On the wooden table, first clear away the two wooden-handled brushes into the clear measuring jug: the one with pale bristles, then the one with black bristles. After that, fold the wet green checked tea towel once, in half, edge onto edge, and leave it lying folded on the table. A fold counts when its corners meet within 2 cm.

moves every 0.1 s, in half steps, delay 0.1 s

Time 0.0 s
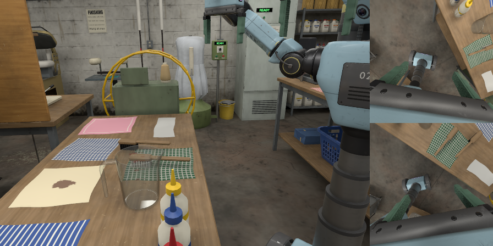C519 R528503453501600500427500568110e550472520 L566497386500600500426500567110e637466383

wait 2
R496502504498504500500
R489504511498508500500
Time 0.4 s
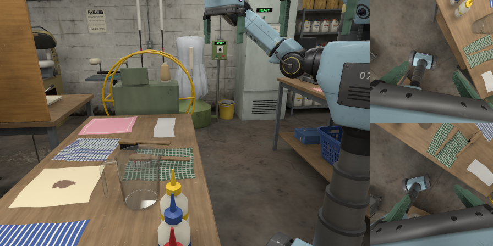C519 R528503453501600500427500568110e550472520 L566497386500600500426500567110e637466383

R480506518496512498500e501510516
R474510526494516497500e504514522
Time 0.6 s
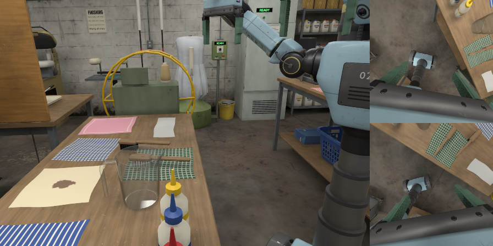C519 R526504455501600499430502572110e549474522 L566497386500600500426500567110e637466383

R469514531492520497500e504520528
R465520537492524495500e501528532
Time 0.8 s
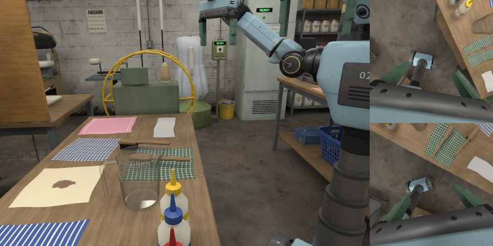C519 R523505458502600496436505577110e550476525 L566497386500600500426500567110e637466383

R458526540490528495500e499532534
R456534544491532493500e499540536
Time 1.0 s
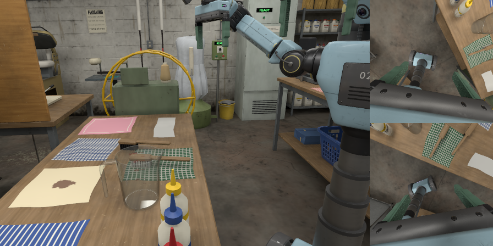C519 R518508463504600492444509583110e550479529 L566497386500600500426500567110e637466383

R456542546489532491500e497546536
R454552546489534489500e497552536
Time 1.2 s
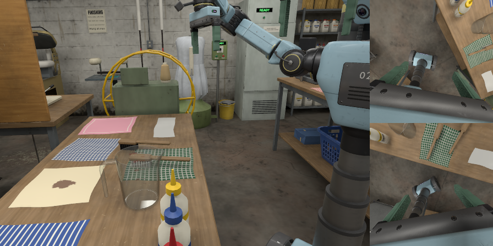C519 R515511466505599489453512587110e549482531 L566497386500600500426500567110e637466383

R454562544491534487500e493556532
R458572539491532485500e492562527
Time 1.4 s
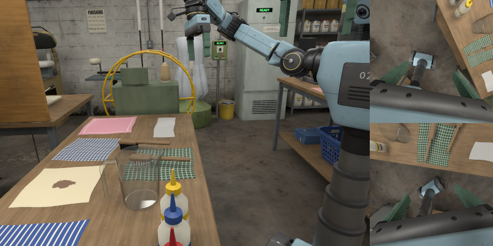C519 R508519472509598482468520593110e548491536 L566497386500600500426500567110e637466383

R461580531491532485500e488564521
R464588521493530483500e485568515
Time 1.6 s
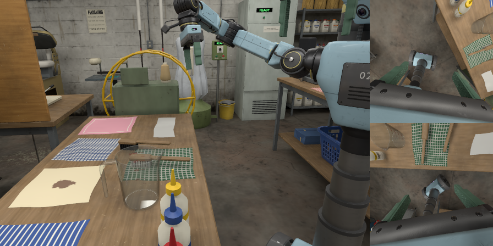C519 R504528476512597478481524595110e547498539 L566497386500600500426500567110e637466383

R469594511496528482500e481570506
R476598498498524482500e478572498
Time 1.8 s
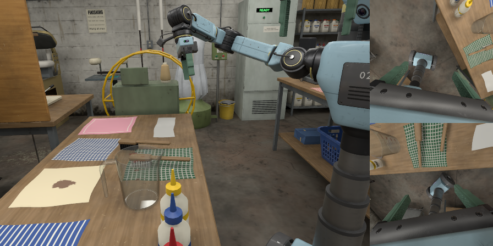C519 R501538477517595474493527596110e545505539 L566497386500600500426500567110e637466383

R481600484500520482500e473570488
R486598473502518482500e472562481
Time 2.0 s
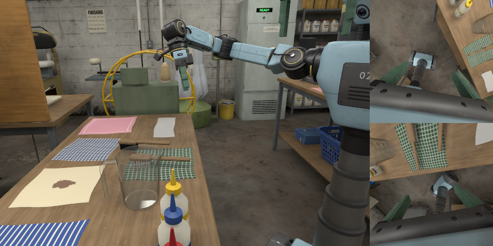C519 R499549475521594472502528596110e542513538 L566497386500600500426500567110e637466383

R491596463503514484500
R496590453507510487500
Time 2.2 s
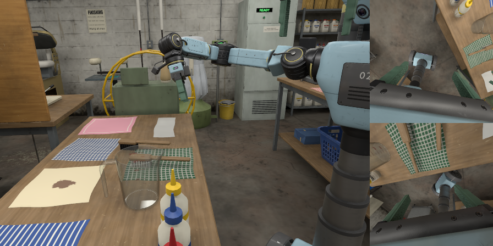C519 R498560471526593472509526596110e539519535 L566497386500600500426500567110e637466383

R501584448509508489500e469546459 Le500500498
R503574444511506491500e472536457
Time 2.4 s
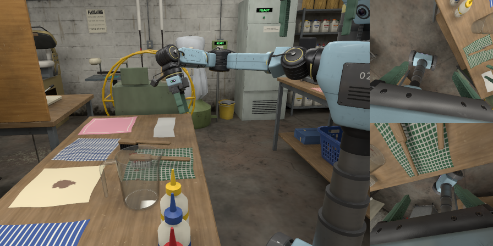C519 R498569466529592475513522597110e536525531 L566497386500600500426500567110e637466383

R503562444510504495500e472524455
R505560446512500495500e472518451
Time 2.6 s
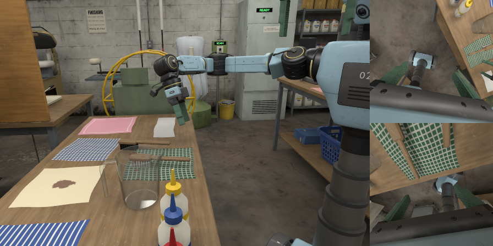C519 R499576459531593478515518597110e533528526 L566497386500600500426500567110e637466383

R503548448512500499500e474512452
R504540452514500501500e478508454
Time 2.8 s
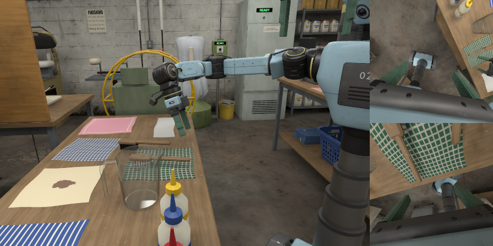C519 R499581454532593483515513598110e530529520 L566497386500600500426500567110e637466383

R504534458512498503500e482504458
R501528462512498505500e484504458
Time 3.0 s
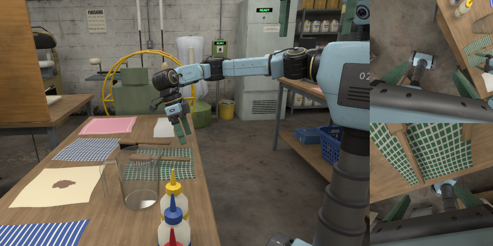C519 R499585449531594488514508599110e528530515 L566497386500600500426500567110e637466383

R501522468512498505500e487500465
R500516476510498505500e490496473
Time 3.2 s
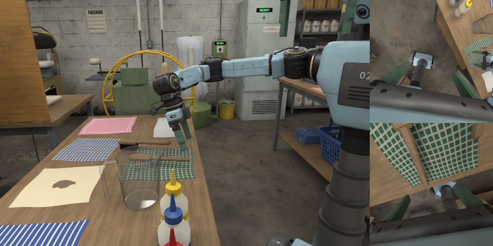C519 R499588445529595492513504599110e527530511 L566497386500600500426500567110e637466383

R498512482508498505500e494496479
R497508484506500505500e495496484
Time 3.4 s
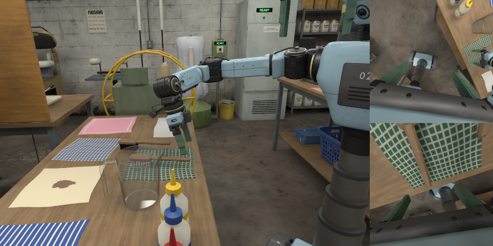C519 R499589443527596495512501599110e526530508 L566497386500600500426500567110e637466383

R499504490e497498490
R501502494502500502500e497498492
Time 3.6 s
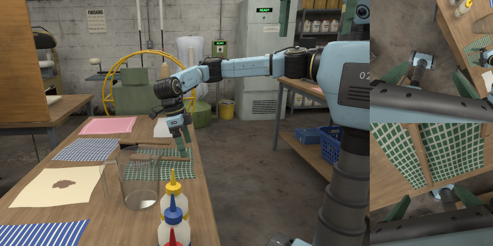C519 R499589442526596496512500599110e525529507 L566497386500600500426500567110e637466383

hold
R500500500
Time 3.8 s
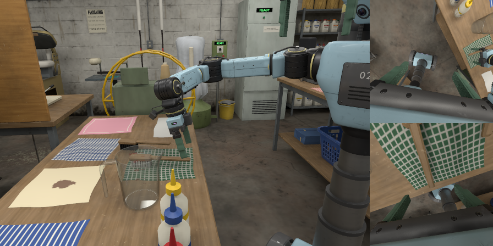C519 R499590442526597497512500599110e525529506 L566497386500600500426500567110e637466383

hold
hold
R502510500500500500460
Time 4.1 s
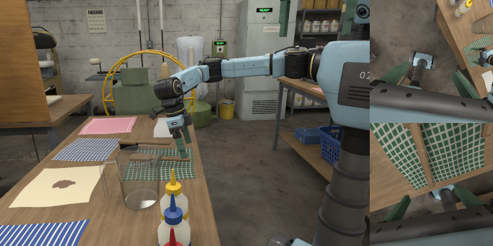C519 R499590442526597497512500599110e525529506 L566497386500600500426500567110e637466383

R504524502500500500460
R506540503500500500460
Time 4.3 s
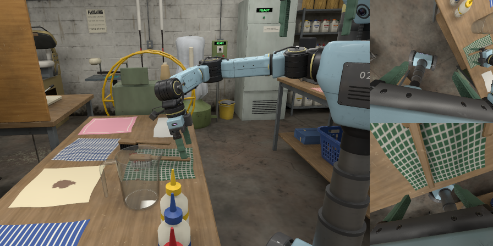C519 R500592442526597497512500599094e525530507 L566497386500600500426500567110e637466383

R508548501500500500460
R508546501500500500460
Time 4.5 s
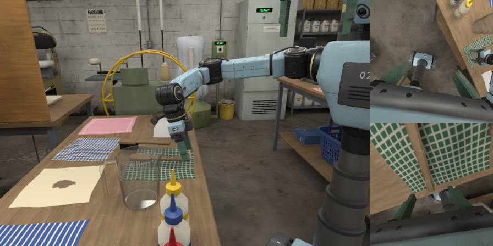C519 R500597442526597497512500599066e525532507 L566497386500600500426500567110e637466383

R506538501
R504528500
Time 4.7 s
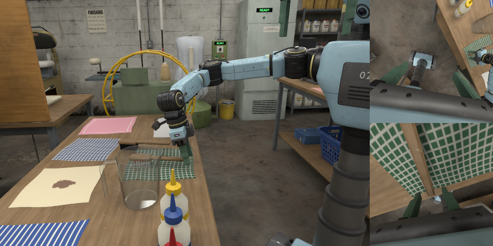C519 R501601442526597497512500599040e526533506 L566497386500600500426500567110e637466383

R504522500
hold
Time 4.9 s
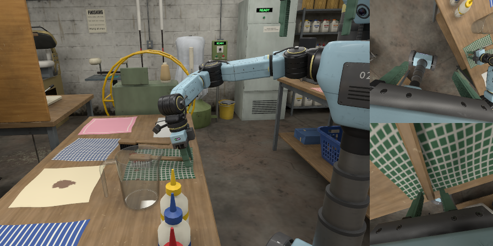C519 R502604442526597497512500599040e526534506 L566497386500600500426500567110e637466383

R500504500
R500500500500500500460
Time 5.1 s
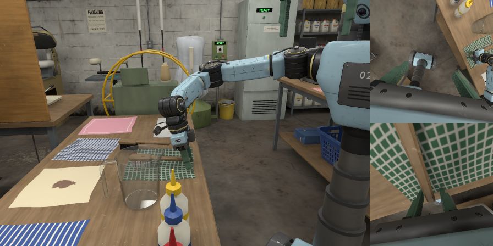C519 R502604442526597497512500599040e526534506 L566497386500600500426500567110e637466383

R500500500
hold
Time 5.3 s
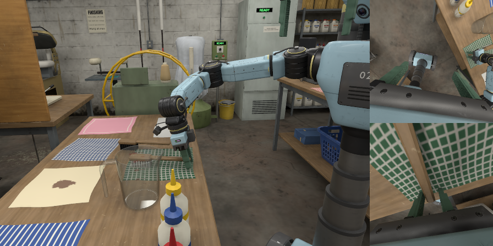C519 R502604442526597497512500599020e526534506 L566497386500600500426500567110e637466383

hold
hold
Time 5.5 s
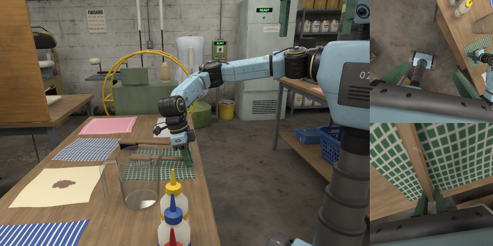C519 R502604442526597497512500599017e526534506 L566497386500600500426500567110e637466383

hold
R500488498
R500472496498502500500
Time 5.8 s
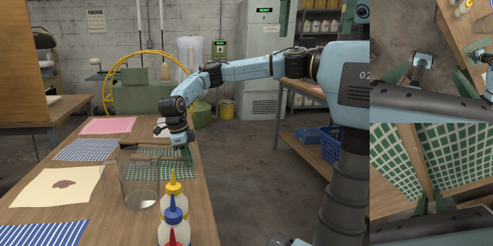C519 R502604442526597497512500599017e526534506 L566497386500600500426500567110e637466383

R500448482494508501500
R499428464490514503500
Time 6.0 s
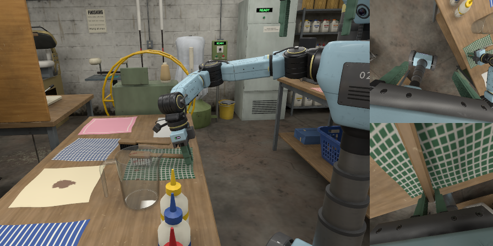C519 R502599440526597494515502599017e526532507 L566497386500600500426500567110e637466383

R495422439484524505500
R491426421478532504500
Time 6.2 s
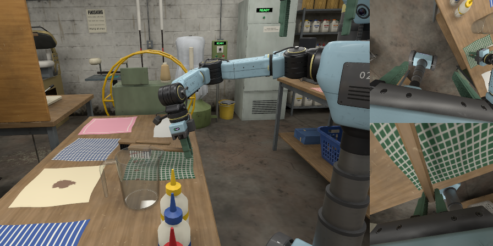C519 R501590434523596487523508597017e525530507 L566497386500600500426500567110e637466383

R486430410472536504500
R482430408470538503500
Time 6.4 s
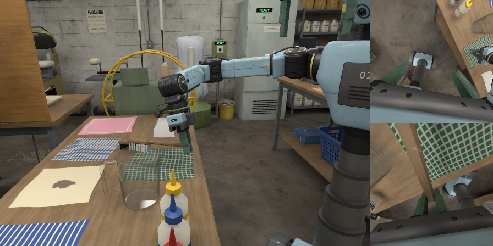C519 R500582425519595474536518592017e525529505 L566497386500600500426500567110e637466383

R478428408470538501500
R474424411468538499500e494484479
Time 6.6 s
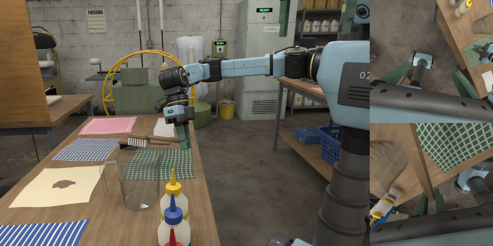C519 R498575415514591461549527583017e524529502 L566497386500600500426500567110e637466383

R469422415464538495500
R467418423464538495500
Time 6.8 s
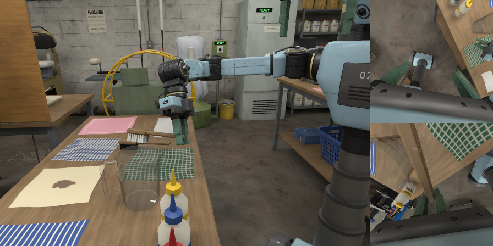C519 R495566405510585448561536571017e523527500 L566497386500600500426500567110e637466383

R464414431462538493500
R459408436461538491500
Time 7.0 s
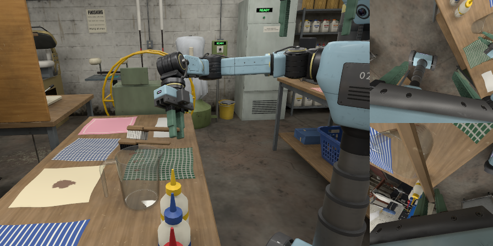C519 R491557397504577436571543556017e523526498 L566497386500600500426500567110e637466383

R457402446457536486500
R456400456453536484500
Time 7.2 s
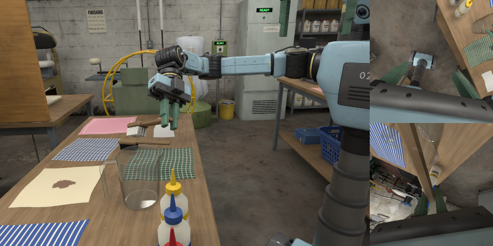C519 R486547391498566425580546538017e523526497 L566497386500600500426500567110e637466383

R451398468449536481500
R449396481446536479500
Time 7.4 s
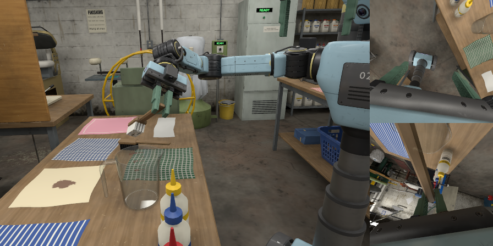C519 R481535387491551414587545518017e523526496 L566497386500600500426500567110e637466383

R452402498444532477500
R455410512442528475500
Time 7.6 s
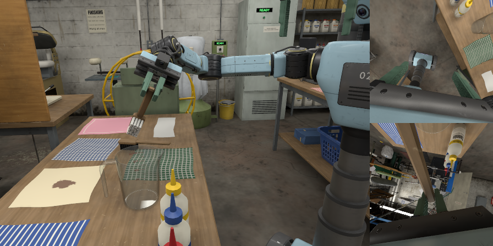C519 R476525386484533407592538498017e523526498 L566497386500600500426500567110e637466383

R460426523440524475500
R463442531438520474500
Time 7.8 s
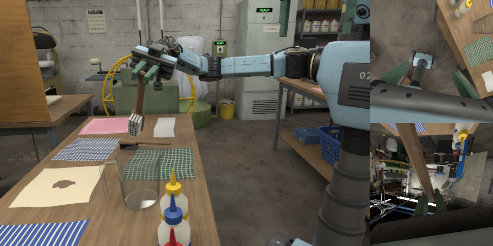C519 R471516388477514404595526481017e524529501 L566497386500600500426500567110e637466383

R473464532442514475500
R482484526448510479500
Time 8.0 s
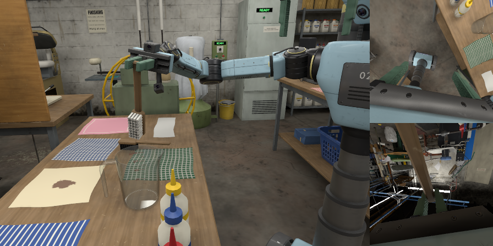C519 R469512390473499404595515473017e524531502 L566497386500600500426500567110e637466383

R491502507467506487500
R501510488484502495500
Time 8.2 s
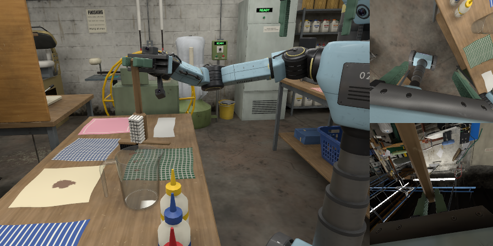C519 R467512393469483406595501469017e526540503 L566497386500600500426500567110e637466383

R505504486
hold
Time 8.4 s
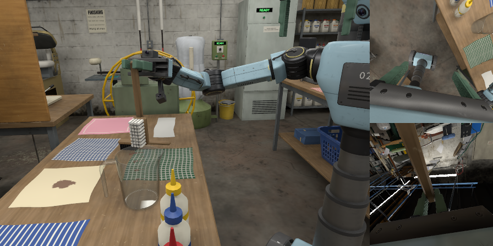C519 R467512391469481407595500469017e526542502 L566497386500600500426500567110e637466383

hold
hold
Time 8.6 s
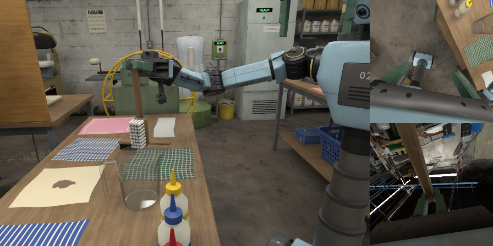C519 R468512391469481407595500468017e526542501 L566497386500600500426500567110e637466383

R502514498
R502530496
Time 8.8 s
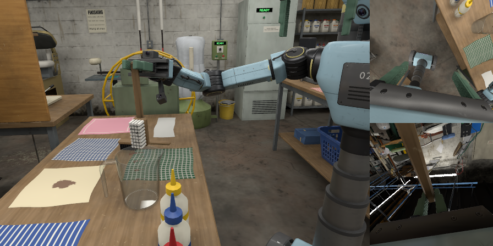C519 R468512391469481407595500468017e526542501 L566497386500600500426500567110e637466383

R502554496500500498500
R502572498
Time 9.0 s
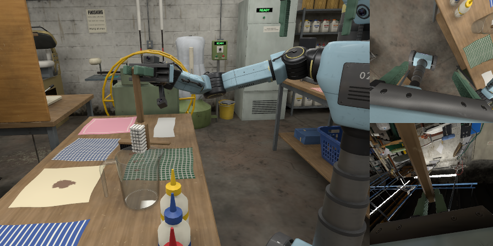C519 R468519391469482407595500469017e527547501 L566497386500600500426500567110e637466383

R502580498
R502578498502502500500
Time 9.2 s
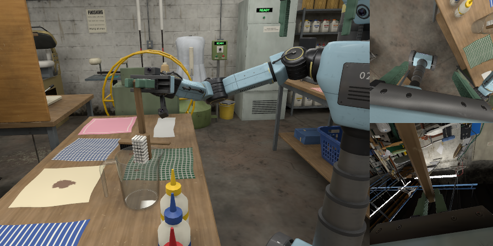C519 R468527390469482407595499469017e530554500 L566497386500600500426500567110e637466383

R502570498
R502566498
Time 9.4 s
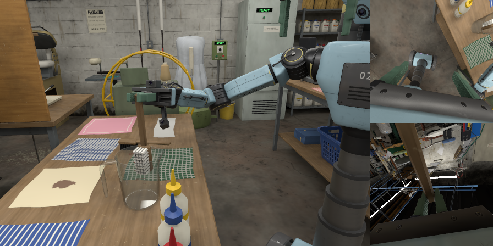C519 R469535390468482407595500468017e532559499 L566497386500600500426500567110e637466383

R502564498
R502560498
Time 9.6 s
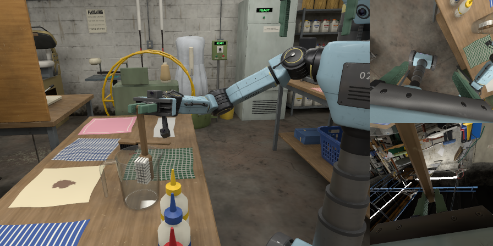C519 R469542390468482407595500468017e535564497 L566497386500600500426500567110e637466383

R502548500
R502534500
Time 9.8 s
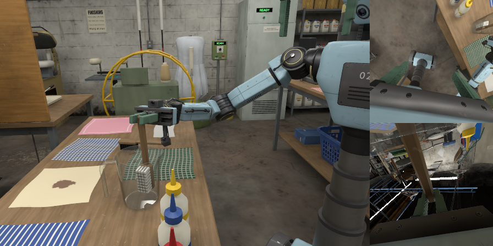C519 R469548390468482407595500468017e537568495 L566497386500600500426500567110e637466383

R500518500
hold
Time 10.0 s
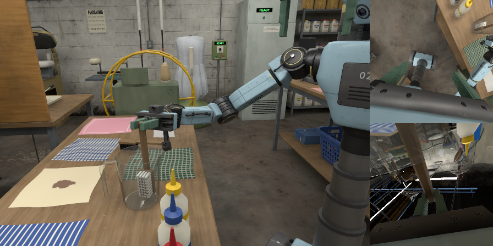C519 R469550390468482407595500468017e538570495 L566497386500600500426500567110e637466383

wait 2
R500502498
R500506498
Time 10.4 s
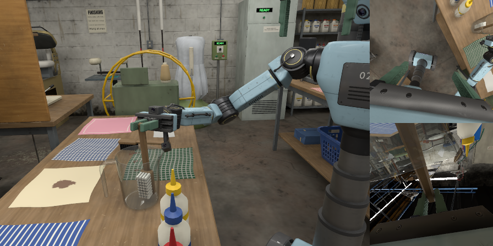C519 R469550390468482407595500468017e538570495 L566497386500600500426500567110e637466383

R500508500
R500510500
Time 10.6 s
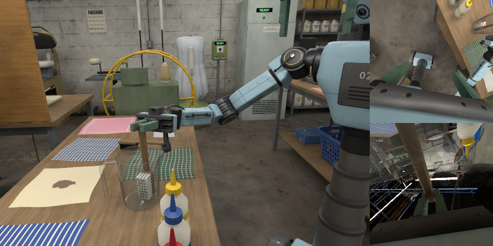C519 R469551390468482407595500468017e538570494 L566497386500600500426500567110e637466383

R500508500
R500508500
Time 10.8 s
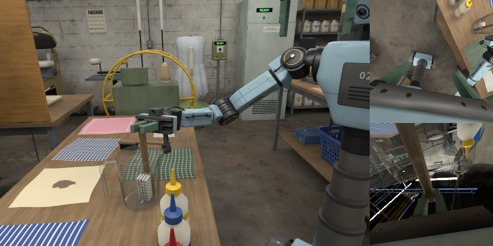C519 R469552390468482407595500468017e539571494 L566497386500600500426500567110e637466383

R500508500
R500510500
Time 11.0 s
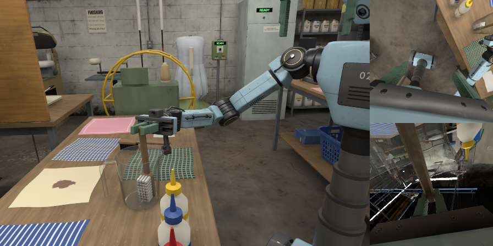C519 R469553390468482407595500468017e539571494 L566497386500600500426500567110e637466383

R500500500
hold
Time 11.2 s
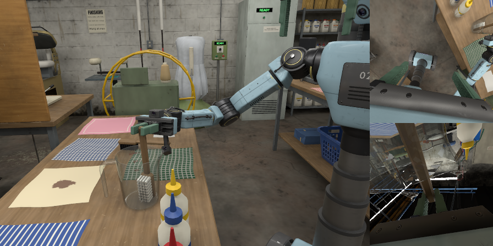C519 R469553390468482407595500468017e539571494 L566497386500600500426500567110e637466383

hold
hold
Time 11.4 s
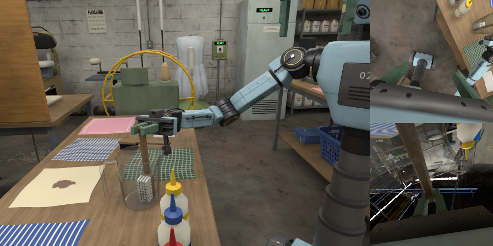C519 R469553390468482407595500468017e539571494 L566497386500600500426500567110e637466383

hold
hold
R500500500500500500514
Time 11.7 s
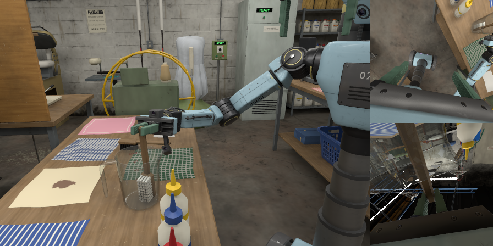C519 R469553390468482407595500468017e539571494 L566497386500600500426500567110e637466383

hold
hold
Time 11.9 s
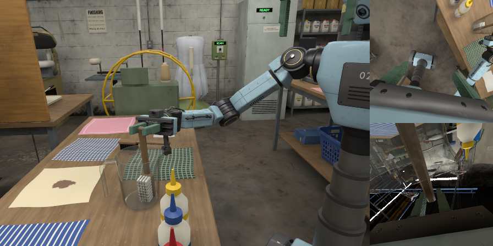C519 R469553390468482407595500468031e539571494 L566497386500600500426500567110e637466383

hold
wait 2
R500488500
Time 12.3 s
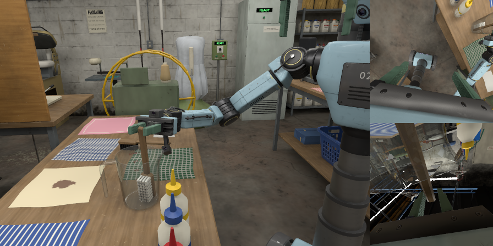C519 R469553390468482407595500468031e539571494 L566497386500600500426500567110e637466383

R500470500
R500444500
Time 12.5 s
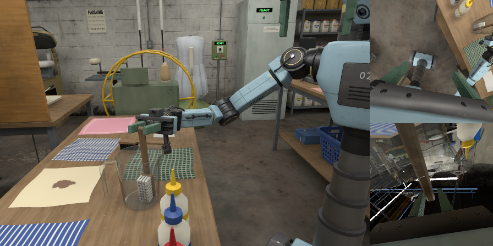C519 R469551390468482407595500468031e539571494 L566497386500600500426500567110e637466383

R502424504
R502418522500500498500
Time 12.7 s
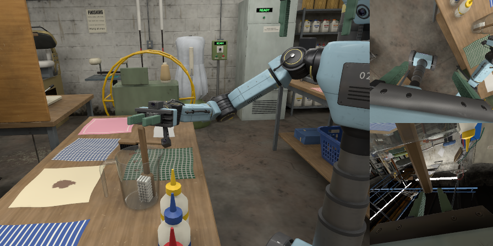C519 R469544390468482407595500468031e537567496 L566497386500600500426500567110e637466383

R506430545502502496500
R507462575509512489500
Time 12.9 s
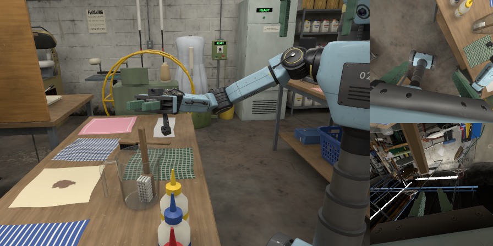C519 R469534395467483407594499467031e532557504 L566497386500600500426500567110e637466383

R508494591516520479521
R507512581516520479500
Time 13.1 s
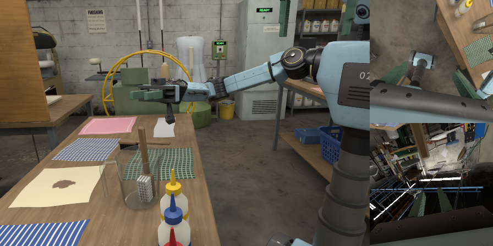C519 R470533405459492409591494460038e532543518 L566497386500600500426500567110e637466383

R502516566514520481500
R499520560512520481500
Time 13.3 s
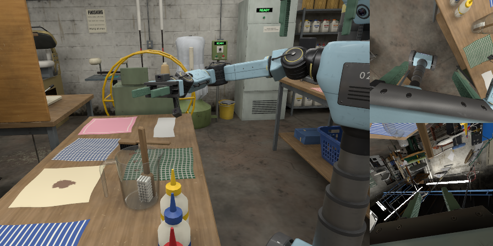C519 R471534411453499412588490453052e533531525 L566497386500600500426500567110e637466383

R496526568514522479500
R500534568516524477500
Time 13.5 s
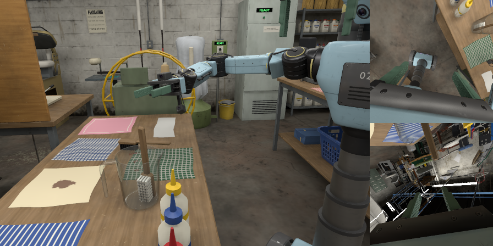C519 R470536419445507416582486445052e536525531 L566497386500600500426500567110e637466383

R502538566516526477500
R504542571516530475500
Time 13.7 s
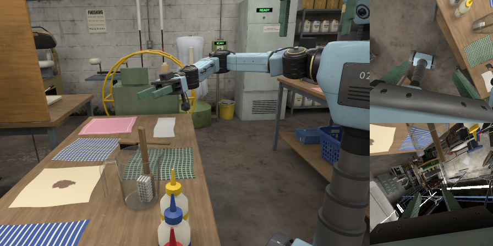C519 R470540427438516423575483436052e539523535 L566497386500600500426500567110e637466383

R503550585519538470500
R506562597523546464500
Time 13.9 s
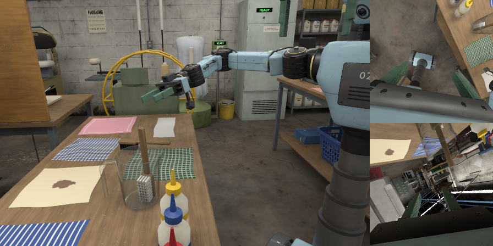C519 R470544433433524430567481428052e540522537 L566497386500600500426500567110e637466383

R507570599523550464500
R508576597523554468500
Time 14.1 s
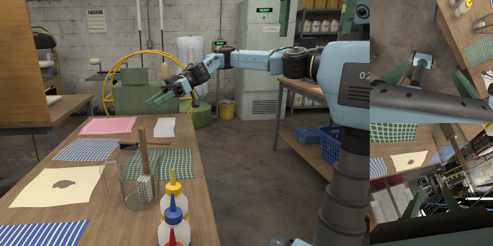C519 R471551444426540446551481416052e543520540 L566497386500600500426500567110e637466383

R506580595521554470500
R508582591520554474500
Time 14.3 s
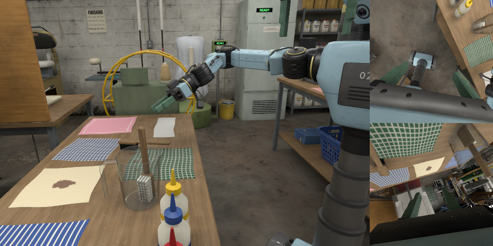C519 R472561457422555470526485405052e545519541 L566497386500600500426500567110e637466383

R509586583520550478500
R508588573518546479500
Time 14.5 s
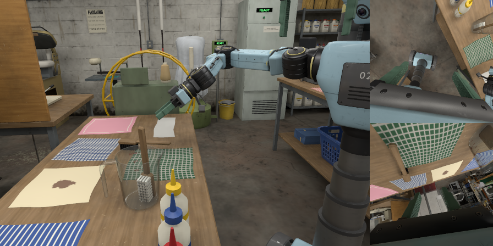C519 R473570466423563489506491401052e543520540 L566497386500600500426500567110e637466383

R507586563513540485500
R506576549511530491500
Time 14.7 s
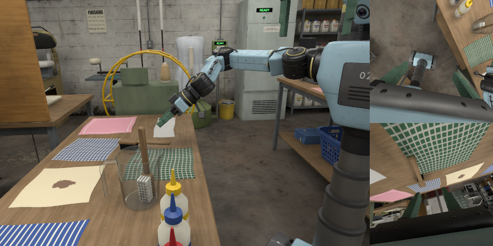C519 R473580474427568504491497400052e541522538 L566497386500600500426500567110e637466383

R503556532507516495500
R501532516502506498500
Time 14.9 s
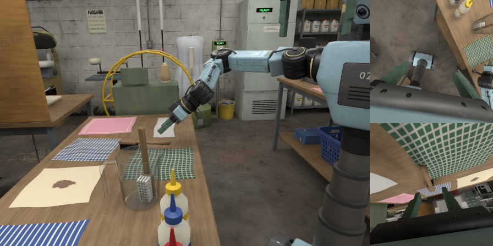C519 R474586478429569512484500401052e540523537 L566497386500600500426500567110e637466383

R501514506
hold
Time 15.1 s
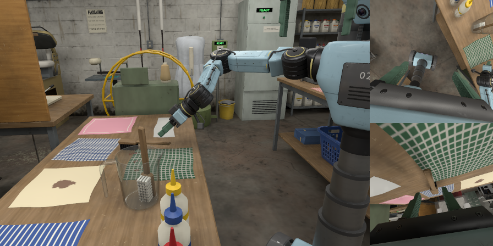C519 R474588478429569512483500401052e540523536 L566497386500600500426500567110e637466383

R500500500
hold
R498502500500500500497
R496512500
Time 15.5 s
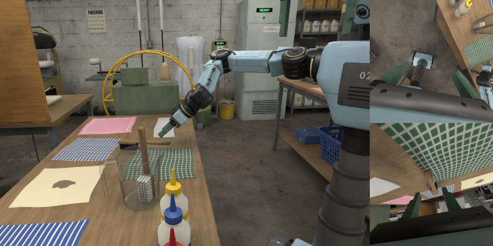C519 R474588478429569512483500401052e540523536 L566497386500600500426500567110e637466383

R494526499500500498500
R488540499
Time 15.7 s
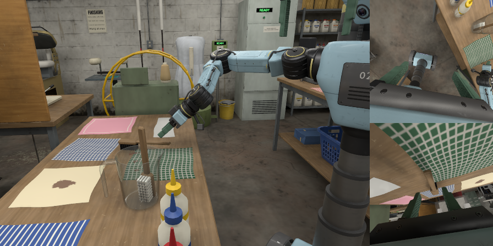C519 R473590478429569512483500401052e540524536 L566497386500600500426500567110e637466383

R486548501
R488546501500500500491
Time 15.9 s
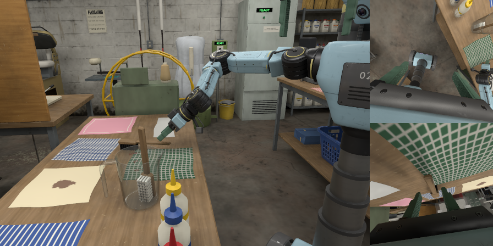C519 R472595478429570512483500401049e538526534 L566497386500600500426500567110e637466383

R490540501
R490528501
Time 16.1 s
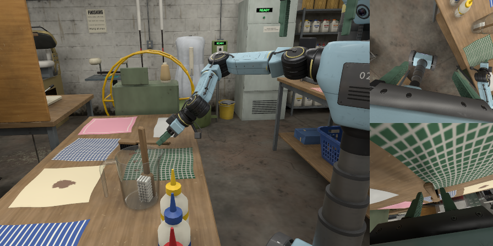C519 R471600479429570512483500401040e537528532 L566497386500600500426500567110e637466383

R492520501
hold
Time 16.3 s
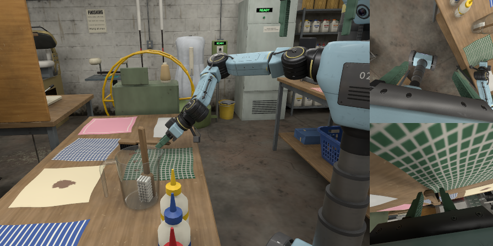C519 R470602479429570512483500401040e537529531 L566497386500600500426500567110e637466383

hold
R500500498500500500460
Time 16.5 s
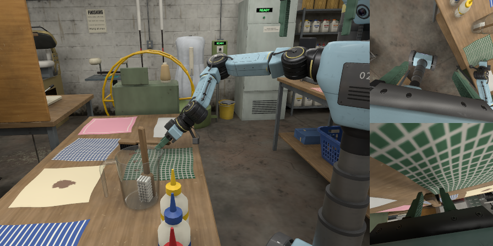C519 R469603479429570512483500401040e537529531 L566497386500600500426500567110e637466383

hold
R500500500
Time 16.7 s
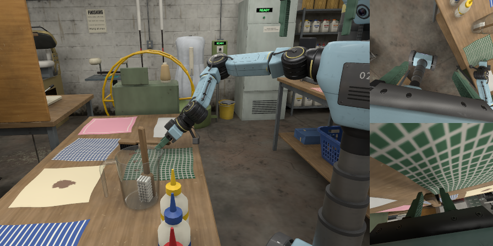C519 R470603479429570512483500401028e537529531 L566497386500600500426500567110e637466383

hold
hold
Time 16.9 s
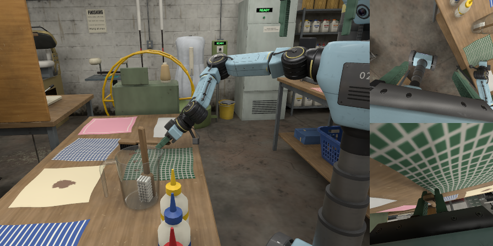C519 R469603479429570512483500401018e537529531 L566497386500600500426500567110e637466383

hold
R500488498
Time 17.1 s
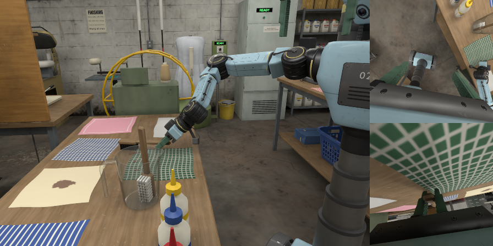C519 R470603479429570512483500401017e537529531 L566497386500600500426500567110e637466383

R500472496498502500500
R503446488494504499500
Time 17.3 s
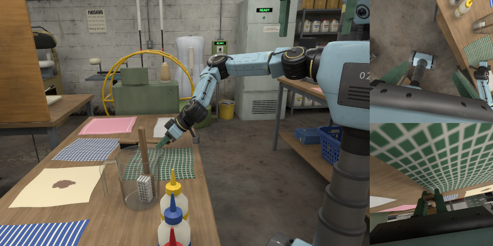C519 R470601478430570512483500402017e537528532 L566497386500600500426500567110e637466383

R504426478488506499500
R505414462476510498500
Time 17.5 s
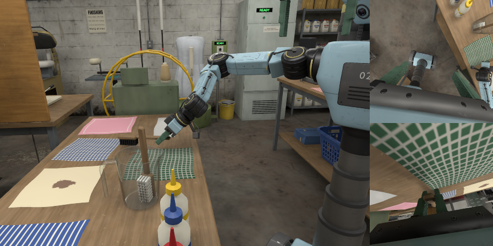C519 R470593476430571511480496402017e538526533 L566497386500600500426500567110e637466383

R507412448466514495500
R505412440462518495500
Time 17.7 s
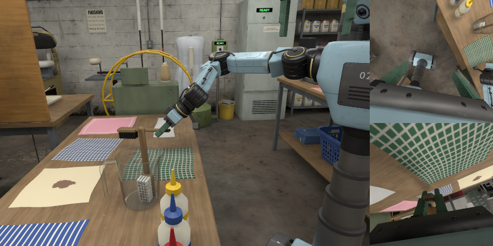C519 R471583470433574505475484405017e538524534 L566497386500600500426500567110e637466383

R506416434459520492500
R504418430457522490500
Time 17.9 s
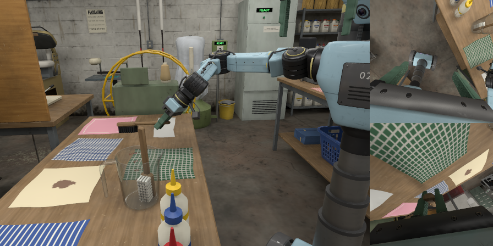C519 R472574463435576499467471410017e537524532 L566497386500600500426500567110e637466383

R502418430457524488500
R500418428455526486500
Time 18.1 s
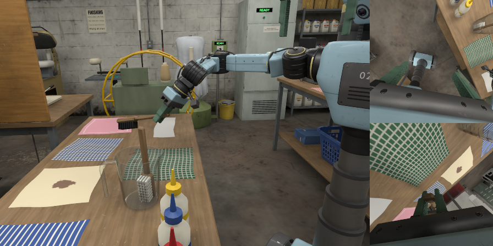C519 R472565456439579492457459420017e535524529 L566497386500600500426500567110e637466383

R498420428455526484500
R496420427456528480500
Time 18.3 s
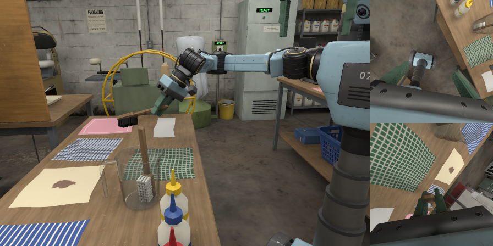C519 R472556448443581485446449433017e532525524 L566497386500600500426500567110e637466383

R492420429456528478500
R486420429454530476500
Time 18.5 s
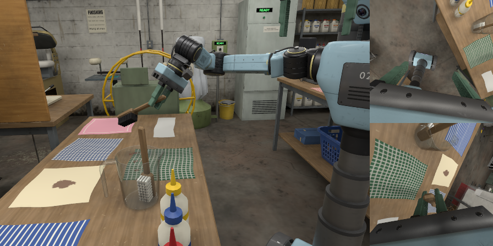C519 R471547440448582477435445448017e529525517 L566497386500600500426500567110e637466383

R482420430454532472500
R478422430453534468500
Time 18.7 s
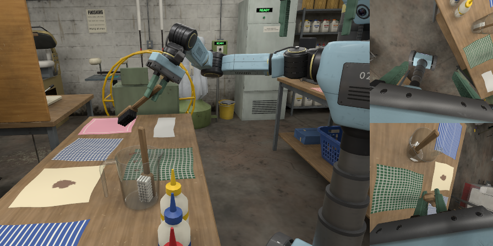C519 R470538432454583469423445466017e526525509 L566497386500600500426500567110e637466383

R472430431453536466500
R468438433455536462500
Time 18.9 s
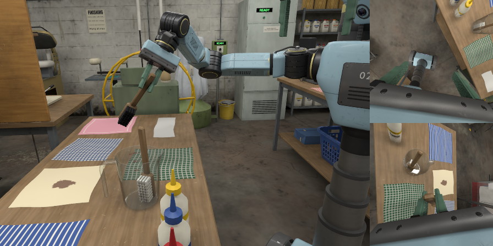C519 R467530424461583460413453487017e523523500 L566497386500600500426500567110e637466383

R466450435460536458500e489470417
R464464431462536454500 Le500500500
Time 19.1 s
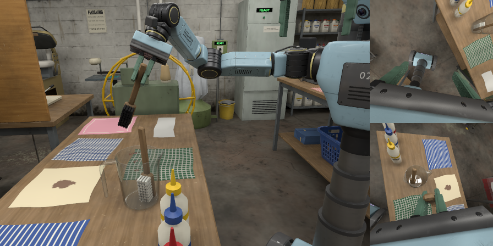C519 R463525417469582452406467505017e522520491 L566497386500600500426500567110e637465383

R464478427464534455500
R475498421469528461500
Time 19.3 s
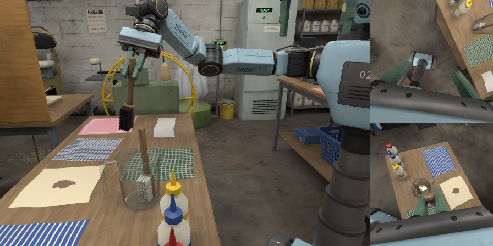C519 R460522409477580444403486521017e522516480 L566497386500600500426500567110e637466383

R485508424479522470500
R497512444489514483500
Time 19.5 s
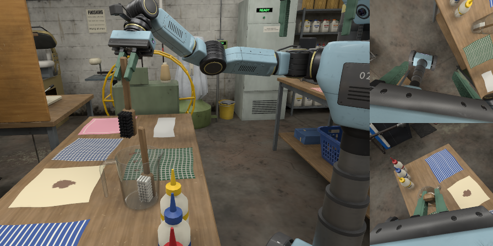C519 R458522402481578440404498528017e523515475 L566497386500600500426500567110e637466383

R505510466
R503506486
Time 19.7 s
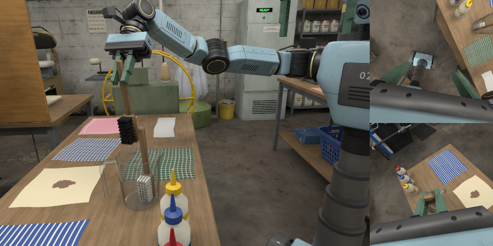C519 R459524396482577439405503532017e524514468 L566497386500600500426500567110e637466383

hold
hold
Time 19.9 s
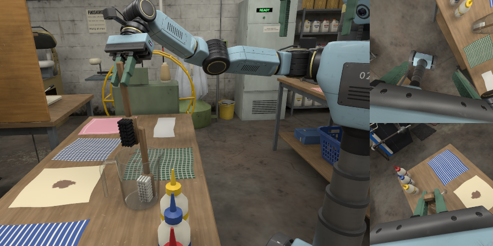C519 R459524396482577439405503532017e524514468 L566497386500600500426500567110e637466383

hold
R500512500
R500530502
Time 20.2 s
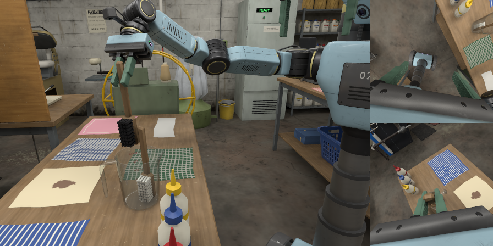C519 R459524395482577439405503532017e524515468 L566497386500600500426500567110e637466383

R498554502
R498570500498500498500
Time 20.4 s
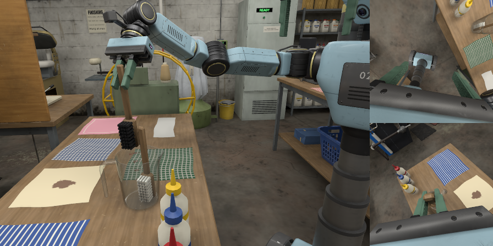C519 R459529396482577439405503532017e523519470 L566497386500600500426500567110e637466383

R498578500e496546526
R500578500
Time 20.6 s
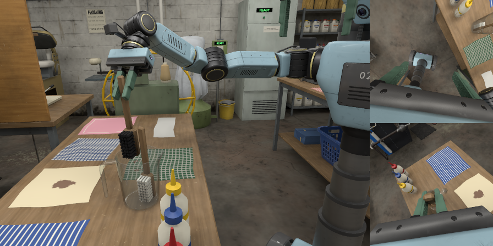C519 R459537396483577438405504532017e523524473 L566497386500600500426500567110e637466383

R502574500
R502566498
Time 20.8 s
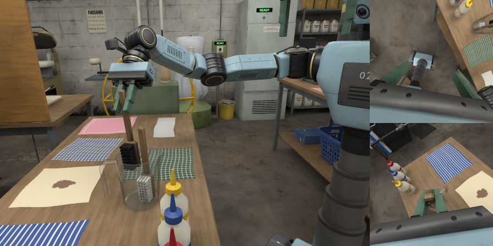C519 R459546396483577438405504532017e523529475 L566497386500600500426500567110e637466383

R502562500
R502560500
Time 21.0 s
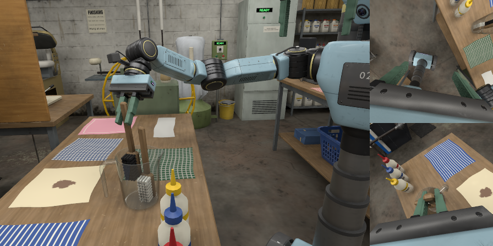C519 R459553395483577438405504532017e523533476 L566497386500600500426500567110e637466383

R502550500
R502534498
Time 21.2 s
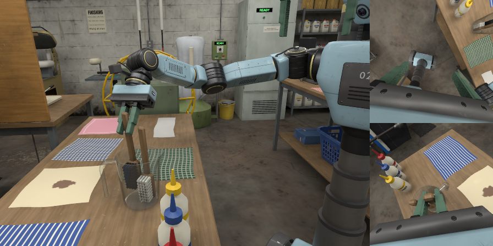C519 R459559396483577438405504532017e523536477 L566497386500600500426500567110e637466383

R502516498
R502506500
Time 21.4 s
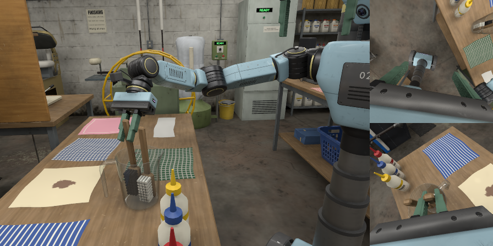C519 R459562395483577438405504532017e524537477 L566497386500600500426500567110e637466383

R500500500
hold
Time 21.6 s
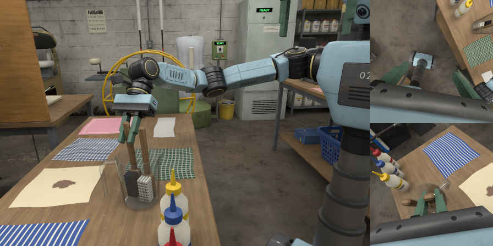C519 R459563395483577438405504532017e524537478 L566497386500600500426500567110e637466383

hold
R500502500
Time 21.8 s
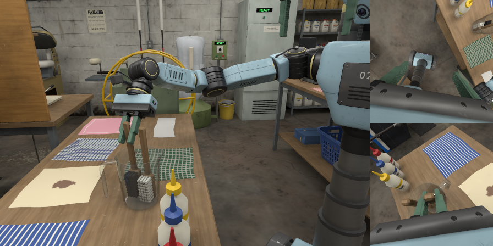C519 R459563395483577438405504532017e524537477 L566497386500600500426500567110e637466383

R500506500
R500510500
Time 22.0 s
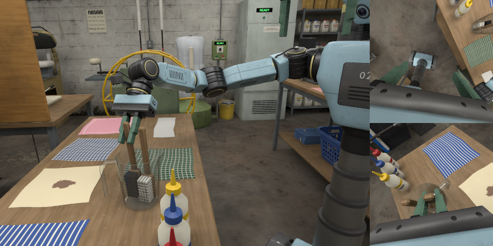C519 R459563395483577438405504532017e524537477 L566497386500600500426500567110e637466383

R500510500
R500510500
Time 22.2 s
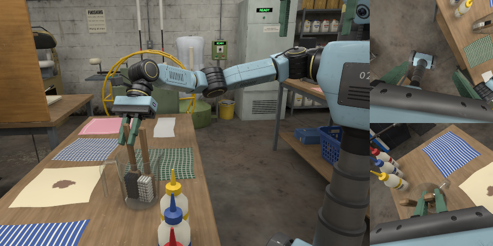C519 R459564395483577438405504532017e524538478 L566497386500600500426500567110e637466383

R500508500
R500500500
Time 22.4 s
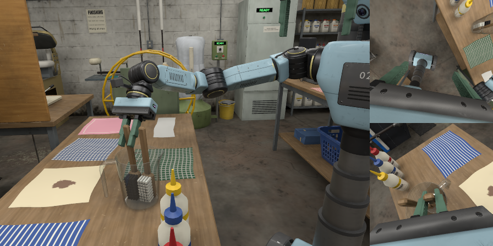C519 R459565395483577438405504532017e524538478 L566497386500600500426500567110e637466383

hold
hold
hold
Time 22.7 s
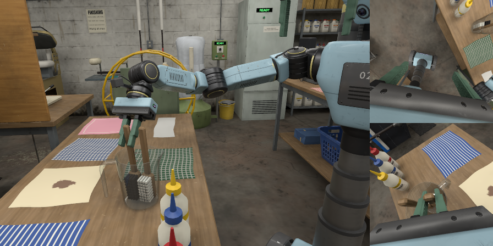C519 R459565395483577438405504532017e524538477 L566497386500600500426500567110e637466383

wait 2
R500500500500500500514
hold
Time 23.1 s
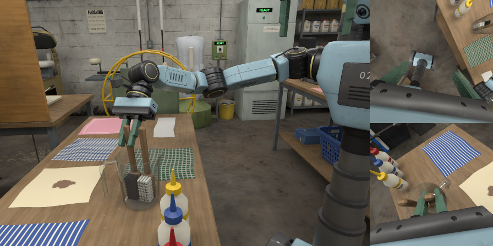C519 R459565395483577438405504532018e524538477 L566497386500600500426500567110e637466383

hold
R500500502
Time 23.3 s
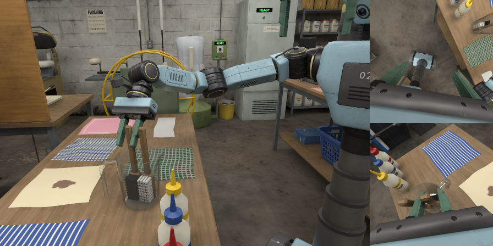C519 R459565395483577438405504532031e524538477 L566497386500600500426500567110e637466383

hold
hold
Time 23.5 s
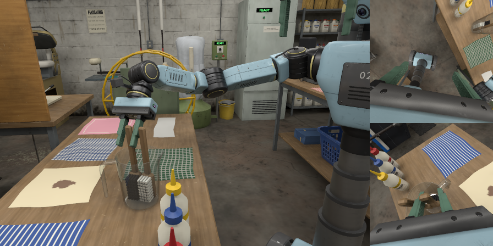C519 R459565395483577438405504532031e524538478 L566497386500600500426500567110e637466383

R500498500
R500488500
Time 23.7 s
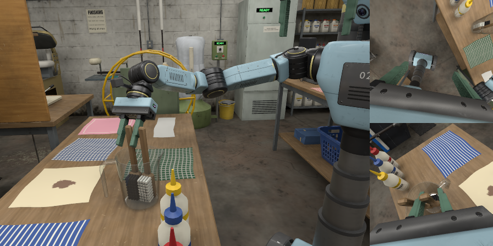C519 R459565395483577438405504532031e524538478 L566497386500600500426500567110e637466383

R500472500
R502446498
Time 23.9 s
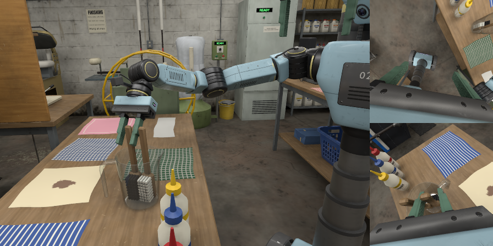C519 R459562395483577438405504532031e524537477 L566497386500600500426500567110e637466383

R502426502
R506420519502500500500
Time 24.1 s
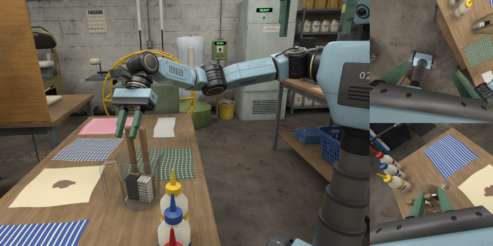C519 R459554396483577438405504532031e523533477 L566497386500600500426500567110e637466383

R512430541506498501500
R520468572514494501500
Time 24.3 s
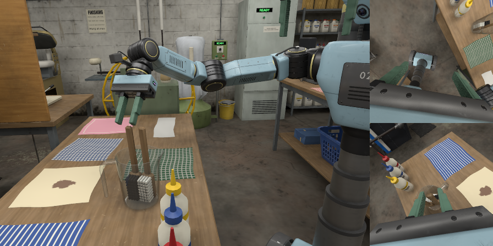C519 R461546400483578440405503531031e523530479 L566497386500600500426500567110e637466383

R526510593524490500540
R529542599530486499540
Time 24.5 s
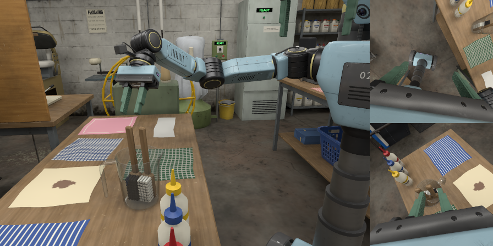C519 R463546410484583446404500528032e522530486 L566497386500600500426500567110e637466383

R528558597534484499540
R526568591534484499540
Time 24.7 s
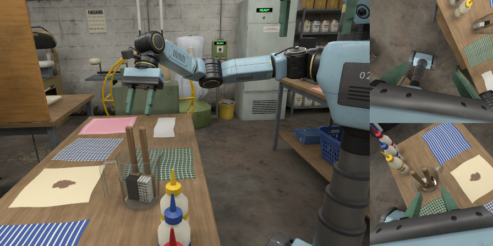C519 R465551417486587453403498524054e523531490 L566497386500600500426500567110e637466383

R525576584534484497529e508506549
R521582576533482495500
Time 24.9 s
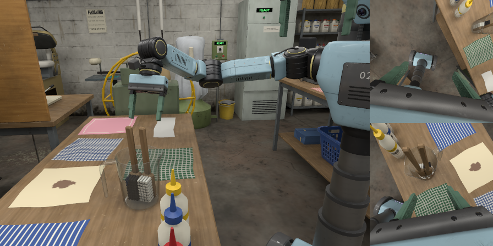C519 R469560430490594467401495516090e524532499 L566497386500600500426500567110e637466383

R520586570531484495500
R518590564529484494500
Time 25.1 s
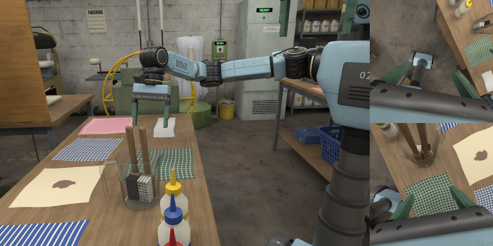C519 R471570437493597477401495509090e525534503 L566497386500600500426500567110e637466383

R517592560527486494500
R515594554522488496500
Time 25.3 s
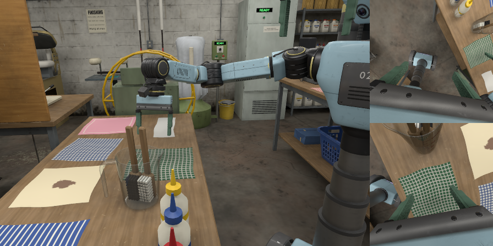C519 R473580444496599487400497503090e526536505 L566497386500600500426500567110e637466383

R514596547520488496500
R511592537516490495500
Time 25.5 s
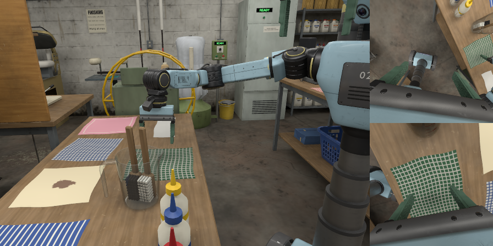C519 R474588448497600492400497500090e526537506 L566497386500600500426500567110e637466383

R508582529512494497500
R504560518
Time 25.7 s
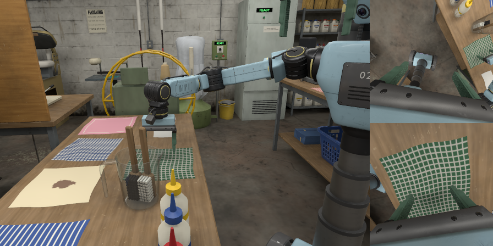C519 R475600453499600499400499496090e527541507 L566497386500600500426500567110e637466383

R503536510502498498500
R502516504
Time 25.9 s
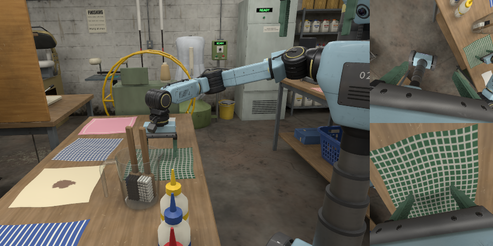C519 R475604454500600500400500495090e528542507 L566497386500600500426500567110e637466383

R500504500500500500500
hold
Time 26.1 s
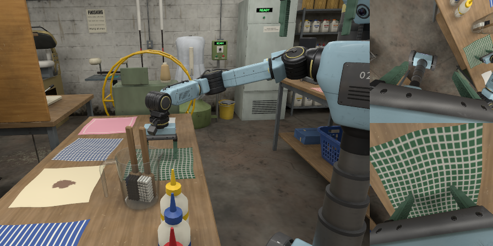C519 R475604454500600500400500495090e528542507 L566497386500600500426500567110e637466383

hold
R500502498
R500506498
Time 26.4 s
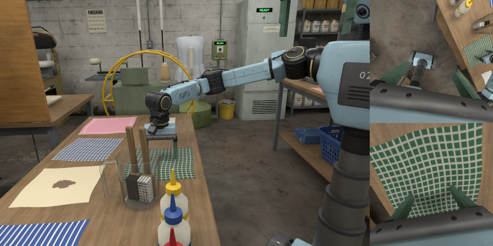C519 R475605454500600500400500495090e528542507 L566497386500600500426500567110e637466383

R500510500
R500510500
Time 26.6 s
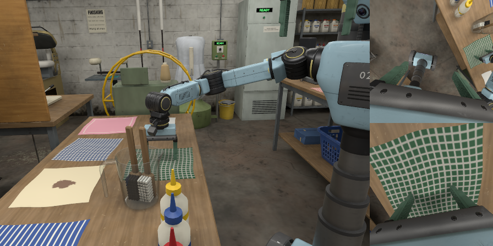C519 R475606454500600500400500495090e528543507 L566497386500600500426500567110e637466383

R500510500
R500512500
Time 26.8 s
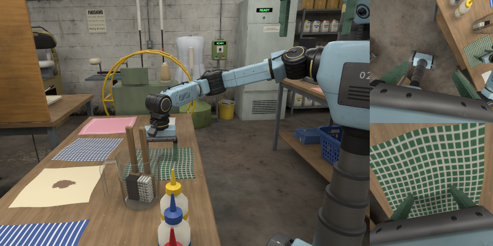C519 R475607454500600500400500495090e528543507 L566497386500600500426500567110e637466383

R500512502
R500500500
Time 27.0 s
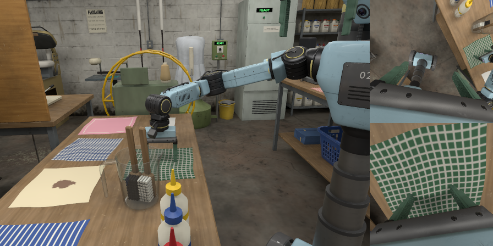C519 R475607454500600500400500495090e528544507 L566497386500600500426500567110e637466383

hold
hold
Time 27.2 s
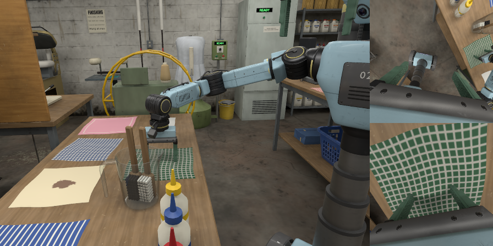C519 R475607454500600500400500495090e528544506 L566497386500600500426500567110e637466383

hold
hold
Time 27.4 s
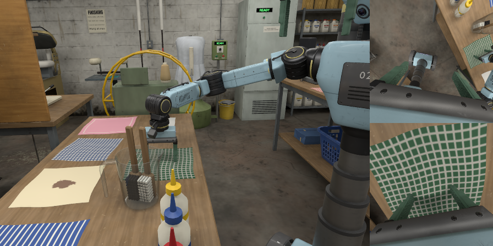C519 R475607454500600500400500495090e528544507 L566497386500600500426500567110e637466383

hold
R500504502
R500506502
R505506508
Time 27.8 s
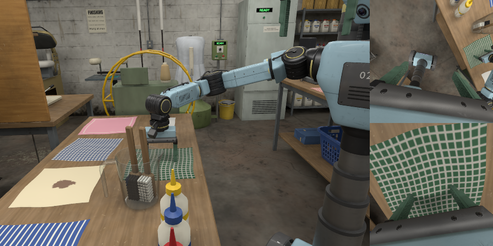C519 R475607454500600500400500495090e528544507 L566497386500600500426500567110e637466383

R511506517
R519506532
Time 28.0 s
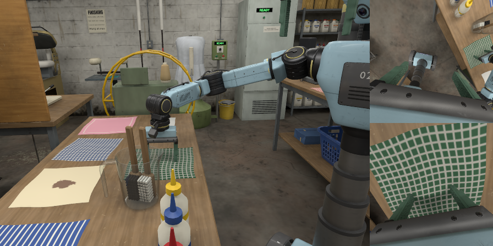C519 R476607456500600500400500495090e528543509 L566497386500600500426500567110e637466383

R528506543500498502500
R532506549
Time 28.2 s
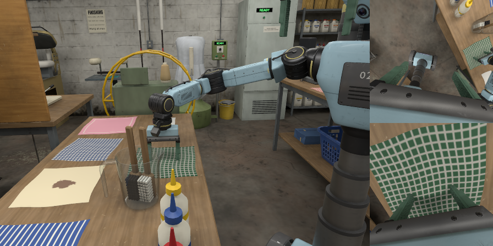C519 R478607459500600500400500495090e529542511 L566497386500600500426500567110e637466383

R532506549502498500500
R532506549502496500500
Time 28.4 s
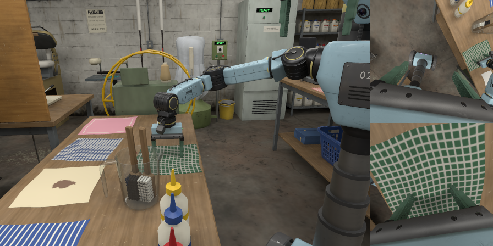C519 R482607465500600500400500494090e532538520 L566497386500600500426500567110e637466383

R530506545
R525506536
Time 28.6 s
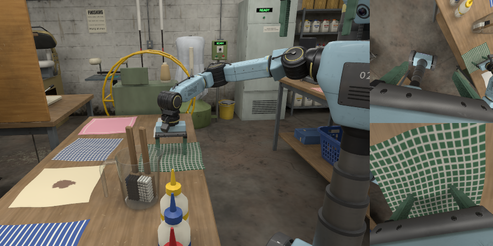C519 R485607469500600500400500493090e533537523 L566497386500600500426500567110e637466383

R516506523
R509506513
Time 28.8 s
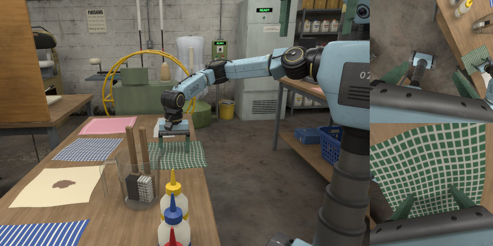C519 R487607472500600500400500493090e534534526 L566497386500600500426500567110e637466383

hold
hold
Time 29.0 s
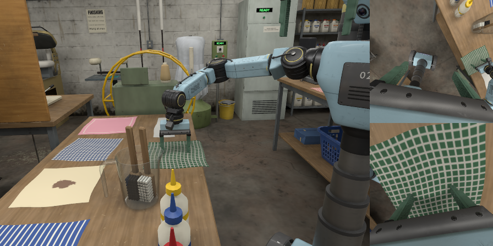C519 R488607473500600500400500493090e535532528 L566497386500600500426500567110e637466383

hold
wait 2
R504494498500498504490
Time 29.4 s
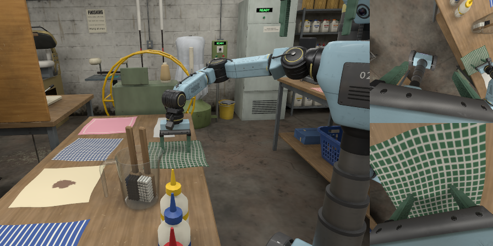C519 R488607473500600500400500493090e535532528 L566497386500600500426500567110e637466383

R511482493499498508490
R524470482500500524468
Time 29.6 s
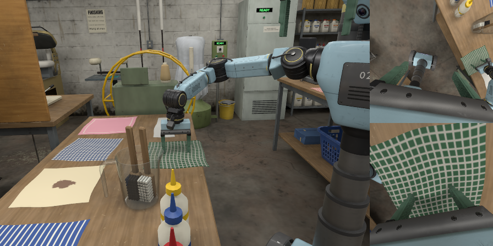C519 R489606473498600500400498492080e536531529 L566497386500600500426500567110e637466383

R541466469500502540500
R553470463498502548500
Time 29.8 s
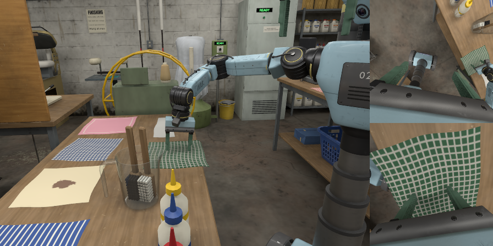C519 R492603471488599500401488493068e536529531 L566497386500600500426500567110e637466383

R560480459497500552500
R562488455497500554500
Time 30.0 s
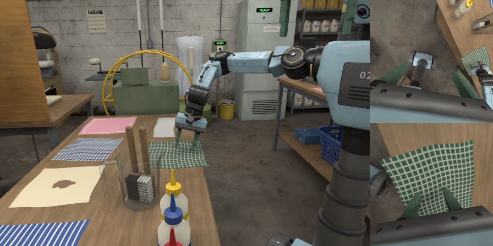C519 R500599466465594499407465493054e539524534 L566497386500600500426500567110e637466383

R561492451497500556500
R559498451497502556500
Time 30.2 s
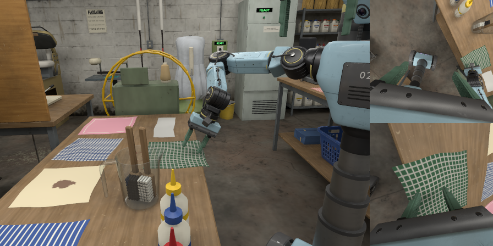C519 R507599461446584498416446494054e538528533 L566497386500600500426500567110e637466383

R554506453495502554500
R546524456496502548500
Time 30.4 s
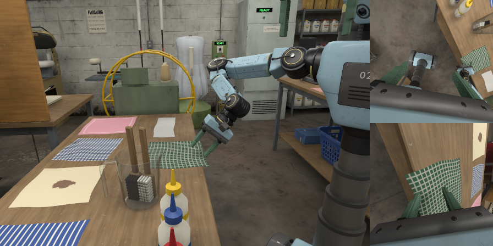C519 R513599456430572497428430495054e536539528 L566497386500600500426500567110e637466383

R535540463496500540500
R518542476498500524500e505566462
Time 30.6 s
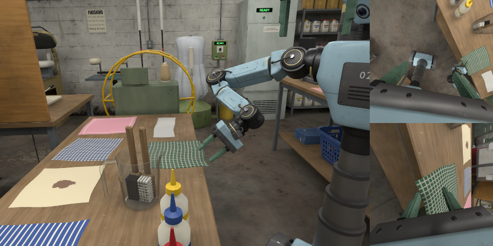C519 R517603451420560496440420497054e537551522 L566497386500600500426500567110e637466383

R503532488
R496516496500500502500
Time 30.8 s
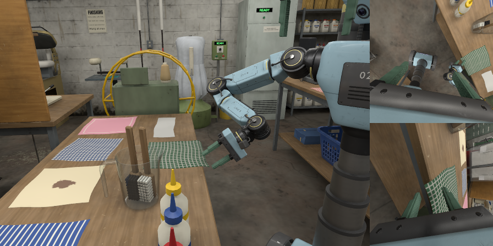C519 R518607450418557496443418497054e537554519 L566497386500600500426500567110e637466383

hold
hold
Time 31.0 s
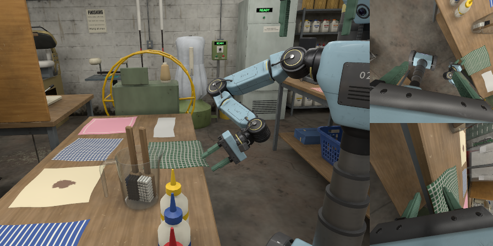C519 R518608450418557496443418497054e537555519 L566497386500600500426500567110e637466383

R500500500
R498500500
R494500499
R486498499
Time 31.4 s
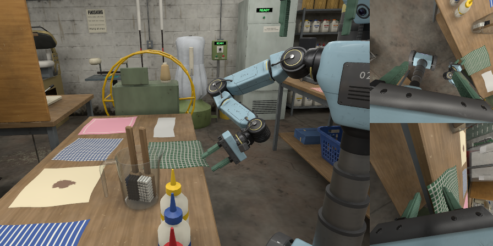C519 R517608450418557496443418497054e537554519 L566497386500600500426500567110e637466383

R478498498
R474498498
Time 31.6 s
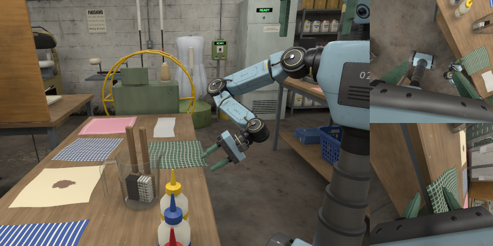C519 R516608450418557496443418497054e537554520 L566497386500600500426500567110e637466383

R476498500
R484498499500500498486
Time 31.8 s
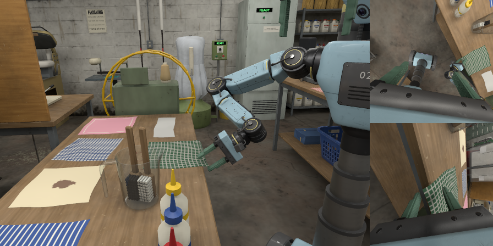C519 R513607449418557496443418497054e536553520 L566497386500600500426500567110e637466383

hold
R502498500500500500477
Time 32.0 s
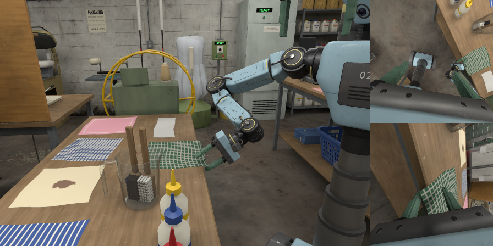C519 R511607449418558496442418497043e536552520 L566497386500600500426500567110e637466383

R508498501
R510498501500500500486
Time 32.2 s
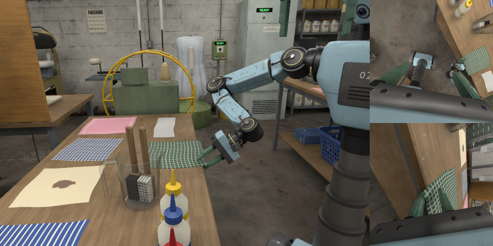C519 R512607449418558496442418497027e536552520 L566497386500600500426500567110e637466383

R508498499
R508498499500500500487
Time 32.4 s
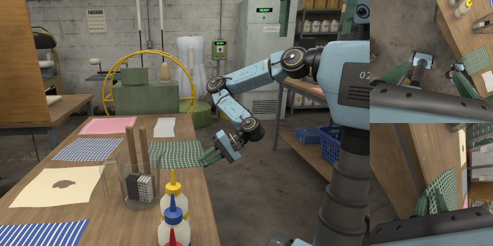C519 R513607449418558496442418497013e536552520 L566497386500600500426500567110e637466383

R508498501
R508500501
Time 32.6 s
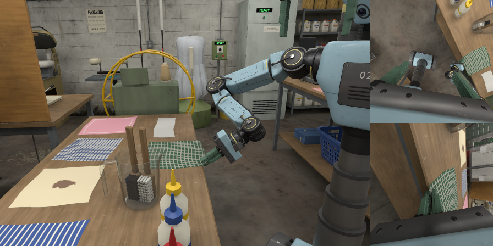C519 R513606449418557496443418497002e536553520 L566497386500600500426500567110e637466383

hold
R502504500
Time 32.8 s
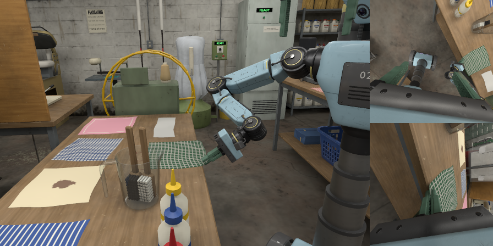C519 R514606449418557496443418497002e537553520 L566497386500600500426500567110e637466383

hold
hold
R498500502501502492500
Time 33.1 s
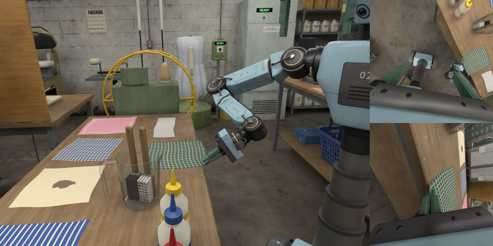C519 R514606449418557496443418497002e537553520 L566497386500600500426500567110e637466383

R492492505501506484500
R483480509500510472500
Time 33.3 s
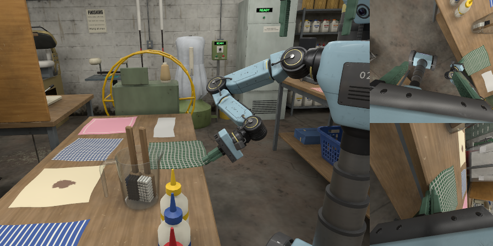C519 R514605450420560497440420498002e536551520 L566497386500600500426500567110e637466383

R475468512499514462500
R471460513498518454500
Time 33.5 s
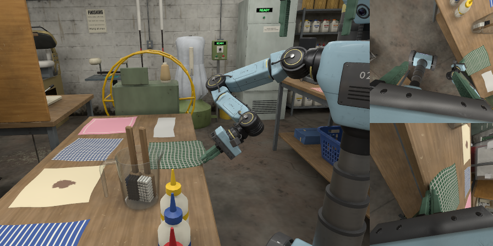C519 R512603451427569500431427500002e535546522 L566497386500600500426500567110e637466383

R469460513496520449500
R467464515493524447500
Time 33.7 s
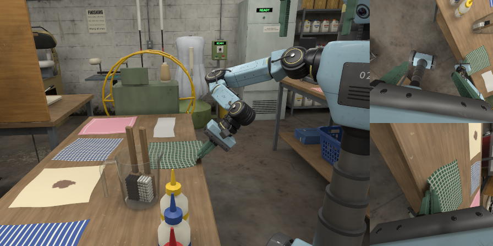C519 R508598452441580505420440506002e534540523 L566497386500600500426500567110e637466383

R464470517488528449500
R464472517486530453500
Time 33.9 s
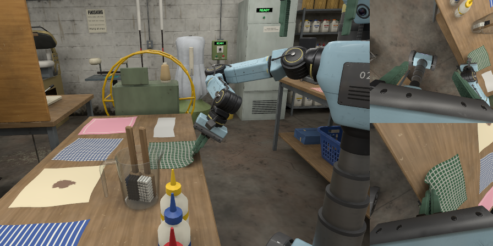C519 R504595454458590508411457515002e533536524 L566497386500600500426500567110e637466383

R462472517486530455500
R454482518487532463500
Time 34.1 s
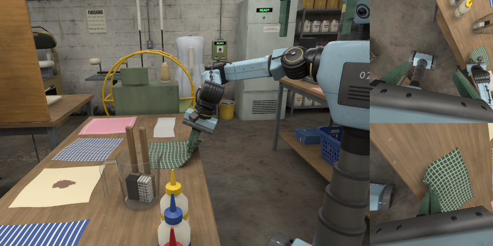C519 R500592456475597507407474528002e533535524 L566497386500600500426500567110e637466383

R446498519488536473500
R440512521493536485500
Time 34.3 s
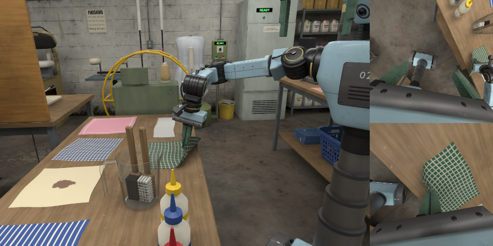C519 R494590457489599505409488540002e532535522 L566497386500600500426500567110e637466383

R434518518497534492500
R433520508498518496500
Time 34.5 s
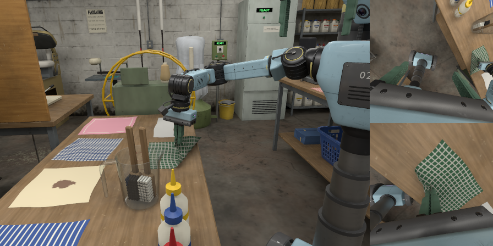C519 R488592460494600504415493552002e531537519 L566497386500600500426500567110e637466383

R432520496498498498500
R433522482500478500500
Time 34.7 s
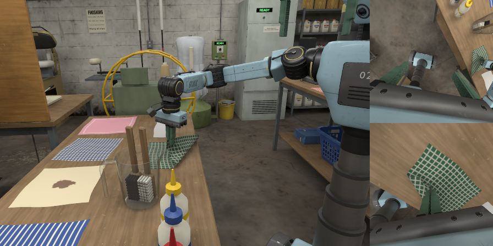C519 R480594460496600503417495556002e530540514 L566497386500600500426500567110e637466383

R438522470502462502500
R450520457502450502500
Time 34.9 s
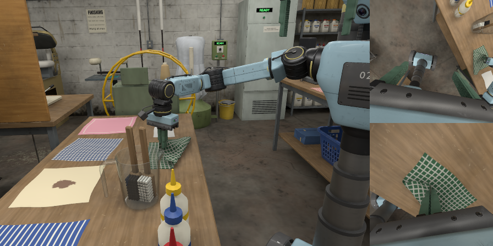C519 R475595458497600502414496550002e529542511 L566497386500600500426500567110e637466383

R462518448502446502500
R480520450504448502500
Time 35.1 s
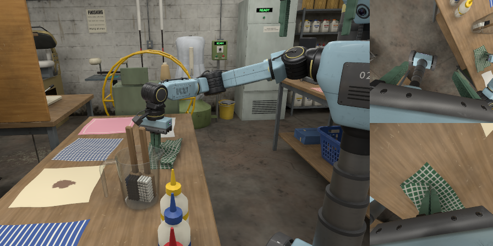C519 R469598454496600502406496534002e527544503 L566497386500600500426500567110e637466383

R496524455504452500500
R511522471504466500500
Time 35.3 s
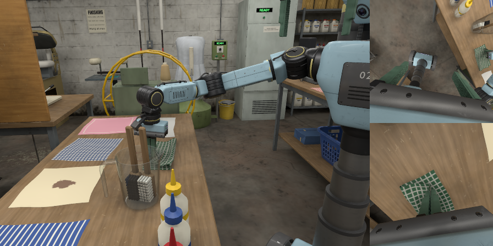C519 R467600447495600503401495511002e526545494 L566497386500600500426500567110e637466383

R517516485502478500500
R512510495
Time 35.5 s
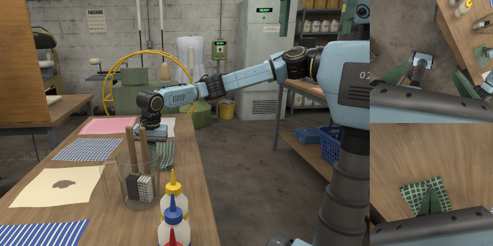C519 R468603444495600503400495500002e526546494 L566497386500600500426500567110e637466383

hold
hold
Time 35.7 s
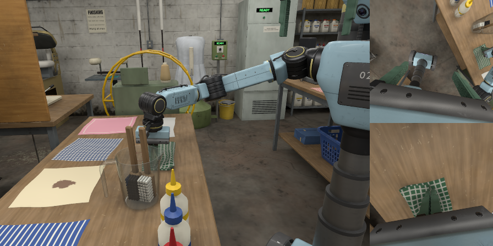C519 R469603444495600503400495497002e526546494 L566497386500600500426500567110e637466383

hold
R502500500500500500532
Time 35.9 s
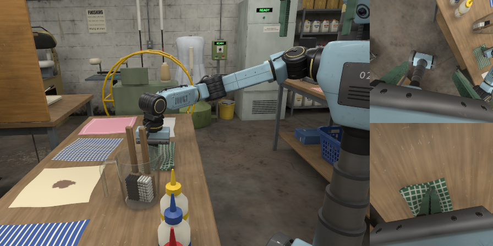C519 R469603444495600503400495498002e526546494 L566497386500600500426500567110e637466383

hold
hold
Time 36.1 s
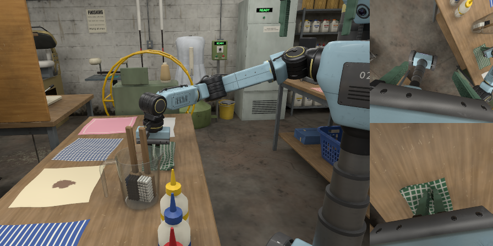C519 R470603444495600503400495497026e526546494 L566497386500600500426500567110e637466383

hold
R498498500
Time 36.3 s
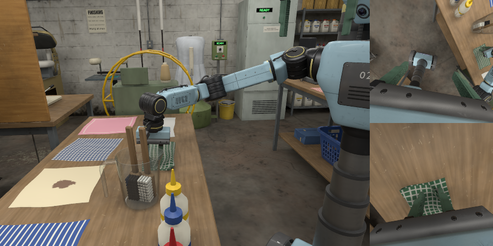C519 R470603444495600503400495497034e526546494 L566497386500600500426500567110e637466383

R488494499
R480490498
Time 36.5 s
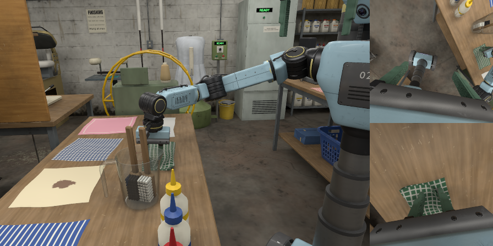C519 R468603444495600503400495498034e526546493 L566497386500600500426500567110e637466383

R474482498
R472474500
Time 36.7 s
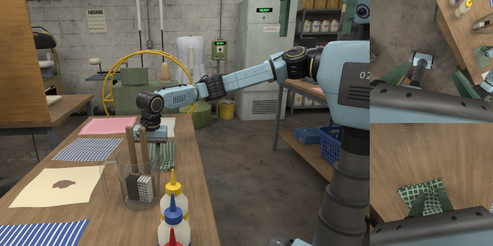C519 R467602444495600503400495497034e526546492 L566497386500600500426500567110e637466383

R480456500
R494442499500500500536
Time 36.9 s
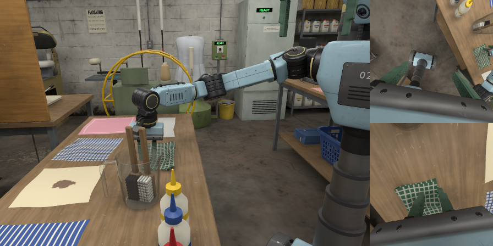C519 R463597444495600503400495497034e525543488 L566497386500600500426500567110e637466383

R506434501e495470516
R518432502
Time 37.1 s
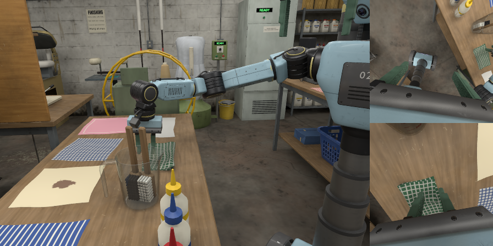C519 R464590444495600503400495497051e524540490 L566497386500600500426500567110e637466383

R534424503
R546420502
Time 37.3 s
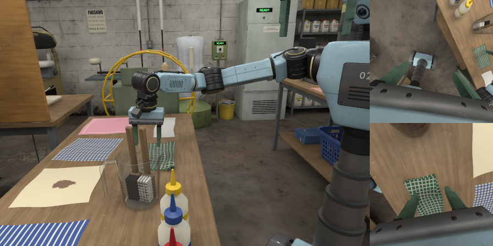C519 R467581444495600503400495497070e524537493 L566497386500600500426500567110e637466383

R548424502500500500500
R544434502
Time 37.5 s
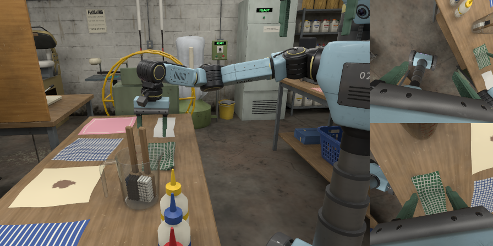C519 R472573444495600503400495497070e524535497 L566497386500600500426500567110e637466383

R530454501
R518472502
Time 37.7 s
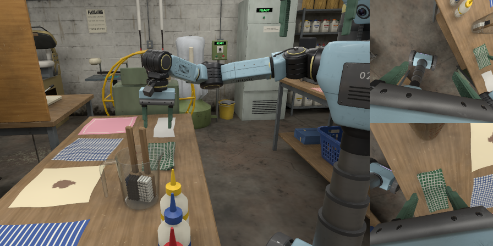C519 R476567444494600503400495497070e524534499 L566497386500600500426500567110e637466383

R508488501
hold
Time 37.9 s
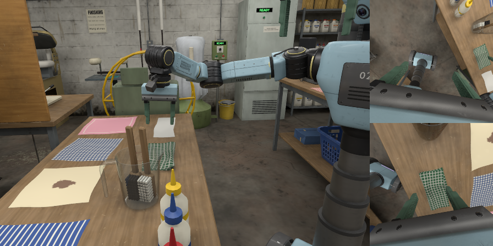C519 R477566445495600503400495497070e524533499 L566497386500600500426500567110e637466383

hold
R500500500
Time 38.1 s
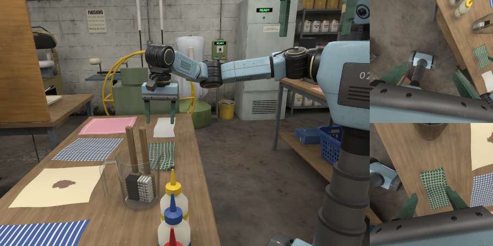C519 R477566445495600503400495497070e524533499 L566497386500600500426500567110e637466383

hold
hold
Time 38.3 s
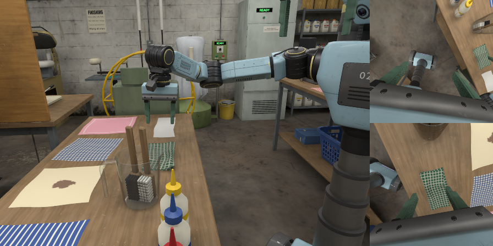C519 R477566445495600503400495497070e524533499 L566497386500600500426500567110e637466383

hold
hold
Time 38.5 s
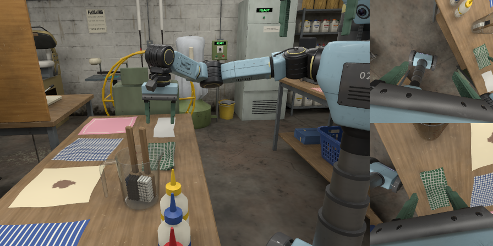C519 R477566445495600503400495497070e524533499 L566497386500600500426500567110e637466383

hold
hold
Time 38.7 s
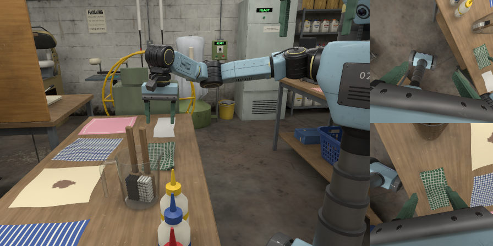C519 R477566445495600503400495497070e524533499 L566497386500600500426500567110e637466383

done
